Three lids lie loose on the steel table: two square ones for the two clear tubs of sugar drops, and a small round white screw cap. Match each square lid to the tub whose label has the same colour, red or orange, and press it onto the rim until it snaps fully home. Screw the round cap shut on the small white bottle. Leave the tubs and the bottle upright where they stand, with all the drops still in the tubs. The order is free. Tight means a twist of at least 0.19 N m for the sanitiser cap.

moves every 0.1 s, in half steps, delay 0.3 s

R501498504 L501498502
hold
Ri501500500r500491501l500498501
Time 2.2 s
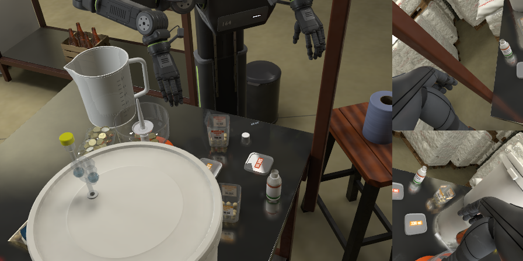C541 R471683505500600500534500406080t513490603i518589604m503589605r489590602l476588586e406635578 L568672536500600500466500594081t513510603i518411604m503411605r489410602l476412586e626621596

Rm501500500r500464495l502480506
Ri502500500m502500500r502446473l505455497
Rr502456456l506448473
Rl504466460 L501500504
hold
Rl500500487
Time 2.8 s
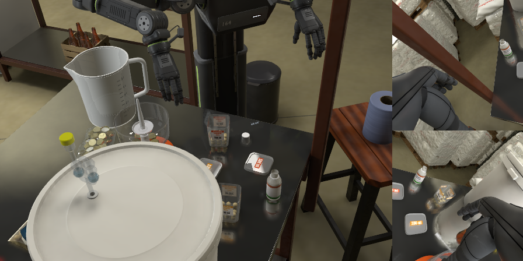C541 R471683506500600500534500406080t513490603i519589604m504589605r489554596l478566591e406635578 L568672536500600500466500594081t513510603i518411604m503411605r489410602l476412586e626621596

Rr500500498l500501496
R499500502r500500498
R496502501501504498500
R488506499501508496500r500500498e496516501
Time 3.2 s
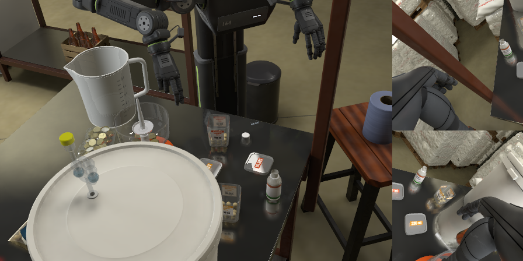C541 R471683506500600500534500406080t513489603i520589604m505589605r491533559l482532552e406635578 L568672536500600500466500594081t513510603i518411604m503411605r489410602l476412586e626621596

R482512497502514492500e491532502
R479522494505518489500e487548501
R480532490506522485500r500501499e488558497
R485540485509524484500e493566488
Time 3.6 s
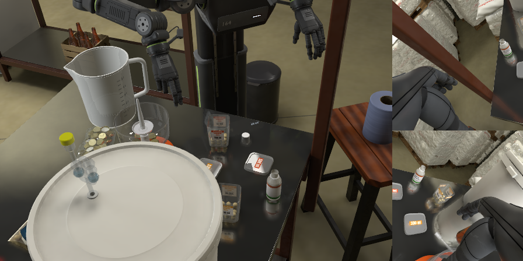C541 R470684505502600501532500405080t513489603i520589604m505589605r491533557l482533551e406636578 L568672536500600500466500594081t513510603i518411604m503411605r489410602l476412586e626621596

R498546485509524484500e495576480
R514552481511524484500e503578468
R533552478512520487500e515578454
R550552477512516489500e525568441 Le500500500
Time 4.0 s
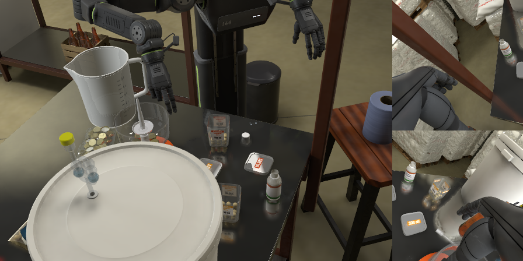C541 R467689503511599504520502402080t513489603i520589604m505589605r491534556l482533551e404644578 L568672536500600500466500594081t513510603i518411604m503411605r489410602l476412586e626621596

R563544474510512494500e534556431
R574534473506508502500e544536425 Le498500499
R577522472502506507500e550514421
R575510471497504512500e556496420
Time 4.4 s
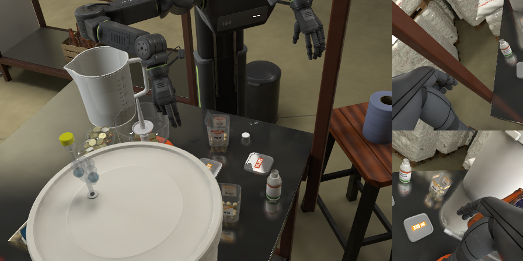C541 R472698499520598510509508401080t513489603i520589604m505589605r491534556l482533551e406656572 L568672536500600500466500594081t513510603i518411604m503411605r489410602l476412586e626621596

R565498471493504517500e554480428
R554490472490504520500e552470436
R539484474488506521500e548462447 Le500498500
R527480477486506519500e543462458
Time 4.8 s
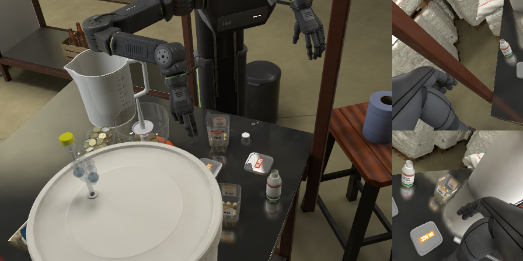C541 R485702494516598511505510401080t513489603i520589604m505589605r491534556l482533551e413660559 L568672536500600500466500594081t513510603i518411604m503411605r489410602l476412586e626621597

R516480480487504517500e533462470
R511480484490504514500e525472478
R505486491493502509500e516482486
R503492497496502505500e510490493 Le503506497
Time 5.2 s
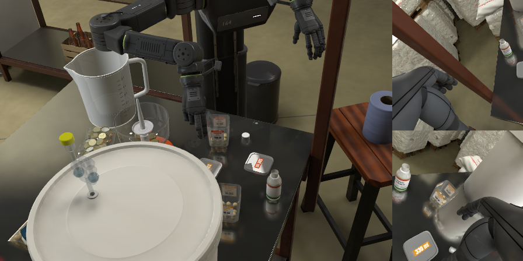C541 R491700489505600504501504400080t513489603i520589604m505589605r491534556l482533551e421655550 L568672536500600500466500594081t513510603i518411604m503411605r489410602l476412586e626620597

hold
hold
hold
hold
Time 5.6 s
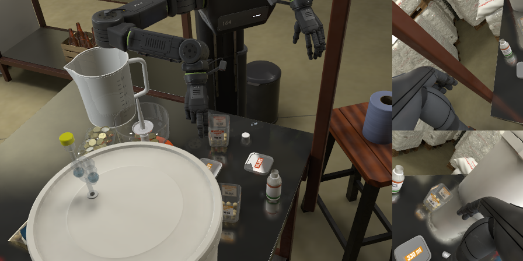C541 R491698487500600500500500400080t513489603i520589604m505589605r491534556l482533551e424651548 L568672536500600500466500594081t513510603i518411604m503411605r489410602l476412586e626620596

hold
hold
R503496505
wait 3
R501502502500502500500
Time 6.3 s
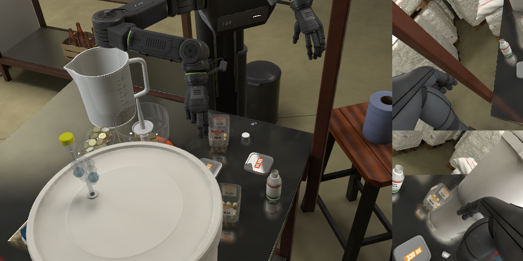C541 R491698487500600500500500400080t513489603i520589604m505589605r491534556l482533551e424651547 L568672536500600500466500594081t513510603i518411604m503411605r489410602l476412586e626621596

R501526502500512500500
R501556502500524500500
R501578504500532500500e527508479
R501588504500536500500e532504474
R501588502498538499500e540496470
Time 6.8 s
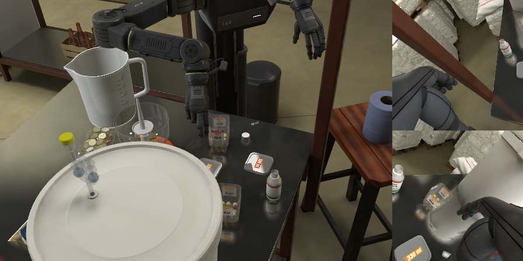C541 R491699487500600500498500400080t513489603i520589604m505589605r491534556l482533551e425651547 L568672536500600500466500594081t513510603i518411604m503411605r489410602l476412586e626621596

R499586502498538499500e549494466
R499588504498538501500e554504465
R499582504499536502500
R499558504499526502500
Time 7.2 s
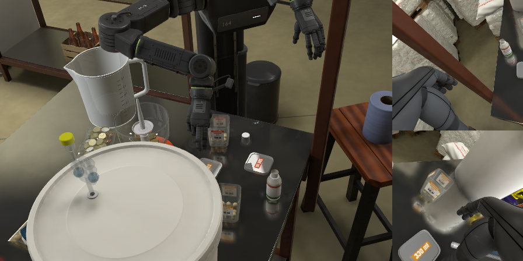C541 R492713487500600501479501402080t513489603i520589604m505589605r491534556l482533551e429652543 L568672536500600500466500594081t513510603i518411604m503411605r489410602l476412586e626621596

R499530502
hold
hold
hold
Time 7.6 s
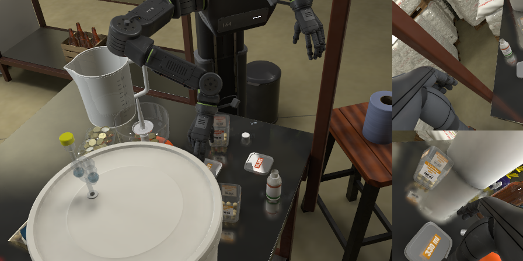C541 R491727487500600500459500409080t513489603i520589604m505589605r491534556l482533551e437654539 L568672536500600500466500594081t513510603i518411604m503411605r489410602l476412586e626622597

hold
R503532503
R504564501
R501576502
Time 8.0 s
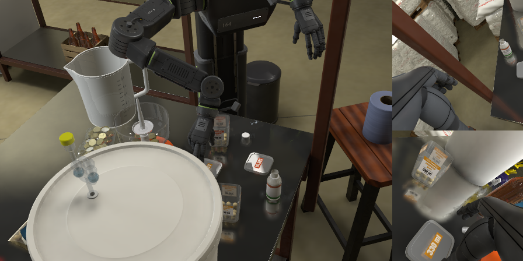C541 R491728487500600500457500409080t513489603i520589604m505589605r491534556l482533551e437654538 L568672536500600500466500594081t513510603i518411604m503411605r489410602l476412586e626622597

R502566501
R501548502
R501534502
R499518504
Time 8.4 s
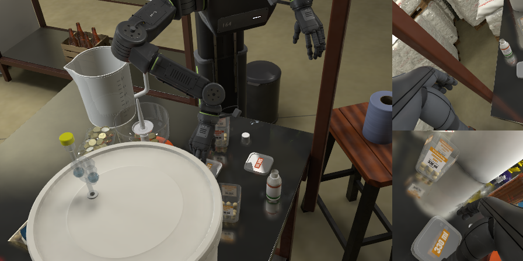C541 R492736487499600500458500409080t513489603i520589604m505589605r491534556l482533551e440658537 L568672536500600500466500594081t513510603i518411604m503411605r489410602l476412586e626622597

hold
hold
hold
Rt500503501i500495501m500497500
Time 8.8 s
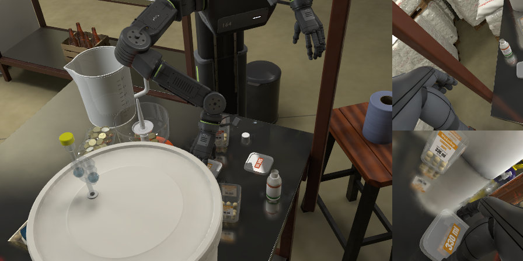C541 R492743487500600500458500409080t513489603i520589604m505589605r491534556l482533551e441661536 L568672536500600500466500594081t513510603i518411604m503411605r489410602l476412586e626622597

Rt500505501i500492501m500495500
Rm500495500
Rt500505501i500495500m500495500
Rt500501500i501500500m500495500
Rm500495500
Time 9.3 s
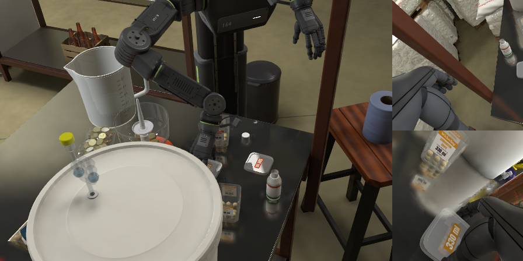C541 R492743487500600500458500409080t513492604i520584605m505587605r491534556l482533551e441661536 L568672536500600500466500594081t513510603i518411604m503411605r489410602l476412586e626622597

Rm500495500
Rt500511502i499494501r500500499l500500499
Rt500531501i498485501m500488499r500500498l501500498
Rt502548496i498477500m500480498r500500497
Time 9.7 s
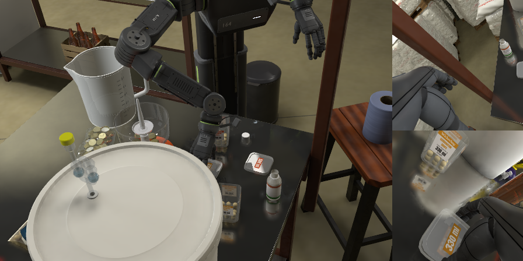C541 R492743487500600500458500409076t513494604i521582605m505582605r491534556l482533551e441661536 L568672536500600500466500594081t513510603i518411604m503411605r489410602l476412586e626622597

R501496502t503551493i498475499m500476497l501500498
R501486502t503550492i499474499r500500498l501500498
R501466502m499475496r500500498
R499430502500496500500r500500498l500500498
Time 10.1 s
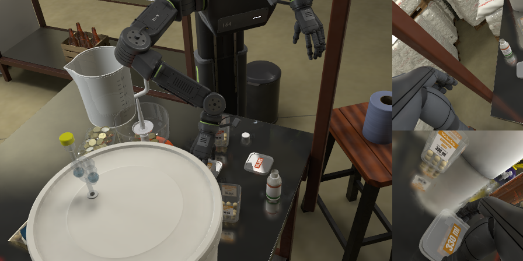C541 R492743487500600500458500409071t512497605i520580605m505581605r491534554l482533549e441661536 L568672536500600500466500594081t513510603i518411604m503411605r489410602l476412586e626622597

R499394502500490500500r500500498l500500498
R503370497500484500500
R506364485500482500500r500500498l500500498e474444518
R515380456500480500500e498446506
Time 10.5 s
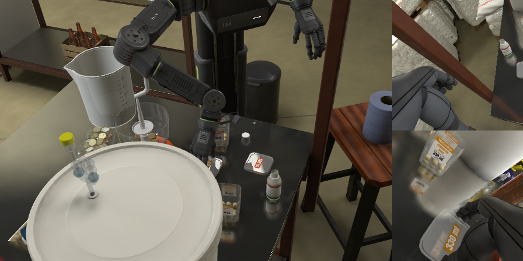C541 R492739487500600500458500409070t513497605i521580605m505581605r492534552l483533547e440659537 L568672536500600500466500594081t513510603i518411604m503411605r489410602l476412586e626622597

R526402424500480500500e526456491
R534436395500480500500r500501498l500501499
R539460376500480500500
R541478370500482500500
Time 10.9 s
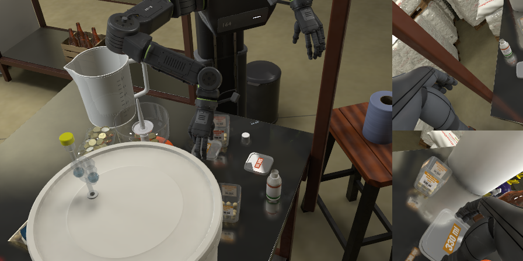C541 R492718484500600500467500406070t513497605i521580605m505581605r492533550l482533545e435651540 L568672536500600500466500594081t513510603i518411604m503411605r489410602l476412586e626621597

R542484366498482499500
R542486366496484499500
R540488374496484499500
R530492411
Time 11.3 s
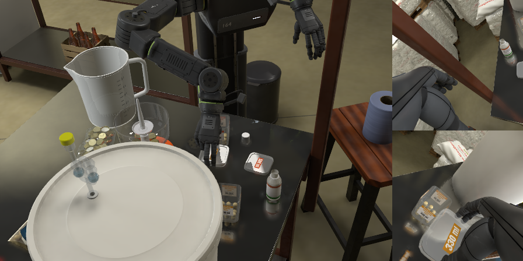C541 R498709465500600501478501403070t513497605i521580605m505581605r492534548l482534544e445648535 L568672536500600500466500594081t513510603i518411604m503411605r489410602l476412586e626622597

hold
R506500487496498501500
hold
hold
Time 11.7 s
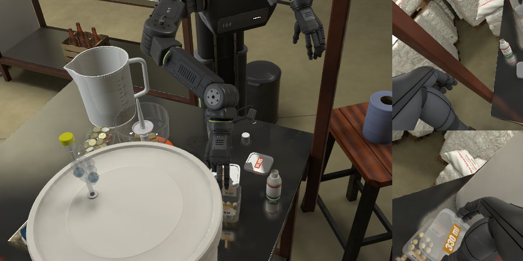C541 R505707444500600502487502401070t513497605i521580605m505581605r492534548l482534544e464652529 L568672536500600500466500594081t513510603i518411604m503411605r489410602l476412586e626622597

hold
hold
hold
hold
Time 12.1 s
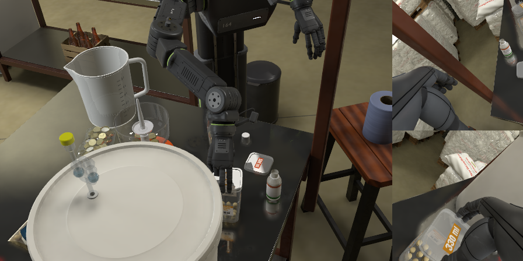C541 R505707442500600500488500401070t513497605i521580605m505581605r492534548l482534544e466653529 L568672536500600500466500594081t513510603i518411604m503411605r489410602l476412586e626622597

hold
R502518509495504505500
R506538514490508512500
R509554519489512518500
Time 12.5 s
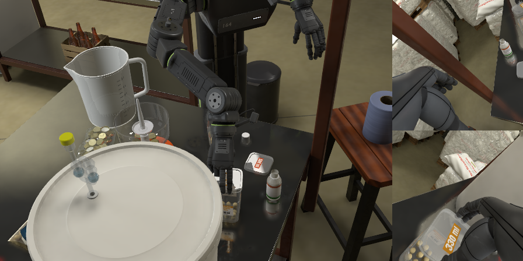C541 R505708442500600500487500401070t513497605i521580605m505581605r492534548l482534544e466653529 L568672536500600500466500594081t513510603i518411604m503411605r489410602l476412586e626622597

R511556520489512518500
R508548515490510512500
R504538509
R498524506
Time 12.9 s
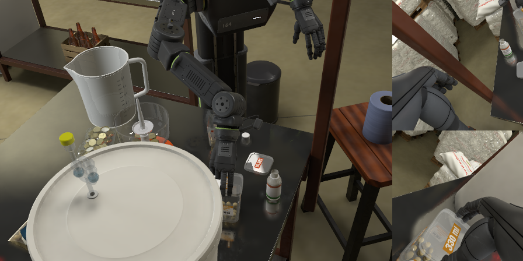C541 R506714444493600496483495402070t513497605i521580605m505581605r492534548l482534544e467654529 L568672536500600500466500594081t513510603i518411604m503411605r489410602l476412586e626622597

R495514503
R492506498
R487502494
R487502494505500495500
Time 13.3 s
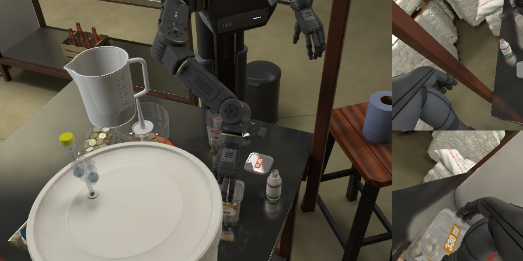C541 R506720445489599493480490402070t513497605i521580605m505581605r492534548l482534544e469657528 L568672536500600500466500594081t513510603i518411604m503411605r489410602l476412586e626622597

R488504497510500488500
R492506498511500482500
R494508500511500482500
R496510501
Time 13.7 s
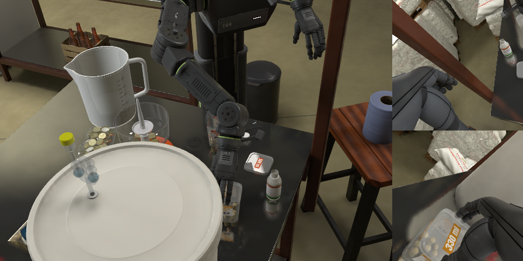C541 R505721443491599494480492402070t513497605i521580605m505581605r492534548l482534544e469658528 L568672536500600500466500594081t513510603i518411604m503411605r489410602l476412586e626622597

R498512501504500493500
R499516504
R499522504
R499524504
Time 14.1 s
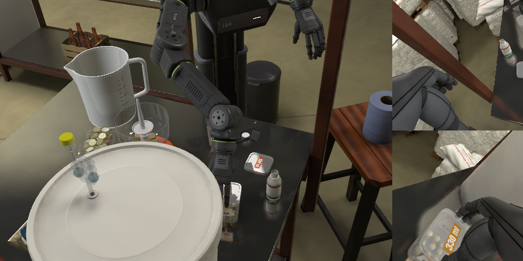C541 R504722443499600500480500402070t512497605i521580605m505581605r492534548l482534544e469660528 L568672536500600500466500594081t513510603i518411604m503411605r489410602l476412586e626622597

R499526502
hold
R499520502
R499512504
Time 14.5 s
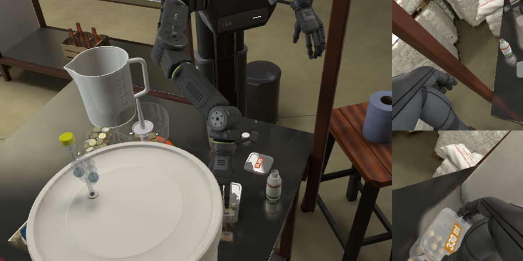C541 R504723443500600500479500402070t512497605i521580605m505581605r492534548l482534544e469661528 L568672536500600500466500594081t513510603i518411604m503411605r489410602l476412586e626622597

R499502504
R499492504
R499484504
R499484504
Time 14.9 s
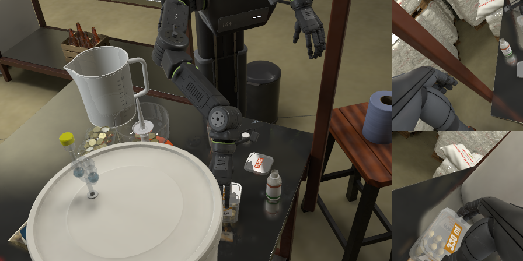C541 R504723443500600500479500402070t512497605i521580605m505581605r492534548l482534544e470661528 L568672536500600500466500594081t513510603i518411604m503411605r489410602l476412586e626622597

hold
hold
L501498504
hold
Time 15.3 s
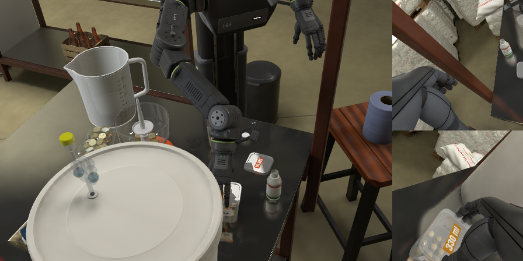C541 R504722443500600500479500402070t512497605i521580605m505580605r492534548l482534544e468660528 L568672535500600500466500594081t513510603i518411604m503411605r489410602l476412586e626622597

hold
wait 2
R499496504
hold
R499496504
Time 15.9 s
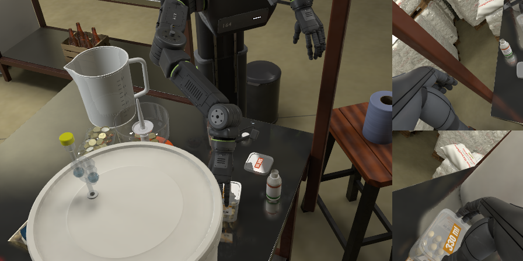C541 R504721443500600500479500402070t512497605i521580605m505580605r492534548l482534544e468659528 L568672536500600500466500594081t513510603i518411604m503411605r489410602l476412586e626622597

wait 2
R501502504
R501506504
R501510504
R499510504
R499508504
hold
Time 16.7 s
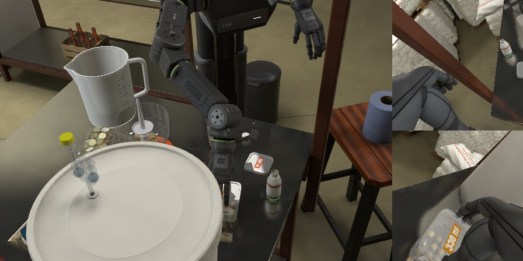C541 R504722443500600500480500402070t512497605i521580605m505580605r492534548l482534544e468659528 L568672536500600500466500594081t513510603i518411604m503411605r489410602l476412586e626622597

hold
hold
Rt502539497i498480500m500482498r500501500l500501499
Rt500513501i499493501m500494500l500501500
Rt500499500i500501500m500501500r500499500l500500501
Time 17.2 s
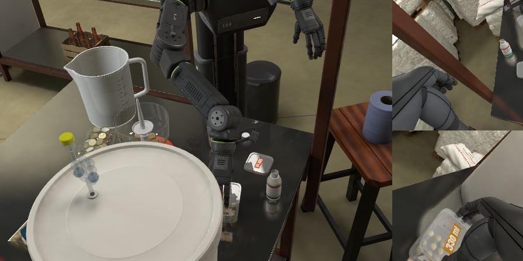C541 R504723443500600500480500402071t512497605i520580605m505581605r492535548l482534543e468660528 L568672536500600500466500594081t513510603i518411604m503411605r489410602l476412586e626622597

Rt500499500m500501500r500499500l500499501
Rt500499500i500502500m500501500l500499500
Rt500499500i500502500m500502500
Rt500497499i500505499m500507500r500500501l500500501
Rt501496499i500506499m500508500r500499502l501499502
Rm500505500r500501504l501499504
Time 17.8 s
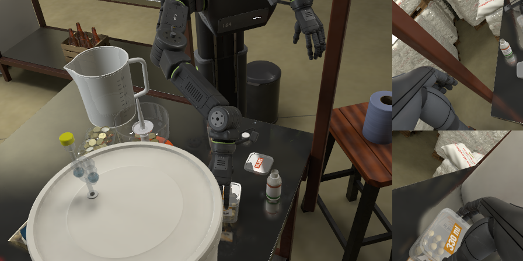C541 R504723443500600500480500402076t512494604i520583605m505583605r492534548l481534544e468660528 L568672536500600500466500594081t513510603i518411604m503411605r489410602l476412586e626622597

Rr500500504
Rt500499500r500499503
Rr500499503l500500501
Rl500500501
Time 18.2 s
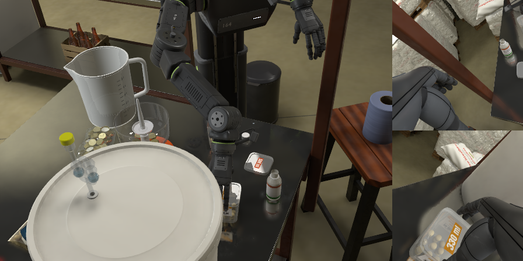C541 R504723443500600500479500402080t513490603i520590604m505590605r492534551l482533546e468660528 L568672536500600500466500594081t513510603i518411604m503411605r489410602l476412586e626622597

Rl500500501
Rr500501501l500500501
Rl500500501
R501490504r500501501l500500501
R502456507
R510422517
R528418549500504500500
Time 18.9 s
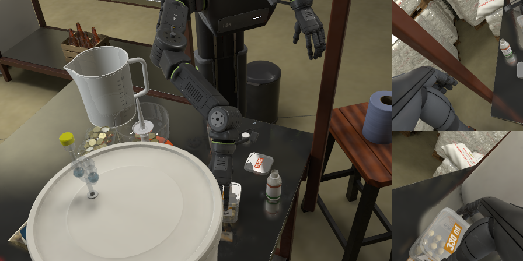C541 R504723443500600500479500402080t513489603i520589604m505590605r492534555l482533549e468660528 L568672536500600500466500594081t513510603i518411604m503411605r489410602l476412586e626622597

R549440585500510500500
R564468610500514500500
R572488620500516500500e497466503
R575504623500516500500e518462501
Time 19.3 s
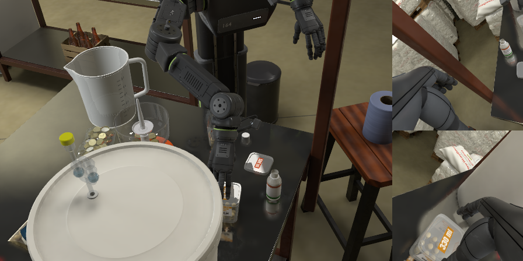C541 R507713447500600500478500402080t513490603i520589604m505590605r492534555l482533550e465655529 L568672536500600500466500594081t513510603i518411604m503411605r489410602l476412586e626622597

R573518623502516501500e535464500
R569540617502516501500e552470498
R564562610502516501500e561488497
R558582602502516501500e574506494
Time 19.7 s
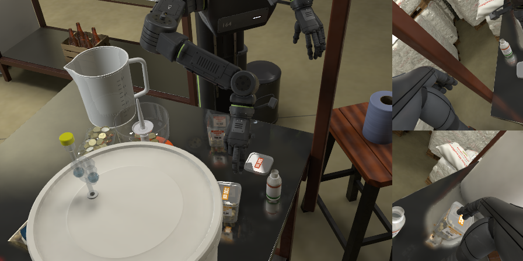C541 R518711466501600499470499405080t513490603i520589604m505590605r492534555l482533550e463648530 L568672536500600500466500594081t513510603i518411604m503411605r489410602l476412586e626622597

R553588592502514501500e578516495
R536566564502510501500e557516497
Re534510499
R504512514
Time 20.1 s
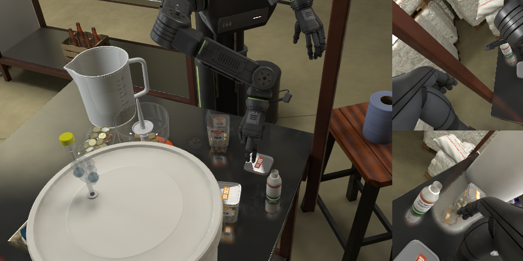C541 R529722483500600499461499408080t513490603i520589604m505590605r492534555l482533550e471644529 L568672536500600500466500594081t513510603i518411604m503411605r489410602l476412586e626622597

hold
hold
hold
hold
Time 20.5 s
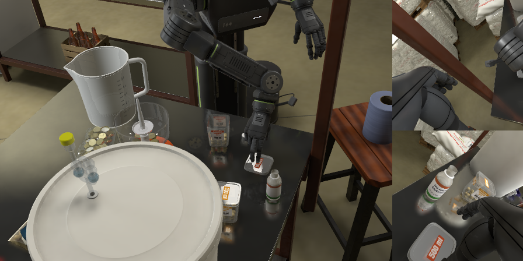C541 R532728489500600500458500409080t513490603i520589604m505590605r492534555l482533550e478646529 L568672536500600500466500594081t513510603i518411604m503411605r489410602l476412586e626622597

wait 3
R497534503
R495564505500502500500
R492576506
R495566505
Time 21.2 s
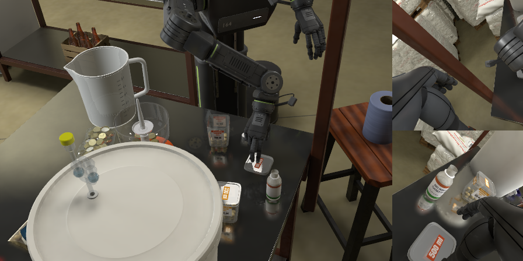C541 R532728489500600500458500409080t513490603i520589604m505590605r492534555l482533550e478646529 L568672536500600500466500594081t513510603i518411604m503411605r489410602l476412586e626622597

R495548505
R499534504
R499518504
hold
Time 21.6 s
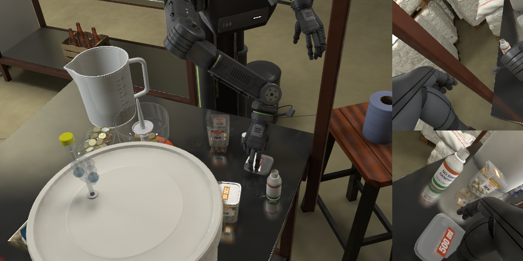C541 R532740490500600500458500409080t513490603i520589604m505590605r492534555l482533550e480653528 L568672536500600500466500594081t513510603i518411604m503411605r489410602l476412586e626622597

hold
hold
hold
Rt500504501i500495501m500494500
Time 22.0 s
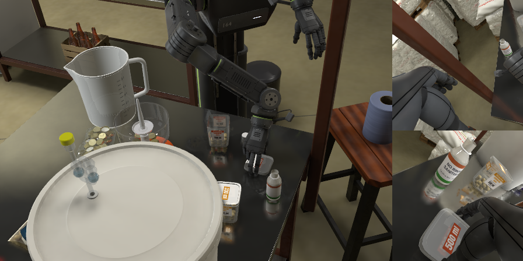C541 R531743490500600500458500409080t513490603i520589604m505590605r492534555l482533550e481656528 L568672536500600500466500594081t513510603i518411604m503411605r489410602l476412586e626622597

hold
Rt500504501i500495501m500494500
Rt500507500i500495500m500494500
Rt500506500i500495500m500494500
Rt499500500i500498500m500499500
Rt500518502i499493501m500491500r500500499
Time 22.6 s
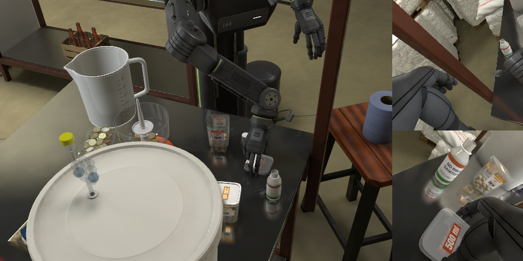C541 R531743490500600500458500409078t513493604i520584605m505584605r492534555l482533550e481656528 L568672536500600500466500594081t513510603i518411604m503411605r489410602l476412586e626622597

Rt501537500i499484502m500483499r500500497l501500498
Rt503552493i498476501m500476497
Rm500475497
R499492502t503549492i498474500m500474497r500500498l501500498
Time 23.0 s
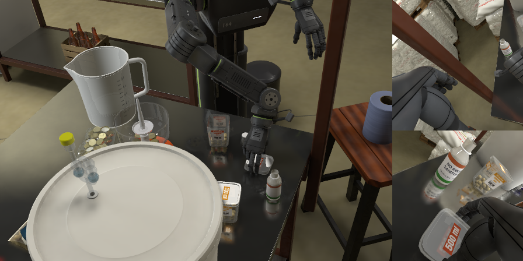C541 R531743490500600500458500409074t512495604i520581605m505582605r492534555l482533550e481656528 L568672536500600500466500594081t513510603i518411604m503411605r489410602l476412586e626622597

R499480502r500500498
R499454502500498500500r500500498l500500498
R499420502500494500500
R497392503500490500500m499474496r499500498l500500498
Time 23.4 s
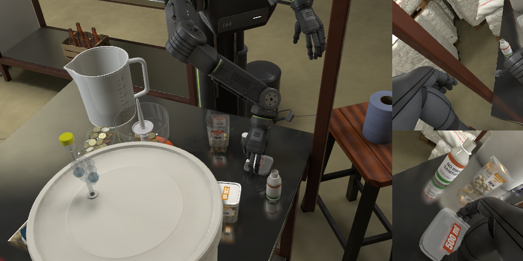C541 R531743490500600500458500409070t512498605i520581606m505581605r492534552l483533547e481655528 L568672536500600500466500594081t513510603i518411604m503411605r489410602l476412586e626622597

R495374505500486500500
R483376516500484500500
R465386534500482500500r500501498l500501499
R442410556500482500500e416434526
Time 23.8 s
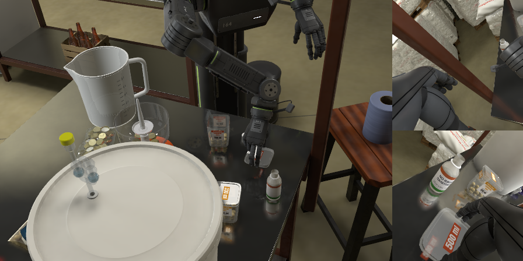C541 R532732490500600500460500408070t513498605i520581606m505581605r492534550l482533545e478649529 L568672536500600500466500594081t513510603i518411604m503411605r489410602l476412586e626622597

R425438574502482501500
R411464587501482502500
R405478592501484502500
R403486593502484501500
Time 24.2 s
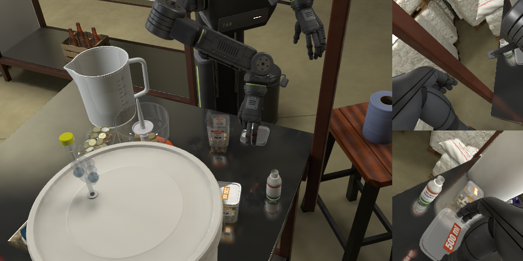C541 R527714494501600499469500405070t513498605i520581606m505581605r492534548l482534544e467636532 L568672536500600500466500594081t513510603i518411604m503411605r489410602l476412586e626622597

R404488595502486501500
R421492581502488501500
R452496553e444506528
R478500525e478498512
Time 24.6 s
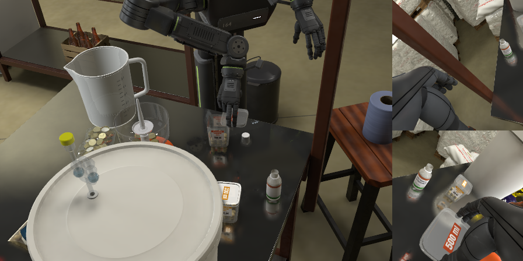C541 R512708508500600499479499402070t513498605i520581606m505581605r492535548l482534544e448632538 L568672536500600500466500594081t513510603i518411604m503411605r489410602l476412586e626622597

hold
hold
hold
R504516509496498507500
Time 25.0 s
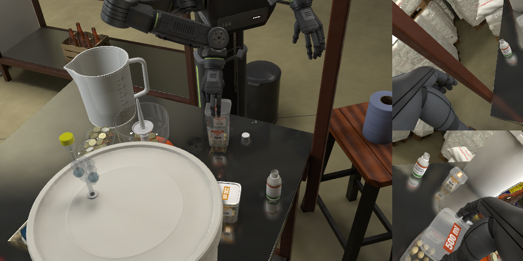C541 R502707518501600499484499401070t513498605i520581606m505581605r492535548l482534544e436633543 L568672536500600500466500594081t513510603i518411604m503411605r489410602l476412586e626622597

R506536514492496512500
R510554517489494518500e575496463
R512558518487494517500e590486463
R509550513e583484472
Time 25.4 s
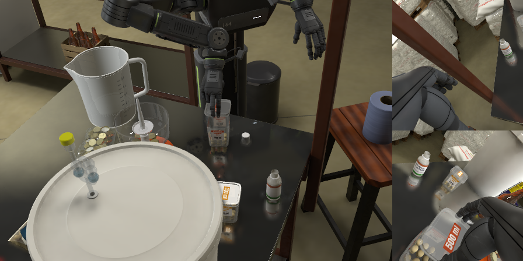C541 R502708518500600499484499401070t513498605i520581606m505581605r492535548l482534544e437633543 L568672536500600500466500594081t513510603i518411604m503411605r489410602l476412586e626622597

R506538510e559490482
R500524506
R496514501
R491506495
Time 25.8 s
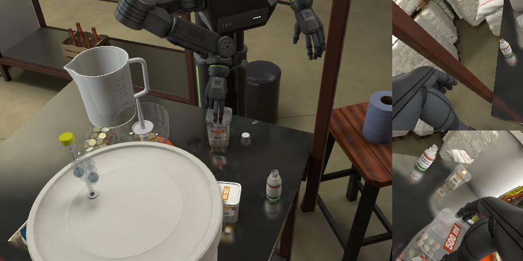C541 R503717520491599493488492401070t513498605i520581606m505581605r492535548l482534544e449631537 L568672536500600500466500594081t513510603i518411604m503411605r489410602l476412586e626622597

R488502492
R488502492504500495500
R489504495507500490500
R492506498511500484500
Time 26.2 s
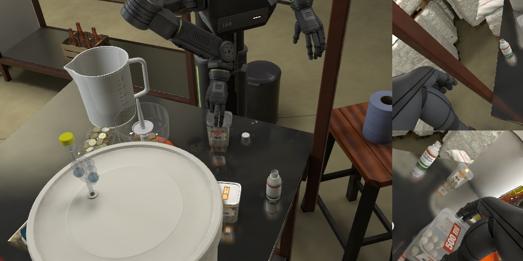C541 R503721520490599492488491401070t513498605i520581606m505581605r492535548l482534544e453631536 L568672536500600500466500594081t513510603i518411604m503411605r489410602l476412586e626622597

R494508498513500483500
R496510501
R498514501
R499516502
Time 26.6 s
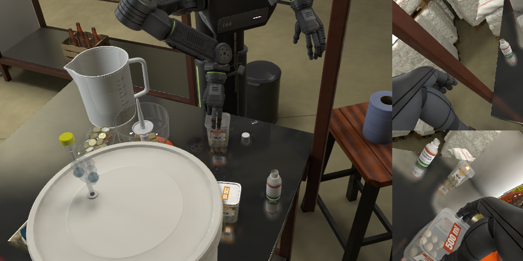C541 R501721519495600496488495401070t513498605i520581606m505581605r492535548l482534544e447632538 L568672536500600500466500594081t513510603i518411604m503411605r489410602l476412586e626622597

R499520502e502522492
R499522502e500524492
R499524502e505522491
hold
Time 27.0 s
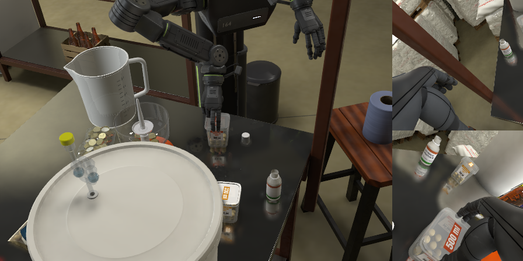C541 R501723519500600500488500401070t513498605i519581606m504581605r492535548l482534544e444634539 L568672536500600500466500594081t513510603i518411604m503411605r489410602l476412586e626622597

R498518501
R498510501
R498500501
R497490503
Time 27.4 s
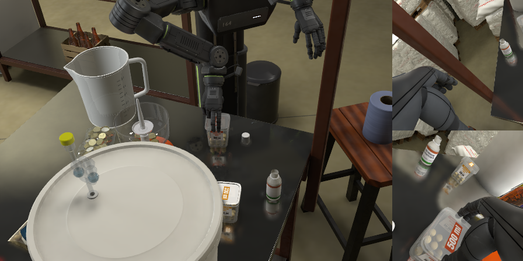C541 R501724519500600499487499401071t512498605i519581606m504581605r492535548l482534544e443636538 L568672536500600500466500594081t513510603i518411604m503411605r489410602l476412586e626622596

R499484504
R499484504
hold
hold
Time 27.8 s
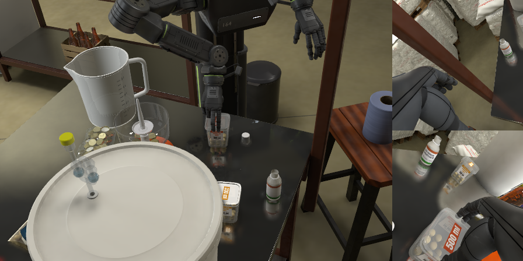C541 R501723519500600500487500401070t512498605i519581606m504581605r492535548l482534544e443635539 L568672536500600500466500594081t513510603i518411604m503411605r489410602l476412586e626622596

hold
hold
hold
R499502502
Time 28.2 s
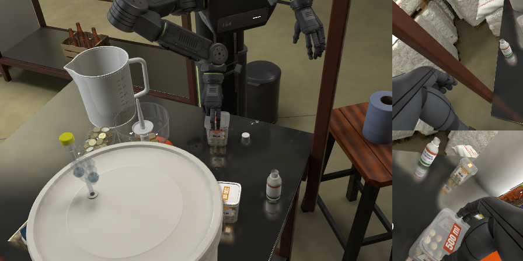C541 R501721519500600500487500401070t512498605i519581606m504581605r492535548l482534544e442634540 L568672536500600500466500594081t513510603i518411604m503411605r489410602l476412586e626622597

R498506501
R495510503
R495512503
hold
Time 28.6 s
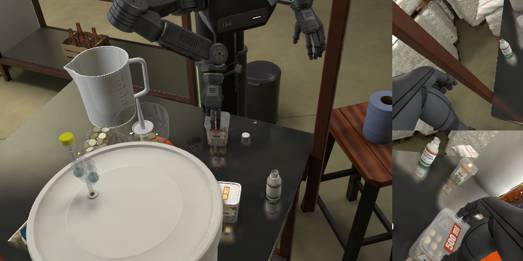C541 R501721519500600500487500401070t512498605i519581606m504581605r492535548l482534544e442634540 L568672536500600500466500594081t513510603i518411604m503411605r489410602l476412586e626622597

hold
hold
hold
R499502502t501526500i500488501m500487499 L498508508490496512500t500495501i500505501m500506500r500506500l500504502e510498515
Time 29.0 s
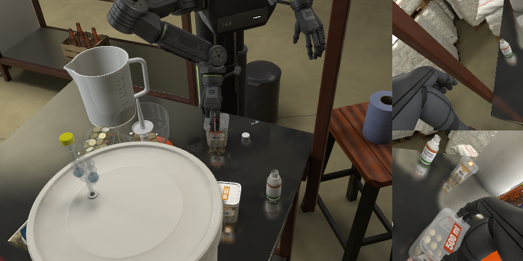C541 R500723519500600500487500401070t512498605i519581606m504581605r492535548l482534544e442635539 L568672536500600500466500594081t513510603i518411604m503411605r489410602l476412586e626622597

Rt500501500i500500501m500499500 L498516514483492522500t500489501i500511501m500511500r500511500l500508504e519496528
Rt500499500i500501500m500501500 L497522518477490531500t500489501i500513501m500512500r500512500l500508504e526496539
R499496502t500499500i500501500m500501500 L496524520474488534500t500495500i500504500m500505500r500505500l500506503e529500537
R501470502t500499500i500501500m500502500 L496524520474488534500t500496500i500504500m500505500r500505500l501505502e532514532
R505442504t500499500i500502500m500502500 L496526522476488535500t500495500i500502500m500501500e535530524
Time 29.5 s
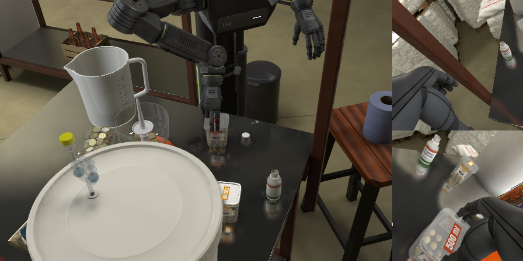C541 R500723519500600500487500401072t513497605i520582606m505582605r492535548l482534544e442635539 L568673536495600496464502593077t513505604i518417605m503416605r489416602l476416588e627621599

R526424505t500496499i500505499m500507500r500500502l500500501 L494526521476488535500t501481500i500510500m500505500e536542519
R548424507500498500500r500499505l500499504 L496528522476488535500t500499500i500499500m500501500e535550516
R574436509i500503499m501504500 L496528520473488536500t500503500i500499500m500501500
R593448510t500498499 L496526520476488535500
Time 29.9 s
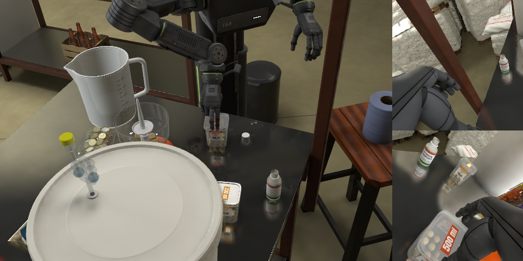C541 R501719519500600500487500401077t513494604i520585606m505584605r492535548l482534544e441633541 L567677538477595481457508590061t513498605i518424606m503424605r490424602l477423591e632623604

R603456511500498500500r500500502e601460481 L498518516483492524500
R601462512t500499500r500500502l500500501e603458490 L497508510
R572472510l500500501e578466497
R539484509501498498500r500500502l500500501e543480502
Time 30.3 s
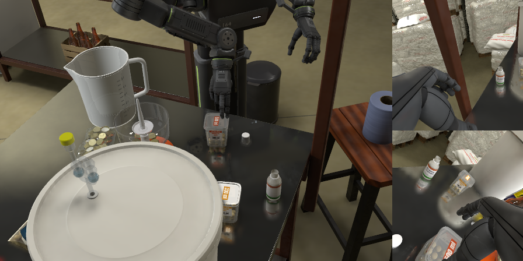C541 R511708520500600500488500401080t512491603i520589605m505590605r492534553l482533547e448626540 L565681541461585465449511585057t513495605i518425606m503425605r490425602l477424591e638631607

Rl501500501
Rl501500501
Rl500500501
Rl500500501
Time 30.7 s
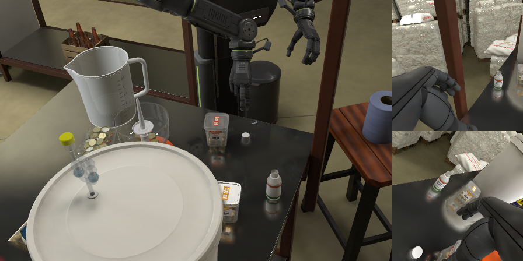C541 R524703521499600500489500401080t512489603i520589604m505590605r492534555l482533548e462620539 L565682542457581461446511584058t513496605i518425606m503425605r490425602l477424591e639634607

hold
hold
L499498504
hold
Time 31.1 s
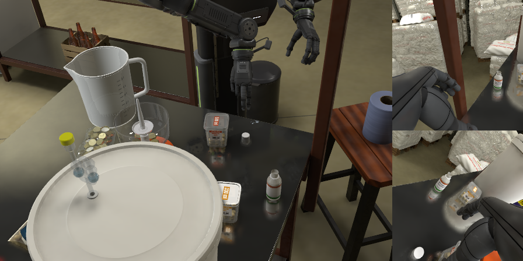C541 R524703521500600500489500401080t512490603i520589604m505590605r492534556l482533550e462620539 L565682542457582461446511584058t513496605i518425606m503425605r490425602l477424591e639634607

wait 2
R499504502 L499502502
R499514502e501516498 L499514502e500516500
R498530501e501534498 L499532504e500532500
R498548501e502550499 L499550504e501550498
R498560501e504558495 L499560502e501560498
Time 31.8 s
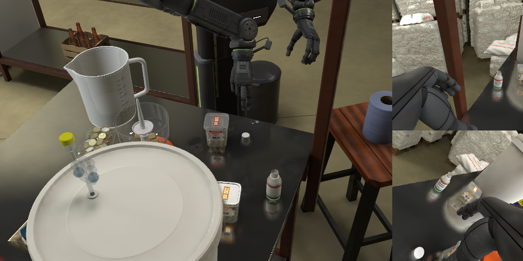C541 R524704522500600500489500401080t512490603i520589604m505590605r492534556l482533550e462620539 L565682542457582461446511584058t513496605i518425606m503425605r490425602l477424591e639634607

R499560502e505558497 L498560501e501558498
R499558502e503558497 L498556501e501558498
R499556502e502556499 L498554501e500556500
R499554502e501556498 L499554502e500556500
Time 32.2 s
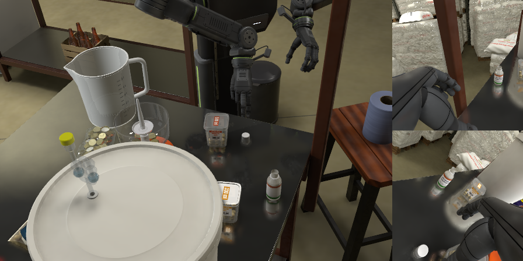C541 R524712521500600500489500401080t512490603i520589604m505590605r492534556l482533550e462626539 L565691542457582461446511584058t513496605i518425606m503425605r490425602l477424591e639641607

R499552502e501556498 L499552502e500554500
R499550502e501554498 L499552502e502554501
R499544502e499550502 L499544502e501548502
R499530502e496538505 L499530502e500536506
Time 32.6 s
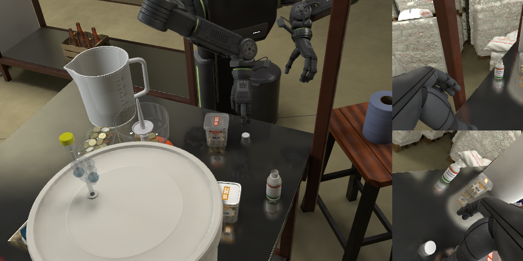C541 R524721521500600500489500401080t512490603i520589604m505590605r492534556l482533550e463636539 L565700542457582461446511584058t513496605i518425606m503425605r490425602l477424591e639650607

hold
hold
hold
hold
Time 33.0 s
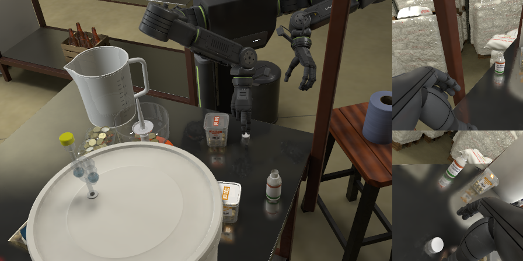C541 R524728521500600500489500401080t512490603i520589604m505590605r492534556l482533550e462644539 L565707542457582461446511584058t513496605i518425606m503425605r490425602l477424591e639658607

R498520501t500503501i500497501m500496500
R496540501t500508501i500491501m500490500
R496556501t500511501i500488501m500487500
R496558501t500512500i500489499m500487500
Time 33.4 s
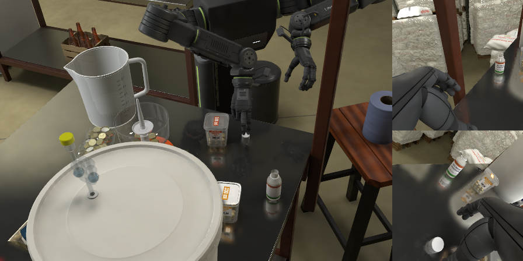C541 R524728521500600500489500401080t512490603i520589604m505590605r492534556l482533550e462645539 L565707542457582461446511584058t513496605i518425606m503425605r490425602l477424591e639659607

R498550501t500511500i500490500m500487501
R497540503t500511500i500489500m500489501
R499532504t500507500i500496500m500497500
R499526502t501521497i499490499m500491498r500500498l500500498
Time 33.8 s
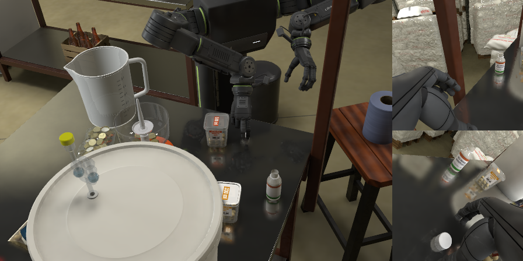C541 R524737521500600500489500401060t513502605i520575605m505575605r492534556l482533550e464649537 L565707542457582461446511584058t513496605i518425606m503425605r490425602l477424591e639659607

R499516502t500503500i500498500m500498500r499500500l501500500
Rt501512498i500492499m500492498r500500499l500500499
Rt500493501i501502500m500502501r500500501l500500501
hold
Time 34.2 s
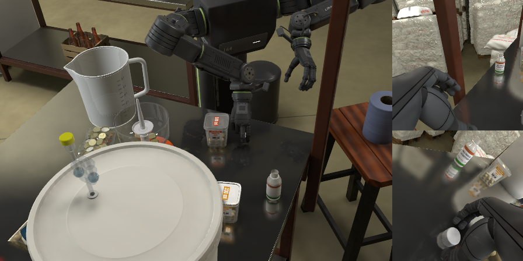C541 R524742521500600500489500401034t513518604i519565605m505565605r492534555l482533549e466653535 L565707542457582461446511584058t513496605i518425606m503425605r490425602l477424591e639659607

hold
Rt500506500i500494500m500494500
Rt500512500i500488500m500488500
hold
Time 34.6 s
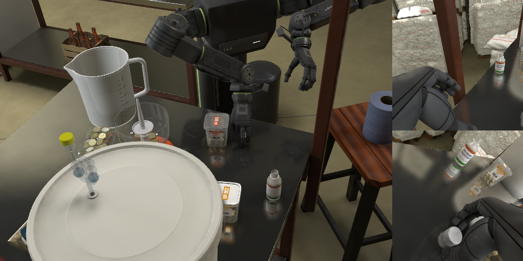C541 R524743521500600500489500401037t513515604i520565605m505565605r492534555l482533550e466654534 L565707542457582461446511584058t513496605i518425606m503425605r490425602l477424591e639659607

Rt500511497i499496499m500495498r500500499
Rt502525491i498490497m499489495r500500498l500500498
Rt505536481i497483493m499483491r500500497l501500498
Rt505536481i498480493m499481491
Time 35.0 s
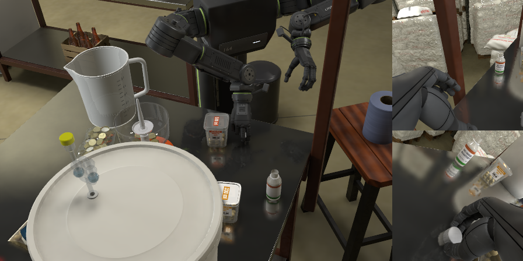C541 R524743521500600500489500401021t513522605i520556605m505556606r492534555l482533550e466654534 L565707542457582461446511584058t513496605i518425606m503425605r490425602l477424591e639659607

R499500502t505534481i498480492r500500498l501501498
Rt504532483r500500498
Rt503529485i497483493m500483492r500500498l500500498
R499492502t503526488i497484495m500485493r500500498l500500498
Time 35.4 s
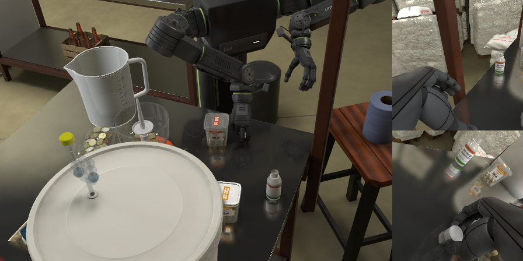C541 R524743521500600500489500401017t513527603i520556605m505556605r492534553l483533548e466654534 L565707542457582461446511584058t513496605i518425606m503425605r490425602l477424591e639659607

R499480502t503524490i497487496m500487494r500500498
R502454494500496500500t503522491i497488496m499488495r500500498l500500498
R509422482500488500500t503520492i498489496m499489495r500501498l500501498e474452526
R516398465500480500500t502519493i498489497m499490496 L484506485496498507500
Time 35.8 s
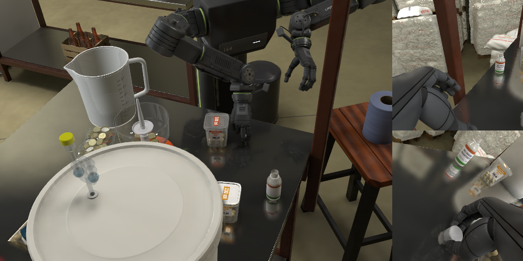C541 R524742521500600500489500401017t513526604i521556605m506556605r492533550l482533545e467654534 L565707542457582461446511584058t513496605i518425606m503425605r490425602l477424591e639659607

R524388446500474500500r500501499 L459518455488494520500
R525400426500468500500t502521492m500489496r500501499l500501499 L436530426481490530500e463552412
R526420401500462500500i499488496e461508506 L422536407477488537500e448570398
R524442386500460500500t502522491m500489495e471528492 L418540400474486538500e439582400
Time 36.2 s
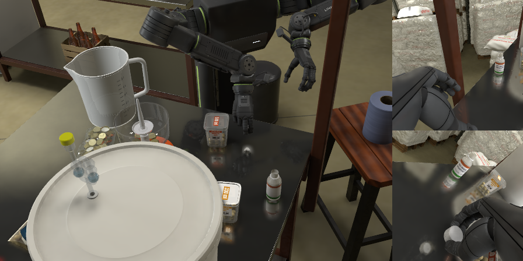C541 R526730518500600500496500400018t513526604i520556605m505556605r492534548l482534543e463647538 L564708541456580460446511583058t513496605i518425606m503425605r490425602l477424591e639659607

R523456376498458499500r499501499e486536484 L418540400474486540500e436606409
R523464374498458499500i498488496m499488495e503532482 L425538398474484540500e438636426
R524468372496458499500e519534478 L437538393474484538500e439660445
R526468372497458497500t503523491e532538474 L458538386478480533500e434664462
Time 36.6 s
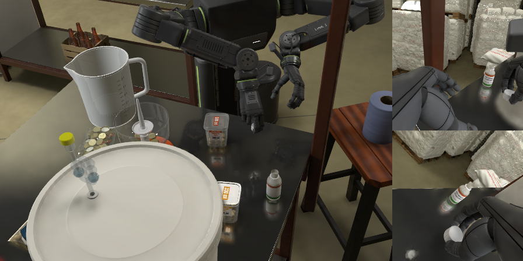C541 R530717502499600501517501402017t513526604i521556605m505556605r492535547l482535543e457646540 L551713525445565448438509578058t513496605i518425606m503425605r489425602l477424591e631669591

R525470370499458498500 L481536376485474525500e425648472
R525470370499458498500 L501534371491470516500e418630481
R525470368498458499500 L517534368494468513500e414598480
R522476394496466499500 L527534368495468511500e413562475
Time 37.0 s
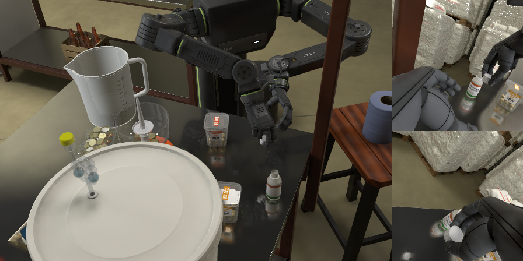C541 R534712480499600501540501409017t513526604i520556605m504555605r491536547l482535543e459651537 L541719506439546436430505571058t513496605i518425606m503425605r489425602l477424591e621692581

R514488435 L533532368495468509500e409530468
R507496475496490499500 L528524394496474507500e421510469
R501500496 L518514437
hold
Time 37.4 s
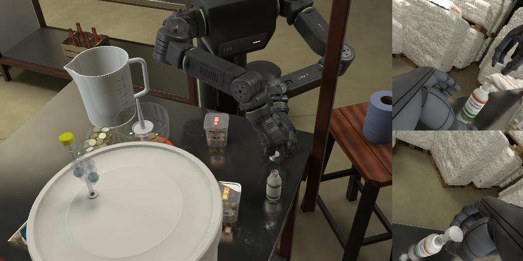C541 R538707459499600501560501420017t513526604i520556605m504555605r491536547l482535543e470660532 L544724483447540425418502558058t513496605i518425606m503425605r489425602l477424591e608709577

hold
hold
hold
hold
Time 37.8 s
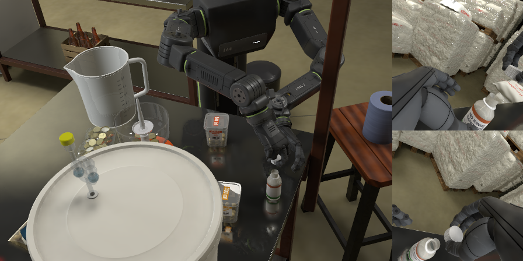C541 R538707457500600500562500421017t513526604i520556605m504555605r491536547l482535543e473662531 L546727472453538420414500551058t513496605i518425606m503425605r489425602l477424591e598710573

hold
R500498506
hold
hold
hold
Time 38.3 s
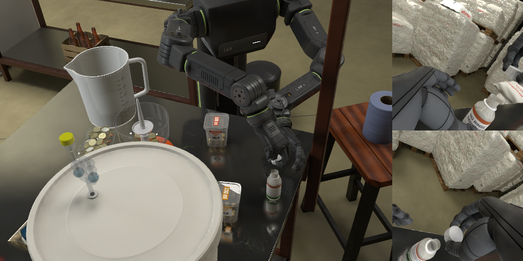C541 R538707457500600500562500421017t513526604i520556605m504555605r491536547l482535543e473662531 L547727472454537420413500550058t513496605i518425606m503425605r489425602l477424591e598710573

R500502506 L489508480
R500506506 L477516458
R498510506 L469522448
R496512505 L471522450
R498512508 L474518459
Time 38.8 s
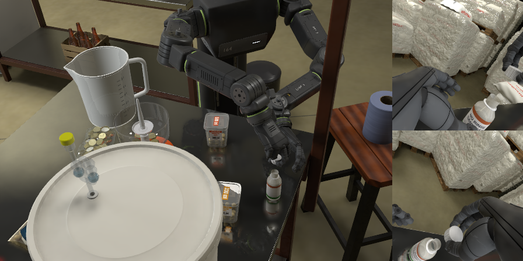C541 R539707458500600500562500421017t513526604i520556605m504555605r491536547l482535543e473662531 L546727471454537420414500550058t513496605i518425606m503425605r489425602l477424591e597710573

R500512508i497487496 L480514469
L488508482
hold
R501500504
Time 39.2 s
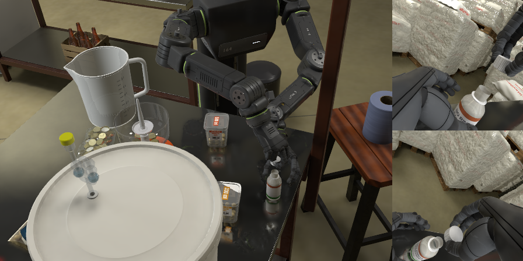C541 R538709458500600500562500421017t513526604i520556605m504555605r491536547l482535543e472663531 L541731462453537420414500550058t513496605i518425606m503425605r489425602l477424591e585710570

hold
Ri499486495
hold
R501498504
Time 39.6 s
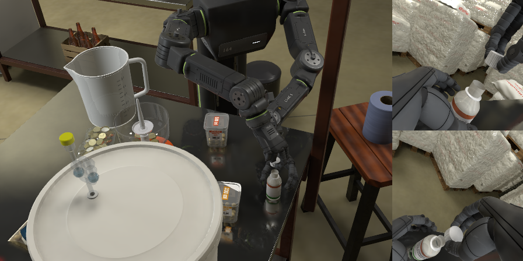C541 R538710459500600500562500421017t513526604i519556605m504555605r491536547l482535543e471663531 L540732459454537420414500550058t513496605i518425606m503425605r489425602l477424591e580709569

hold
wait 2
L501496502t500496500i500504500m500506500r500506500l500507501
Lt500490500i500510500m500511500r500511500l500512501
Lt500490500i500511500m500511500r500511500l500505500
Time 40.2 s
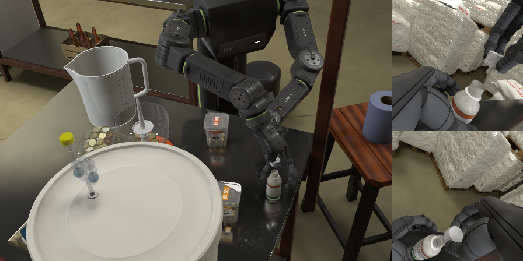C541 R538710459500600500562500421017t513525604i519556605m504555605r491536547l482535543e471663531 L540732459454537420413500550058t513496605i518425606m503425605r489425602l477424591e580709569

Lt500491500i500504500m500505500r500505500l500503499
Lt500497500i500504500m500503500r500503500l500502500
Lt500497500
Lt500490498i500508499m500504499r500506500l500507500
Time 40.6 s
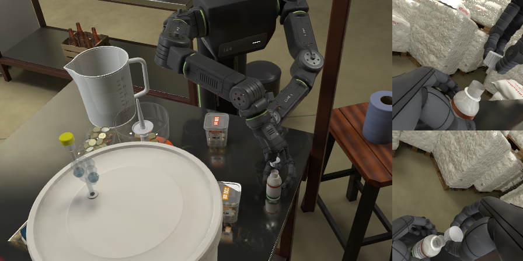C541 R538710459500600500562500421017t513525604i519556605m504555605r491536547l482535543e471663531 L540732459454537420413500550040t513488605i518435606m503435605r490435602l477433592e580709569

Rt502523490 Lt501478494i500513497m500506498
Lt502476493i500513497m500507498
Lt501481496m500507499r500503499
Lt501487497i499510498m500506499l500503500
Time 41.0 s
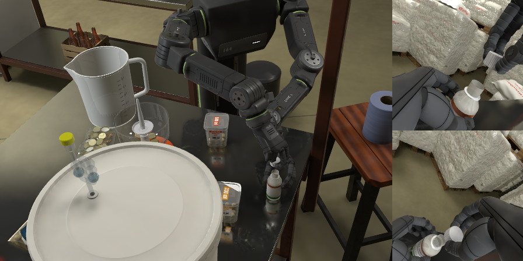C541 R538710459500600500562500421017t513525604i519556605m504555605r491536547l482535543e471663531 L540732459454537420413500550035t513485605i518437606m503437605r490439602l477438592e580709569

Rt502525490i498486495 Lt500491499i499508499m500505500r500502499
Lt500493499i499506499m500504499r500501500
Lt500494499i500504499m500503499r500499500
R501500504499500498500 Lt500496499i500503499m500502499
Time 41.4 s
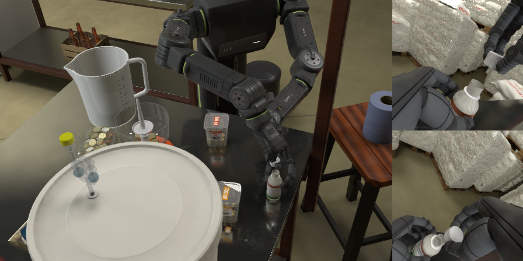C541 R538710459500600500562500421017t512525603i519556605m504555605r491536547l482535543e471663531 L540732459454537420413500550034t513484604i518438605m503438605r489441602l477442592e580709569

R498510506491500493500 Lt500496500i500502500m500501500
R498522508481500486500 Lt500497500
R495530511474502480500t504524490 Lt501494500i500503500
R496534513475500478500 Lt501495500
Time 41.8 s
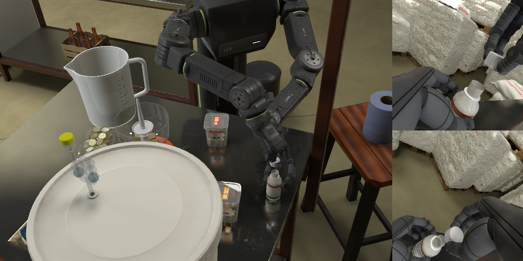C541 R538711459500600499562499421017t511525604i519555605m504555605r491536547l482535543e471663531 L540732459454537420413500550036t513486604i518438605m503438605r489440602l477443592e580709569

R501528513482498482500 Lt500496500
R502522509490498491500 Lt500497500i500502500
hold
R503506503
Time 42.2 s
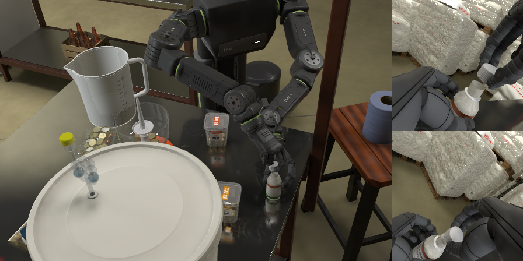C541 R538716459510599486560483422017t511525604i519555605m504555605r491536547l482535543e463663532 L540732459454537420414500550036t513486605i518438606m503438605r489440602l477443592e580709569

R504502501 Lt500498499
R505500497502500501500
R507498496509500507500
R507498496517500513500
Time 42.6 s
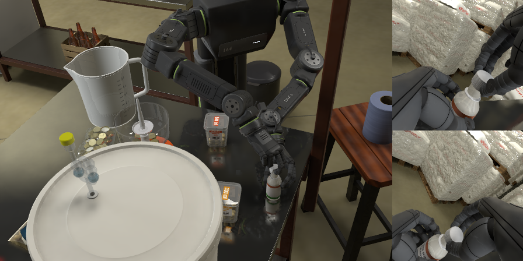C541 R538718459513598484560479423017t511525604i519555605m504555605r491536547l482535543e461664532 L540732459454537420413500550036t513487605i518438606m503438605r489440602l477443592e580709569

R507502496524500519500
R507504498525500522500
R504504501520500516500
R503504505
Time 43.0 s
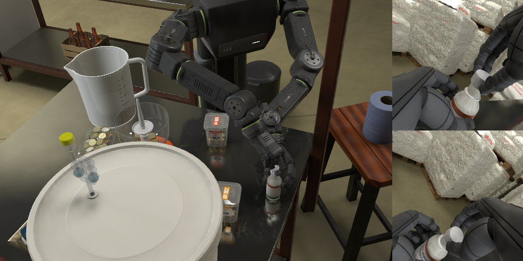C541 R538718458508599489561486422017t511525604i519555604m504555605r491536547l482535543e464665531 L540732459454537420413500550036t513487604i518438606m503438605r489440602l477443592e580709569

R500504506 L501498504
R500504506
R500504506
R501502504
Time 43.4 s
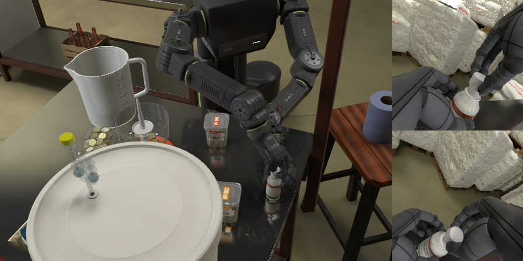C541 R539719458500600500561500421017t511525604i519555604m504555605r491536547l482535543e471667530 L540732459454537420413500550036t513487604i518438606m503438605r489440602l477443592e580709569

hold
hold
hold
R501502504 Lt501492499i500504499
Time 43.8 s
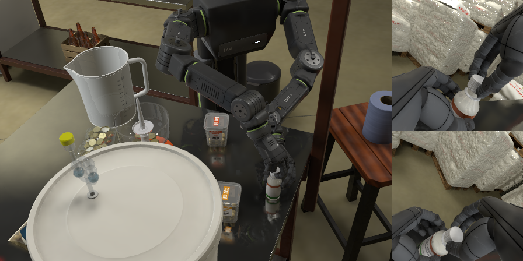C541 R539720459500600500562500421017t511525604i519555604m504555605r491536547l482535543e471667530 L540732459454537420413500550036t513487604i518438606m503438605r489440602l477443592e580709569

R501504504500506500500 Lt501485498i500507498m500503499r500501500
R501504504500540500500 Lt502478495i499511497m500506498r500502500
R501502504500578500500 Lt502478495
R503502503499608502500 Lt502478495i499512497r500502500
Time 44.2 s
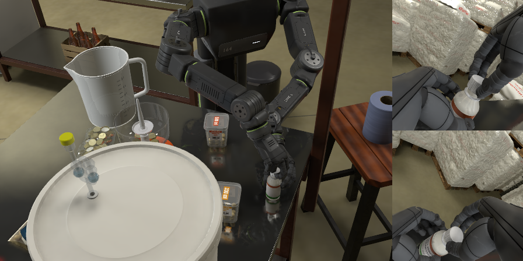C541 R539720459500600500561500421017t511525604i519555604m504555605r491536547l482535543e471667530 L540732459454537420413500550035t513486604i518439606m503438605r489440602l477443592e580709569

R503502503499620502500e585480510 Lt502479496m501506499
R502502501498624501500e596508506 Lt502481496i500511498
R502502501498624501500 Lt502482496i500510498m501505499
R501502502498608501500t505525490 Lt502485497i500508499m500504499
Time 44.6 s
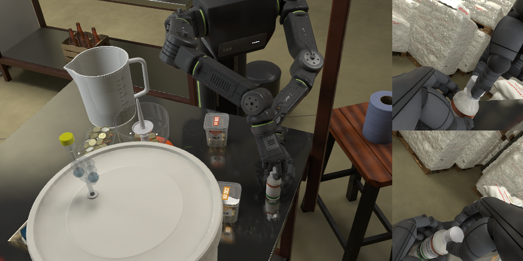C541 R539721459500600501524501403017t511525604i519555604m504555605r491536547l482535543e476662531 L540732459453537420414500550034t512485604i517439605m503438605r489441602l477443592e580709569

R503500505499590502500 Lt502488498i500507499
R501502504499574502500 Lt501489498i500506499m500503499
R500504506499564502500 Lt501491499r500501500
R500502506499542502500 Li499505499
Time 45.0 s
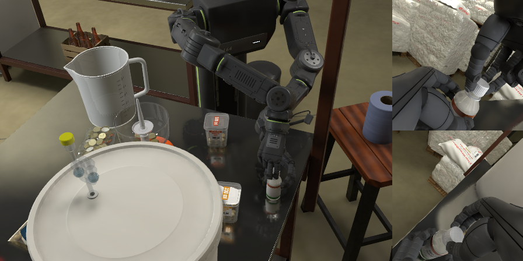C541 R539721458501600500459501409017t511525604i519555604m504555605r491536547l482535543e491664532 L540732459454537420414500550034t513485604i518439606m503438605r489441602l477443592e580709569

R502500507 Lt501491499
Lt501489499i499506499
Lt501488498
hold
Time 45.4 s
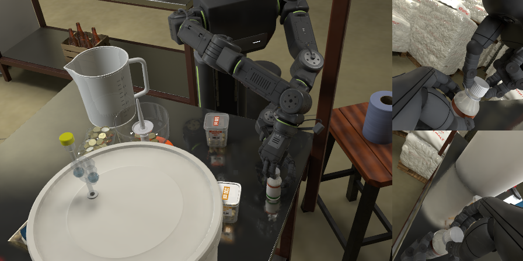C541 R539721458500600500432500427017t511525604i519555604m504555605r491536547l482535543e507671536 L540732459454537420414500550035t513486605i518439606m503438605r489441602l477443592e580709569

Rt505524491i499487496m500489496 Lt501490498
R498500506t502512496i499494498m500495498
R498498506t499500500i499500500m500500501
R496498505500484500500t500499500i500501500m500501500 Lt501488498i500508498m500504499
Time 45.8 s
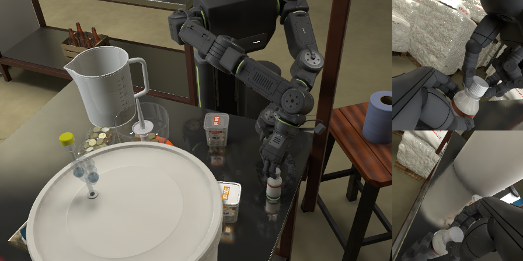C541 R539721458500600500431500428017t511525604i519555604m504555605r491536547l482535543e509673537 L540732459454537420414500550034t513485605i517438606m503438605r489441602l477443592e580709569

R496498505500458500500t500499500i500502500m500502500 Lt501486498r500502499
R496498507500434500500t501499500i500502500 Lt501485497i500509498
R496498507501412498500t500497500i500503500m500503500e383454473 Lm500505499
R498496508501394498500t500492500i500507500m500507500r500498502l500499501e374474475 Lt501484497r500501500
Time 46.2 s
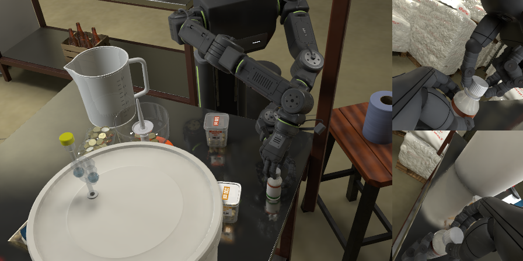C541 R540721458499600500434500425021t511523604i519557605m504557605r491536547l482535543e509672537 L540732459453537420414500550034t513485604i517438606m503438605r489441602l477443592e580709569

R498494506501380498500t501492500m501505500r500498505l500498505 Lt501485497
R499494504501374498500t501495500i501504500r500499504l500499503 Lt501486497
R499494504501372498500i501500500r500500503l500499502 Lm501504499
R499494504499372496500i501499501r500500502l501499503
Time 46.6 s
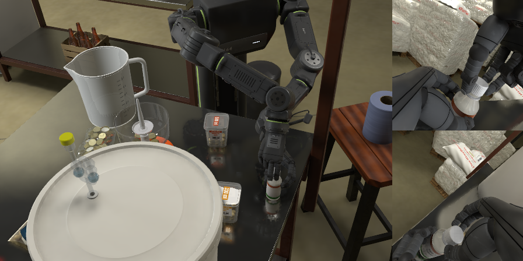C541 R539721458499600501478500402031t511518604i519562605m504562605r491535548l481535543e491663532 L540732459454537420413500550034t513485604i518439605m503438605r489442602l477443592e580709569

R498494501497398495500 Lt501487498i500508499
R496496499497436495500r500500502 Lt501485497m500504499
R498496499r500500502
Rl500500501
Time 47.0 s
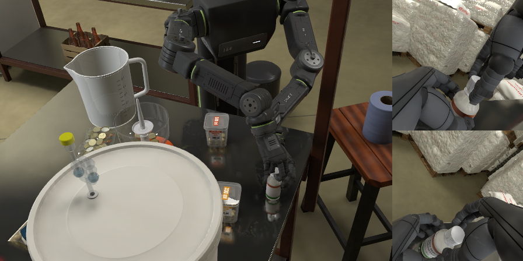C541 R539721459499600501548502413036t512515604i520564605m505563605r491534552l482533547e474666530 L540732459454537420414500550034t513485604i518439605m504438605r489442602l477443592e580709569

Rr500500502 Lt500487498
hold
Rt500503501i500496500m500497501 Lt500489498i499507498
R501498502t500508501i500494500m500492501 Lm500503499
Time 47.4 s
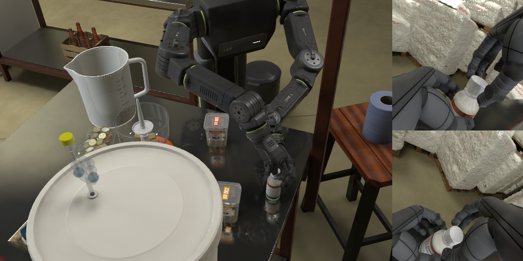C541 R539720459500600500564500423036t512515604i520563606m505563605r491534554l482532549e470670529 L540732459454537420413500550034t513485604i518438606m503438605r489442602l477443592e580709569

R504498501t500510500i500494500m500493500
Rt500505500i500494500m500494500 Lt501486498i500507499r501501500
R503498503499510502500t500503500i500497500m500498500 Lt501483497i500509499m500505500r501502500
R501498502499544502500t502516495i499492498m500491497r500500499l501501499 Lt501481496i500510498m500505499
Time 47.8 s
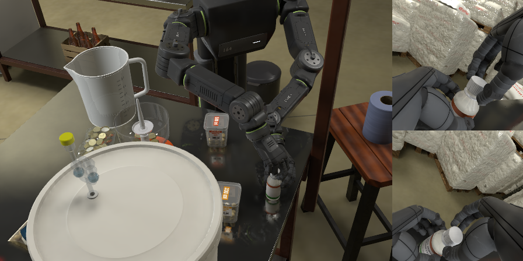C541 R539720458501600500564500423027t512519605i520559606m505558606r491534555l482532550e470670529 L540732459454537420413500550034t513485604i517439605m503438605r489442602l477443592e580709569

R501498504499580502500t504531486i498485494m499485492r500500497l501501498 Lt501482496r500502499
R503498505500606500500t505534483i497483493m499483491 Lt501485497i499509498
R503496503498618499500t504528488i497486495m500485493l501500498 Lt501487498i499508498m501504499
R501496502498624501500t504526489i498487495m500486494r500500498l500500498 Lt500488498i500507498r500501500
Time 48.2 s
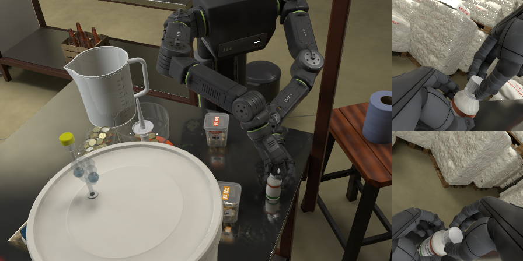C541 R539721458500600501554501416018t512524604i520555605m505555606r491534555l482533549e472669529 L540732459454537420413500550034t513485604i518439606m503438605r490442602l477443592e580709569

R499496502498624501500t503521492i499489496m500488495r500500498 Lt500489498i500507499m500503499
R501496502498622501500t503517494i499492497m500491496r500500498l500500498
R501496502497614503500t502511496i498495498m501493497r500500498 Lt500486497
R502496507499584502500r500500498l500501498 Li500508498
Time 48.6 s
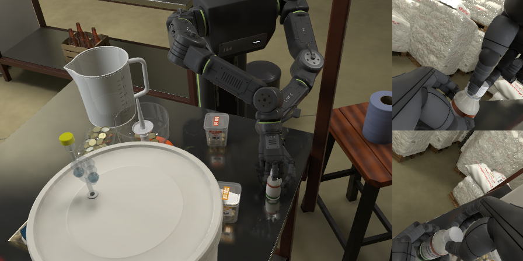C541 R539721458501600501491501400017t512525604i520554605m505555605r491534552l482533546e482663531 L540732459454537420414500550034t513485605i518439605m504439605r490442602l477443592e580709569

Rt503515495i499493498m500492497r500501498 Lt500487498
Rt504522492i499491497m499489495r500501498 Lt500488498m501504499
Rt505529488i498487496m499486494l500501499 Lt500486497
Rr500501499 Lt500484497i499509498m500505499
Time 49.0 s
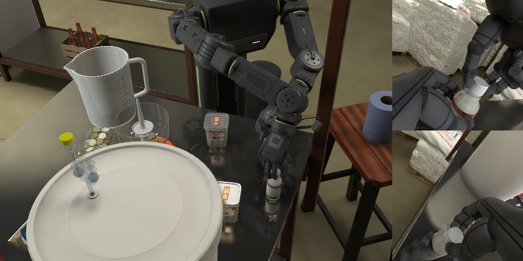C541 R539721458501600501438501422019t512523604i520555604m506555605r492534550l482534544e502669534 L540732459453537420414500550034t513485604i518438606m503438605r490442602l477443592e580709569

Rt505529487i498485495m500484493r500501499l500501499 Lm500505499
Rt504528488i498486495 Lt500483497i499510498
Rt504526490i498487496m499485494r500501499 Lt500484497
R498496506t503523491i498488497m499487495
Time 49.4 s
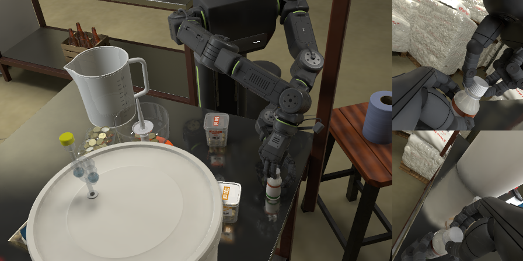C541 R539721458500600501435501424017t512525604i520555605m505555605r492535548l482535543e505671535 L540732459454537420414500550034t513485604i518438605m503438605r490442602l477443592e580709569

Rt503521492i498490497m499488495 Lt500486497i500509498
Rt503518494i498491497m500490496
R498496506t502516495i498492497m500491496 Lt500487498i500508499m500504499
Rt502514496i499493498m500492497
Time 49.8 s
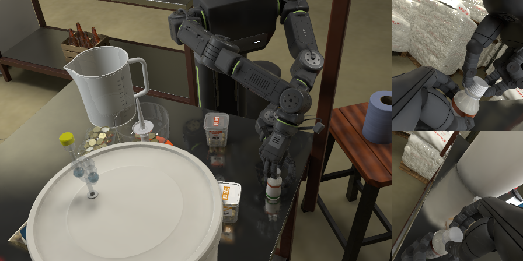C541 R539721458500600500435500424017t512525604i521554605m505555605r492536547l481535543e505671535 L540732459454537420414500550034t513485604i517438605m503438605r490442602l477443592e580709569

Ri499494498
hold
R498496506t501508498i499497499m500496498 Lt499488498
Rt500501500i500499500m500499500 Lt499489498i499507498
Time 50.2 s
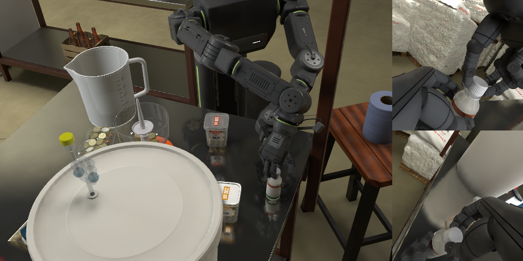C541 R539721458500600500435500424018t512524604i520554605m505555605r492536547l481535543e505671535 L540732459453537420414500550034t513485605i518438606m503438605r490442602l477443592e580709569

Rt500499500i500501500m500501500 Lm500503499
R498496506t500499500i500502500m500501500 Lt499490499
Rt500499500i500502500m500502500 Lt500487498
Rt500498500i500503500m500503500 Lt500484497i500509499m501504499r500502499
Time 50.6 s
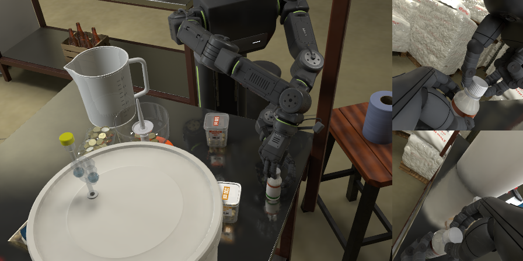C541 R539721458500600501435501424020t512522605i520555605m505556606r492536547l481535543e505671535 L540732459454537420414500550034t513485605i518439605m503438605r490442602l477443592e580709569

Rt501493500i500507500m500507500r500499502l500500501 Lt500483496
Ri500506500r500497503l501498504
Rt501496500r500498505l500499503 Lt500486497r500501500
Rl501498504 Lt500488498i500508498
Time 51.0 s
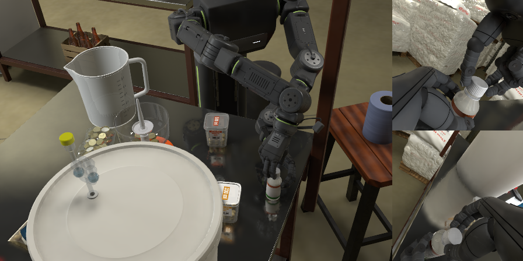C541 R539720458500600500434501424025t512520605i520558605m505558606r492536547l481535543e505671535 L540732459454537420414500550034t513485605i517439605m504438605r489442602l477443592e580709569

Rl500500503 Lt500489498i500507498
Rr500500502 Lm500503500
R499498504498484501500l500500501e482482497 Lt500488498
R499498504498448499500r500500502l500500501 Lt500485497i499508498m500504499
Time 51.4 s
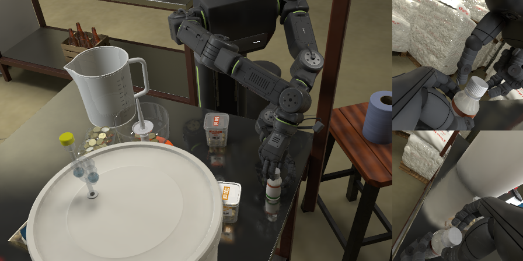C541 R539720458500600501434501424036t513515605i520563605m506564606r492534552l482533547e505671535 L540732459454537420413500550034t513485604i518439606m504438605r489442602l477443592e580709569

R496498505500414500500r500500502 Lt500484497
R496498507502390499500e374466477 Li500508499
R498498508502380499500l501499501
R500496506501376498500
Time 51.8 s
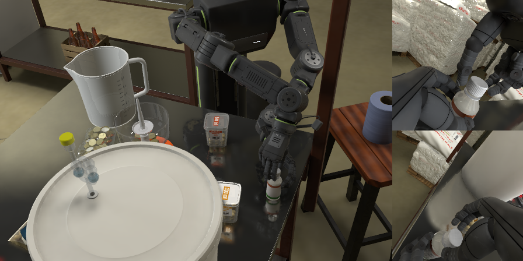C541 R539720458500600500447499415036t513515605i520563605m505564606r492534554l482533549e501668534 L540732459453537420413500550034t513485604i517439605m504439605r489442602l477443592e580709569

R501496504499376498500
R499496502499376498500 Lt501486497
R499496502497390497500 Lt501487498
R498496499497428497500 Lt501488498
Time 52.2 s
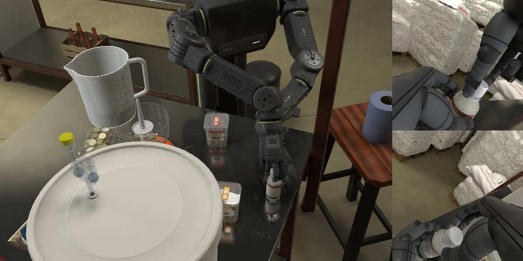C541 R539721459499600501511501401036t513515605i520563605m505564606r492533555l482533550e482663531 L540732459454537420413500550034t513485604i518439606m504438605r489442602l477443592e580709569

R498496499499464498500 Li499507498
hold
R501498504 Lt501488498
Lt501486498i500508499
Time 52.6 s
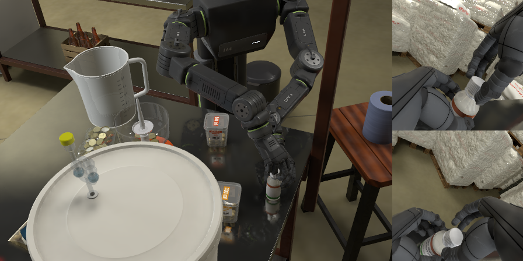C541 R539720458499600500562500421036t513515605i520563605m505564606r492533555l482533550e471669529 L540732459454538420413500550034t513485605i518439606m504438605r489442602l477443592e580709569

Rt500502500i500499500m500498500 Lt501483497i500509499m500505499r500502499
Rt500505500i500493500m500494500
R501500504t500505500i500490500 Lt501485497
Rt500505500i500495500m500494500 Lt501488498i499508498m500504499r500501500
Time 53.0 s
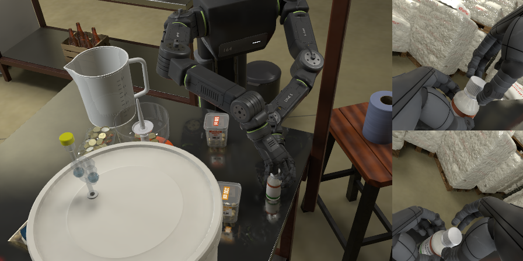C541 R539720458500600500564500423036t513515605i520563605m505564606r492533555l482533550e471670529 L540732459454537420413500550034t513485605i518439605m504438605r489442602l477443592e580709569

R501500504500502500500t500505500i500495500m500494500 Lt501490498i499507498
R501500504500532500500t500505500i499500500 Lt501491499i500506499m500503500
R501500504500570500500t500503499i499498500m500497499 Lt501489498
R501500504499600502500t501518494i498492497m499491496r500501499l500500499 Lt501485497i500507499m500503499
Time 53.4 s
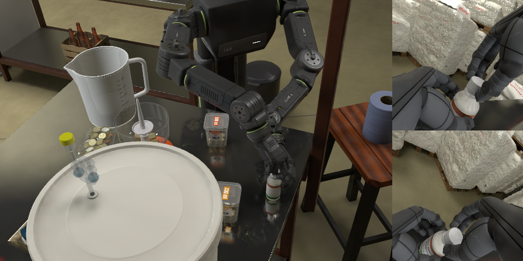C541 R539720458500600500564500423023t513521605i520556605m505557606r492533555l482533550e471670529 L540732459454537420414500550034t513485605i518439605m504438605r489442601l477443592e580709569

R501498504498616501500t504529488i498485495m499485493r500500497l500500498 Lt501486498
R501498502498622501500t504529488m499484493 Lt501488498i499506499m500503499
R501498502498626501500i498485495l501500498
R501498502498626501500t504525490i498486495r500500498l501500498 Lt502488498
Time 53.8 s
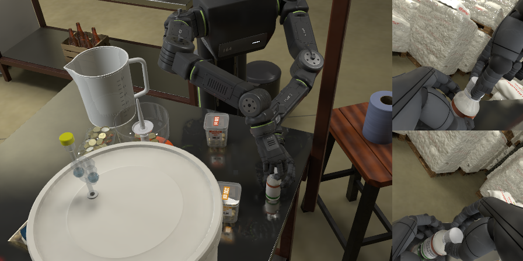C541 R539721459500600502531501405018t512524604i520554605m505556605r492534555l482533549e474666530 L540732459454537420414500550034t512486605i518439605m503439605r489442602l477443592e580709569

R501498502497622503500t503521492i498488496m500487495r500500498
R500496506497592503500t503516495i499491497m500490496r500500498l500500498e632550527
R502496509499554502500t502514496i499493498m500492497r500500498l500500498
Rt502512497i499494499m500493498r500500498
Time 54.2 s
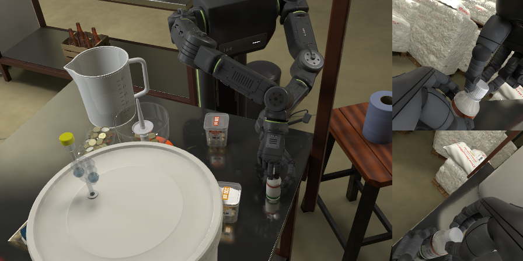C541 R539721458501600501462501408017t512524604i520554605m505555605r492533552l483533547e489664532 L540732459454537420414500550035t513486605i517439606m503439605r489442602l477443592e580709569

Rt501508498i499496499m500495498r500500498l500501498
Rr500501498
hold
R498498506500494500500t501506499i500498499m500497499 Lt501487498
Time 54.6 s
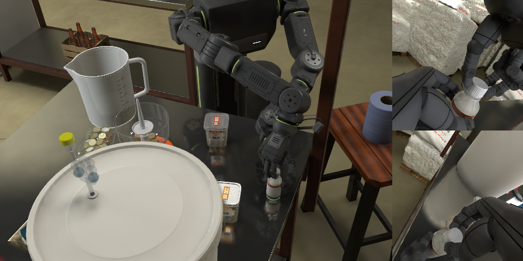C541 R539721458500600500435500424019t513523604i520554605m506555606r492533549l483533545e505670535 L540732459454537420414500550034t513486605i517439606m503439605r489442602l477443592e580709569

R498498506500476500500t500501500i500499500m500499500r500499501l500500501
R498498506500458500500t500499500i500501500m500501500
R498496506500444500500t500499500i500502500m500502500
R498498506500448500500t499498500i500502500m500503500
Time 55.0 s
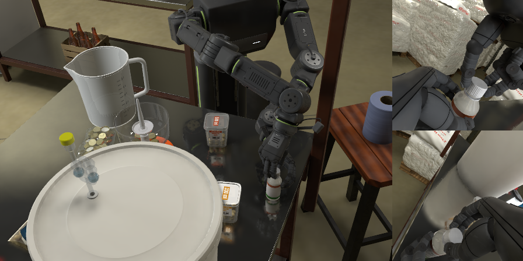C541 R539721458500600500436500423020t513522605i520554605m506555605r492534548l482534544e505670535 L540732459453537420414500550034t513486605i517439606m503439605r489442602l477443592e580709569

R501498504500464500500t499498500i500502500m500503500
R501498504t500493500i499508500m500507500r500500501l500500501
Rt500495500i499509500r500500502 Lt501489498
R501498504501484498500i500506500r500501504
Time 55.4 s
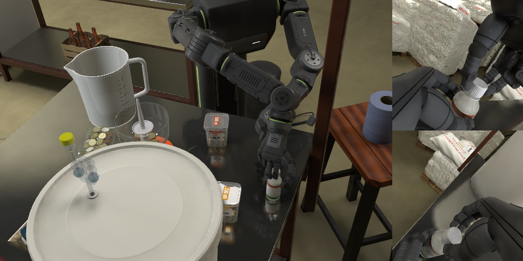C541 R539721458499600500460500409024t513520605i520557605m506558606r492533549l482534545e495664533 L540732459454537420413500550034t513485605i517439606m503438605r489442602l477443592e580709569

R501498502501448498500i500501500r500500503l500500501e445504489
R499498502501412498500l500500501 L501498504
R497498503500388500500r499500502l500500501
R497498503498380499500l500500501 Lt501487498
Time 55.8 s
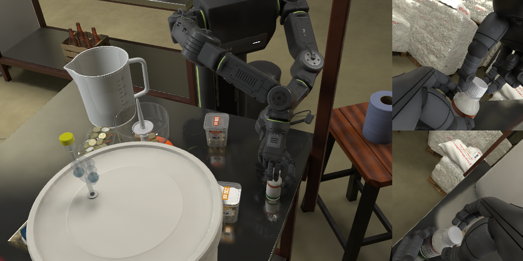C541 R539721459500600500468500405036t513515605i520565605m506564606r492533552l482534545e492663533 L540732459454537420414500550034t513485605i517439606m503438605r489442602l477443592e580709569

R499496504499376498500l500500501
R499496502499390498500r500500501l500500501
R498496499499426498500r500500501l500500501 Lt500489498
Rl500500501
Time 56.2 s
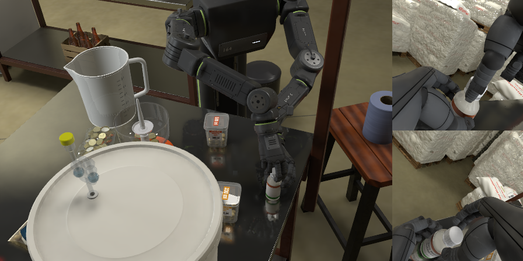C541 R539721459499600501528501404036t513515605i520564605m506564606r491533554l482534547e477664530 L540732459454537420413500550034t513485605i517439606m503438605r489442602l477443592e580709569

R499498502499488498500l500500501
Rl500500501
R501498504
Rt500503500i500498500m500497500l501499502 Lt500486497i500508498m500504499
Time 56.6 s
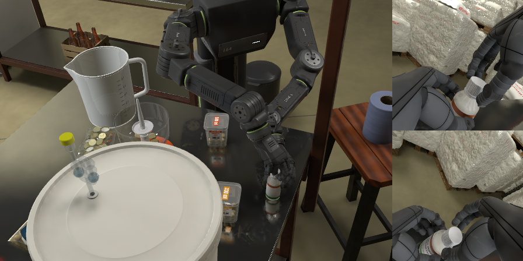C541 R539721458499600500564500423036t513515605i520564605m506564606r491533555l482534548e471670529 L540732459454537420414500550034t513485604i517438606m503438605r489442602l477443592e580709569

Rt500508500i500492500m500492500 Lt502473492i500515496m500507498r501503499
R503500505t500512500i500488500m500488500 Lt504459483i500523492m500512496r501505499
Rt501510498i500495499m499495498l500500499 Lt504457481i499525492m501513496
Rt502523492i499489496m499489495r500501498l500500498 Li499525491m501514496l500501500
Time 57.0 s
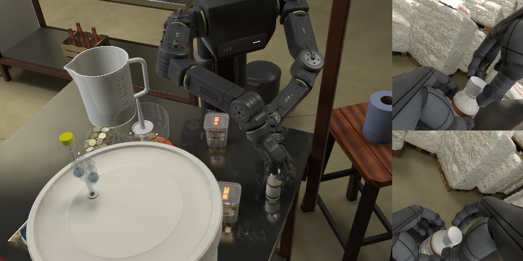C541 R539721458500600500564500423034t513516605i520563606m506563606r491533555l482533550e470671529 L540732459454537420413500550034t513485604i517439605m503438605r489442602l477443592e580709569

Rt504535482i497483493m499483491r500500497 Lt504460483i499524492m501513496
R501498502500502500500t505538478i497479491m499480490l501500498 Lt503464486i500522493m500512497
R501498502500520500500i497478491m499479490r500500498l501501498 Lt502469489i499519494m500510497r500504499l500501500
R501498504500544500500r500500498 Lt501475493i499516496m500508498r500503499
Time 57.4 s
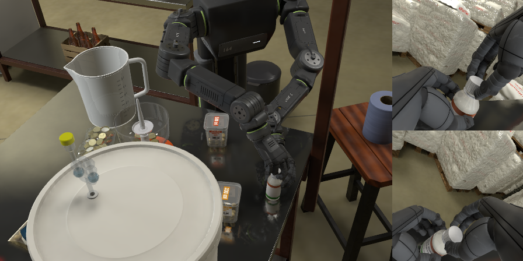C541 R539721459500600500564500423018t513525604i520556605m505556605r491534554l482533549e471671529 L540732459454537420413500550032t514483604i518439605m504439605r490443602l477443592e580709569

R503496505500562500500i497477491r500500498l500500498 Lt500480495i499513497m500507498r500502499
R503498505500572500500i496478492r500500498l500500498 Lt499483497i499511498m500506499
R503498503500576500500t507535481i497481492m497480490r500500498 Lt499485497i499510498m500505499r500501500
R501498504499576502500t508533483i499482493m497482491r500501498l500501498 Lt500482496
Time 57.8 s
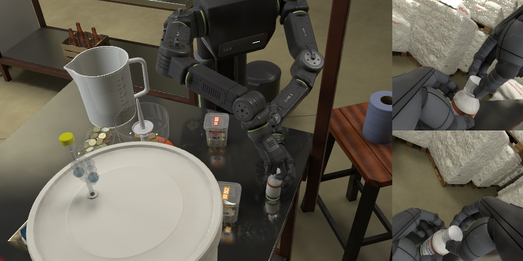C541 R539721458500600500553500415017t512526604i521555605m506556605r492534551l482534547e471669529 L540732459454538420413500550033t514484605i518439605m503439605r490443601l477444592e580709569

R501498504499578502500t508532485i500483494m499482492r500501498 Lt501476494i499513497m501506498
R501496504499576502500t509531485m504486494 Lt502471492i499516496m501508498r500503499
R501496502499558502500t509530486i497485494r500501499l500501499 Lt503468490i499518495m501509497
R501498502499534502500t511528487i496486495r500501499
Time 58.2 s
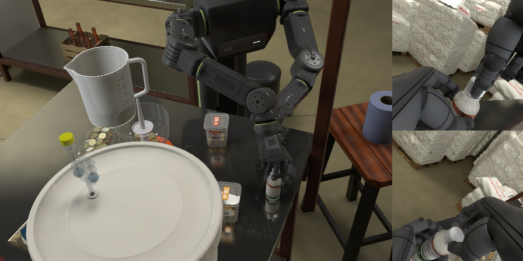C541 R539721459500600501514500401015t509526603i520554605m501554604r492534549l482534544e477664530 L540732459453537420414500550033t513485605i518439606m503439606r490442602l477444592e580709569

Rt512526488i496487495m500485493 Li500518495
Rt513525489m500485493r500501499 Lt503470490m500509497
Rt513523491i497488496m500487494
Rt513525490i497487495 Lt502472491i499517495
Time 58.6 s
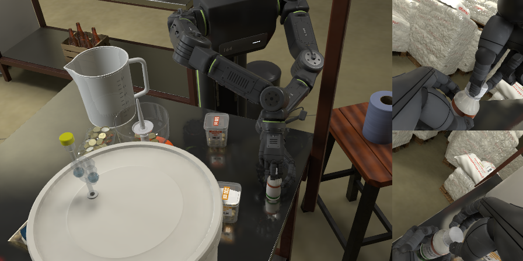C541 R539721458500600500484500401016t506526603i521554605m505555605r492535548l482535543e485664531 L540732459453537420414500551033t513484605i517439606m504439605r489443601l477444592e580709569

Rt513526489m500487494 Lt502473492i499516495
Ri497486495 Lt502474493i499516496r500502500
Rt514528487i497485495m499486494 L501498502500498500500t502475493m500508497
R501498502t514530486i497484494m499485493
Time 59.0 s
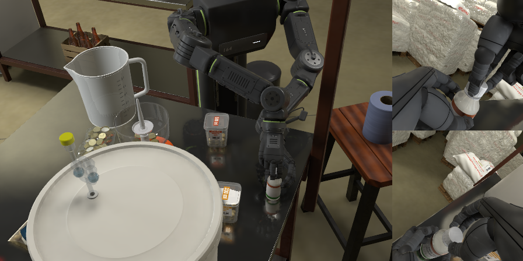C541 R539721458500600500483500401016t508525603i520554605m505555605r492536547l482535543e486664531 L540732459453537420414500551033t513484604i518439606m504439606r489443601l477444592e580709569

hold
Rt513531485
hold
R501498504
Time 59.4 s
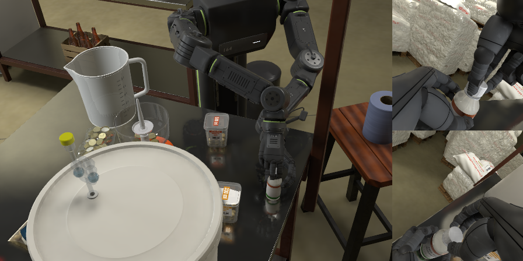C541 R539721458500600500483500401016t509525604i520555605m504555605r492536547l482535543e486664531 L540732459453538420414500550033t513484604i518438606m503439605r489442602l477444592e580709569

hold
R501498504500510500500t514531485i497483493
R501498504500532500500
R501498504500544500500
R501498504500538500500t515533483i498482493m500485493 Lt503474493r501503499
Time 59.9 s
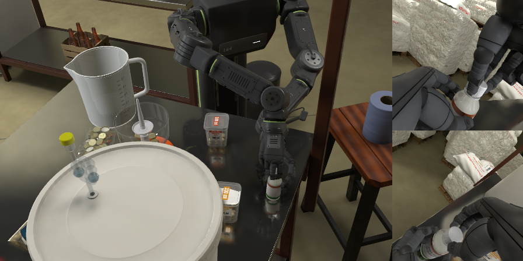C541 R539721458500600500483500401016t509526604i520555605m504555605r492536547l482535543e486664531 L540732459453538420414500550033t513484604i518438606m503439605r489442602l477444592e580709569

hold
hold
hold
hold
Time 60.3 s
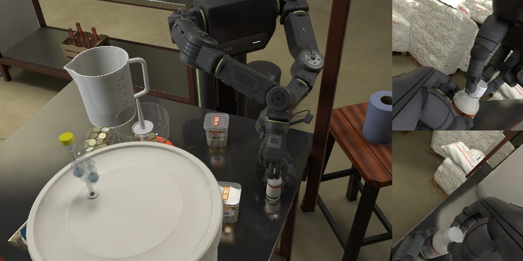C541 R539721458500600500466500406017t509525604i519555605m504555605r492536547l482535543e491665532 L540732459453538420414500550033t512484604i518438606m503439605r489442602l477444592e580709569

R499498502500526500500
R501498502500544500500
R501498504500544500500
Rt516532483 Lt505474493i499518495m500509498
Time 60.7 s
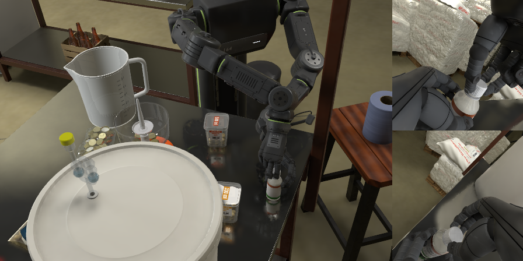C541 R539721458500600500463500407016t509525604i519555605m503554604r492536547l482535543e492665532 L540732459453538420414500551033t512484604i518438606m503439605r490442602l477444592e580709569

hold
hold
hold
Lt505476493i498517495
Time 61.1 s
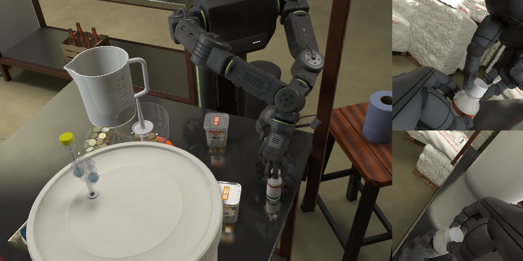C541 R540721458500600500446500416016t510525604i519554605m503555605r492536547l482535543e499668533 L540732459453538420414500551033t512484604i518438606m503439605r490442601l477444592e580709569

Rt514538478i497479491m501481491
Rt514539476m501480490 Lt506477494r500502500
R499498504500510500500 Lt506475493
R500500506500526500500t508539476i503479492m503483491e554522515 Lr500501500
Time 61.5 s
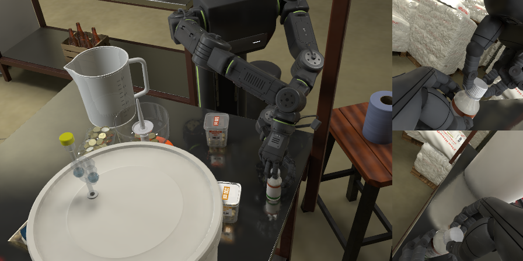C541 R539721458500600500445500417016t511525604i519554605m503555605r492536547l482535543e499668533 L540732459453538420414500551033t512484604i518438606m503439606r490442601l477444592e580709569

R502498507500530500500t505539477 Lt505478494i500518495
R506498508 Lt505478494i500520495m501509497
R506498508501512498500t499538478i501477490 Lt504484496i500518495l500502500
hold
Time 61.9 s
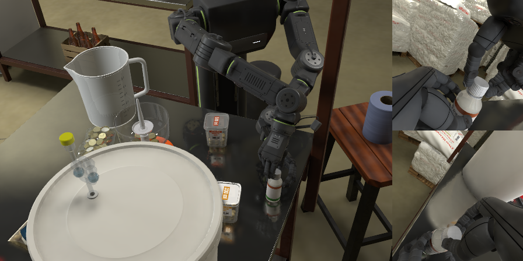C541 R539721458500600500441500419017t520525604i514556605m505554604r492536547l482535543e501669534 L540732459453538420414500550029t513481604i517438606m503440606r490445601l477444592e581709569

hold
Rt499538478 L493496502t504485497i500517496m500508498
Rt499536480i502478492m498482492 Lt503489498i500513497m500505498
Rt498534482i502479493m498484493 Lt501496499i500504499m500502499
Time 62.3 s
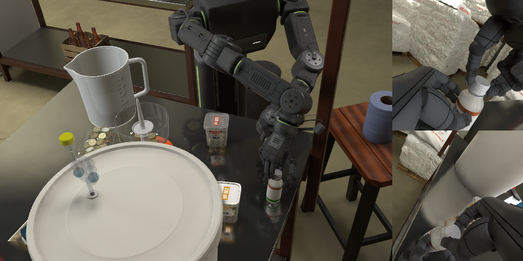C541 R539721458499600500433499426017t520526604i516556605m507554604r492536547l482535543e507671536 L541732459454538420413500550027t513479604i517439606m504441605r490445601l477446592e581709569

Rt498533483i500479492m497484493 Lt500500499i500499500m500499500r500499500l500499500
Rt497530486i496481493m496485494 Lt499501500i500498500m500498501r500498500l500498500
Rt498526488i497483494m498486494 Lt500501500i500498500m500497501r500497500l500497500
Rt499525489m500488494 Lt500502500i500498500m500497500r500497500l500497500
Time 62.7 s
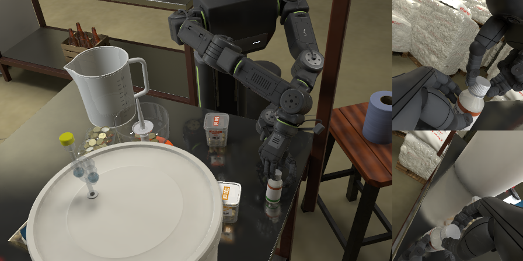C541 R539721458499600500433499426018t518525604i522557605m508555605r492536547l482535543e507672536 L541732459454538420413500549027t514480604i517439606m503442605r490445601l477446592e581709569

Rt501524490m500488495 Lt501505500i500496500m501494500r500492500l500493500
Ri497484495 Lt501512500i500490499m501488499r500487501l499483500
Rt504525490 Lt501516500i500489500m501485499r500486501l500484500
Rt505526489 Lt500510500i500494500m500491499r500489501
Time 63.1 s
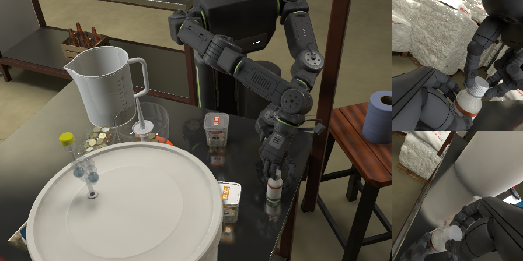C541 R539721458500600500433499426017t513526604i521556605m505555605r492536547l482535543e507672536 L540732459454538420413500550034t512483604i517435606m503437606r490442601l477444592e580709569

Lt499504500m500498500
hold
Ll500499500
Ri497483494m499487495 Lt500499500
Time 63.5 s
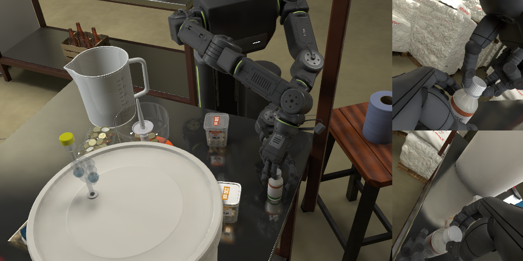C541 R540721458500600500433500426017t511525604i520556605m505555605r492536547l482535543e507672536 L540732459454538420413500550060t513497604i517424605m504423605r490428602l477426592e580709569

Ll500498500
hold
hold
hold
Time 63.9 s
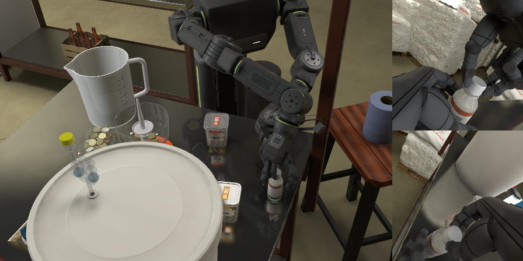C541 R540721458500600500433500426017t512525604i520556605m505555605r492536547l482535543e507672536 L540732459454538420413500550059t512497604i517425605m504425605r490425602l477425592e580709569

hold
hold
R496498507
hold
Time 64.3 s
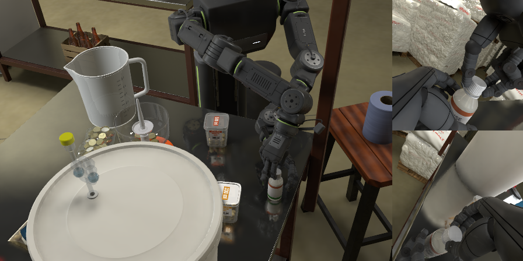C541 R540721458500600500433500426017t512525604i519556605m504554605r492536547l482535543e507672536 L540732459454538420413500550059t512496604i517425605m504425605r490425602l477425592e580709569

hold
hold
hold
Rt502514496i499491498m500494498 L511490520e526496503
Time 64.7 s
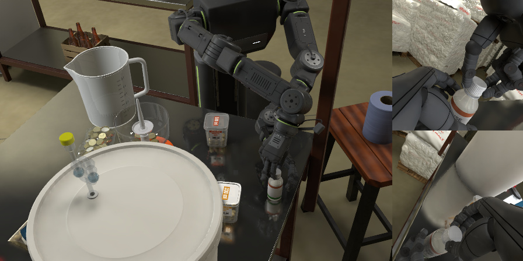C541 R539721458500600500433500426017t512525604i519556605m504554605r492536547l482535543e506671536 L540732459454538420413500550059t512496604i517425605m504425605r490425602l477425592e580709569

Rt499500500i500499500m500499500 L519482537
Rt500499500i500501500m500501500 L528476549e568512517
Rt500499500i500502500m500502500 L530476556e568524524
Rt500499500i500502500m500502500 L526472563500504500500
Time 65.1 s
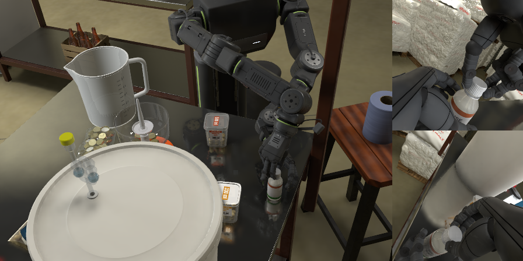C541 R539721458500600500433500426017t512525604i519556605m504554605r492536547l482535543e506671536 L540732460454538420413500550059t512496604i517425605m504425605r490425602l477425592e581709569

Rt500498500i500503500m500503500 L518470569501508498500
Rt501491500i500508500m500508500r500500502l500499502 L506466583501514496500
R498494506t501487500i500512500m501513500r500499503l501498503 L495464592500520494500
R498476506500496500500i500509500m501510500r500498506l501498505 L489462599500524494500e572494531
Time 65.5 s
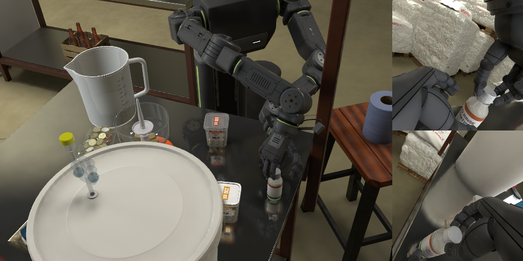C541 R539721458500600500433500426022t512522604i520558606m504556605r492536547l482535543e506671536 L544728468454538420413500550059t512496604i517425605m504425605r490425602l477425592e593712572

R498454506500490500500i500504500l500500503 L486464594500524494500e565488527
R493436510500484500500r500500503l500500503 L490474570502516494500
R484428518500478500500r500500502 L493486540501510496500
R467424534500470500500r500500502l500499502e411404500
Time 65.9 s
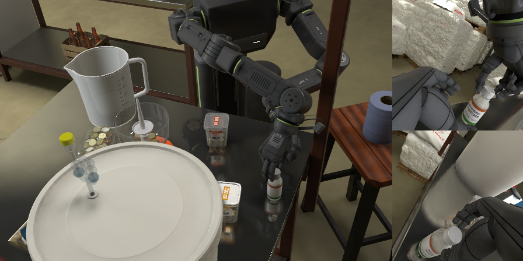C541 R539720458500600500433500426044t513511605i520569606m505568606r492535550l482533546e506670536 L544723482448539425418502558059t512496604i517425605m504425605r490425602l477425592e605713577

R453422549500462500500l500500501
R443420561500456500500l500500501
R444422565502456499500
R459444549502468499500
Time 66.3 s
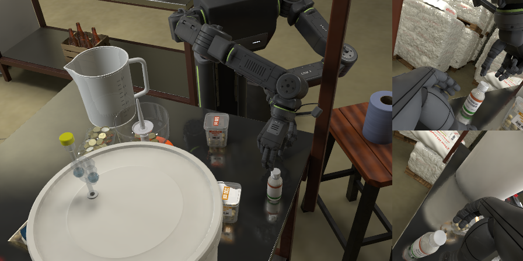C541 R538709460500600500442500418048t513509604i520569606m505569606r492534554l482533549e497659535 L543720491443541429423504564059t513496604i517425605m504425605r490425602l477425592e610711580

R479468529
R493490510502492501500
hold
R501498502
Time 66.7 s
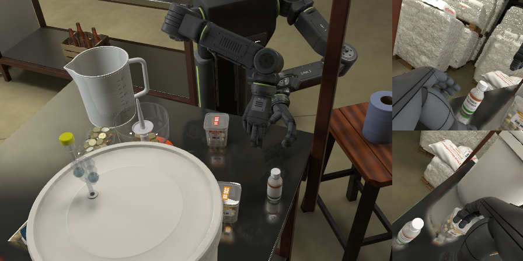C541 R529697470500600499463499407048t513509604i520569606m505569606r492534555l482533550e477644538 L542720491443541429423504564059t513496604i517425605m504425605r490425602l477425592e611711580

hold
hold
hold
R500498500
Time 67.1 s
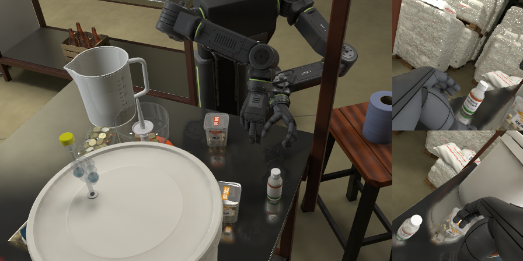C541 R528696471500600500466500406048t513509604i520569606m505569606r492534555l482533550e475643539 L543720491443541429423504564059t513496604i517425605m504425605r490425602l477425592e611711580

hold
hold
hold
hold
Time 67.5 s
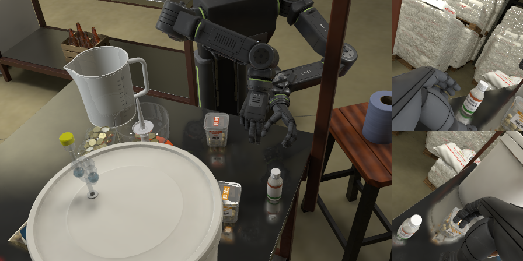C541 R528696470500600500466500406048t513509604i520569606m505569606r492534555l482533550e475643539 L543720491443541429423504564059t513496604i517425605m504425605r490425602l477425592e611711580

hold
hold
hold
hold
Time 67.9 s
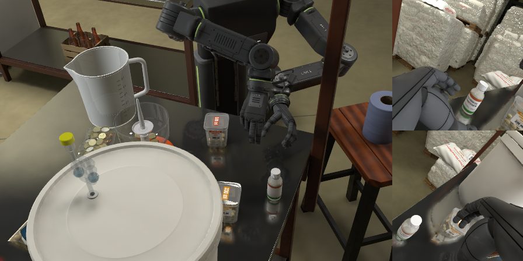C541 R528696470500600500466500406048t513509604i520569606m505569606r492534555l482533550e475643539 L543720491443541429423504564059t513496604i517425605m504425605r490425602l477425592e611711580

hold
hold
hold
hold
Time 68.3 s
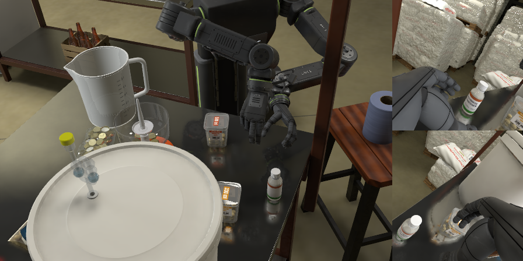C541 R528696470500600500466500406048t513509604i520569606m505569606r492534555l482533550e475643539 L543720491443541429423504564059t513496604i517425605m504425605r490425602l477425592e611711580

done
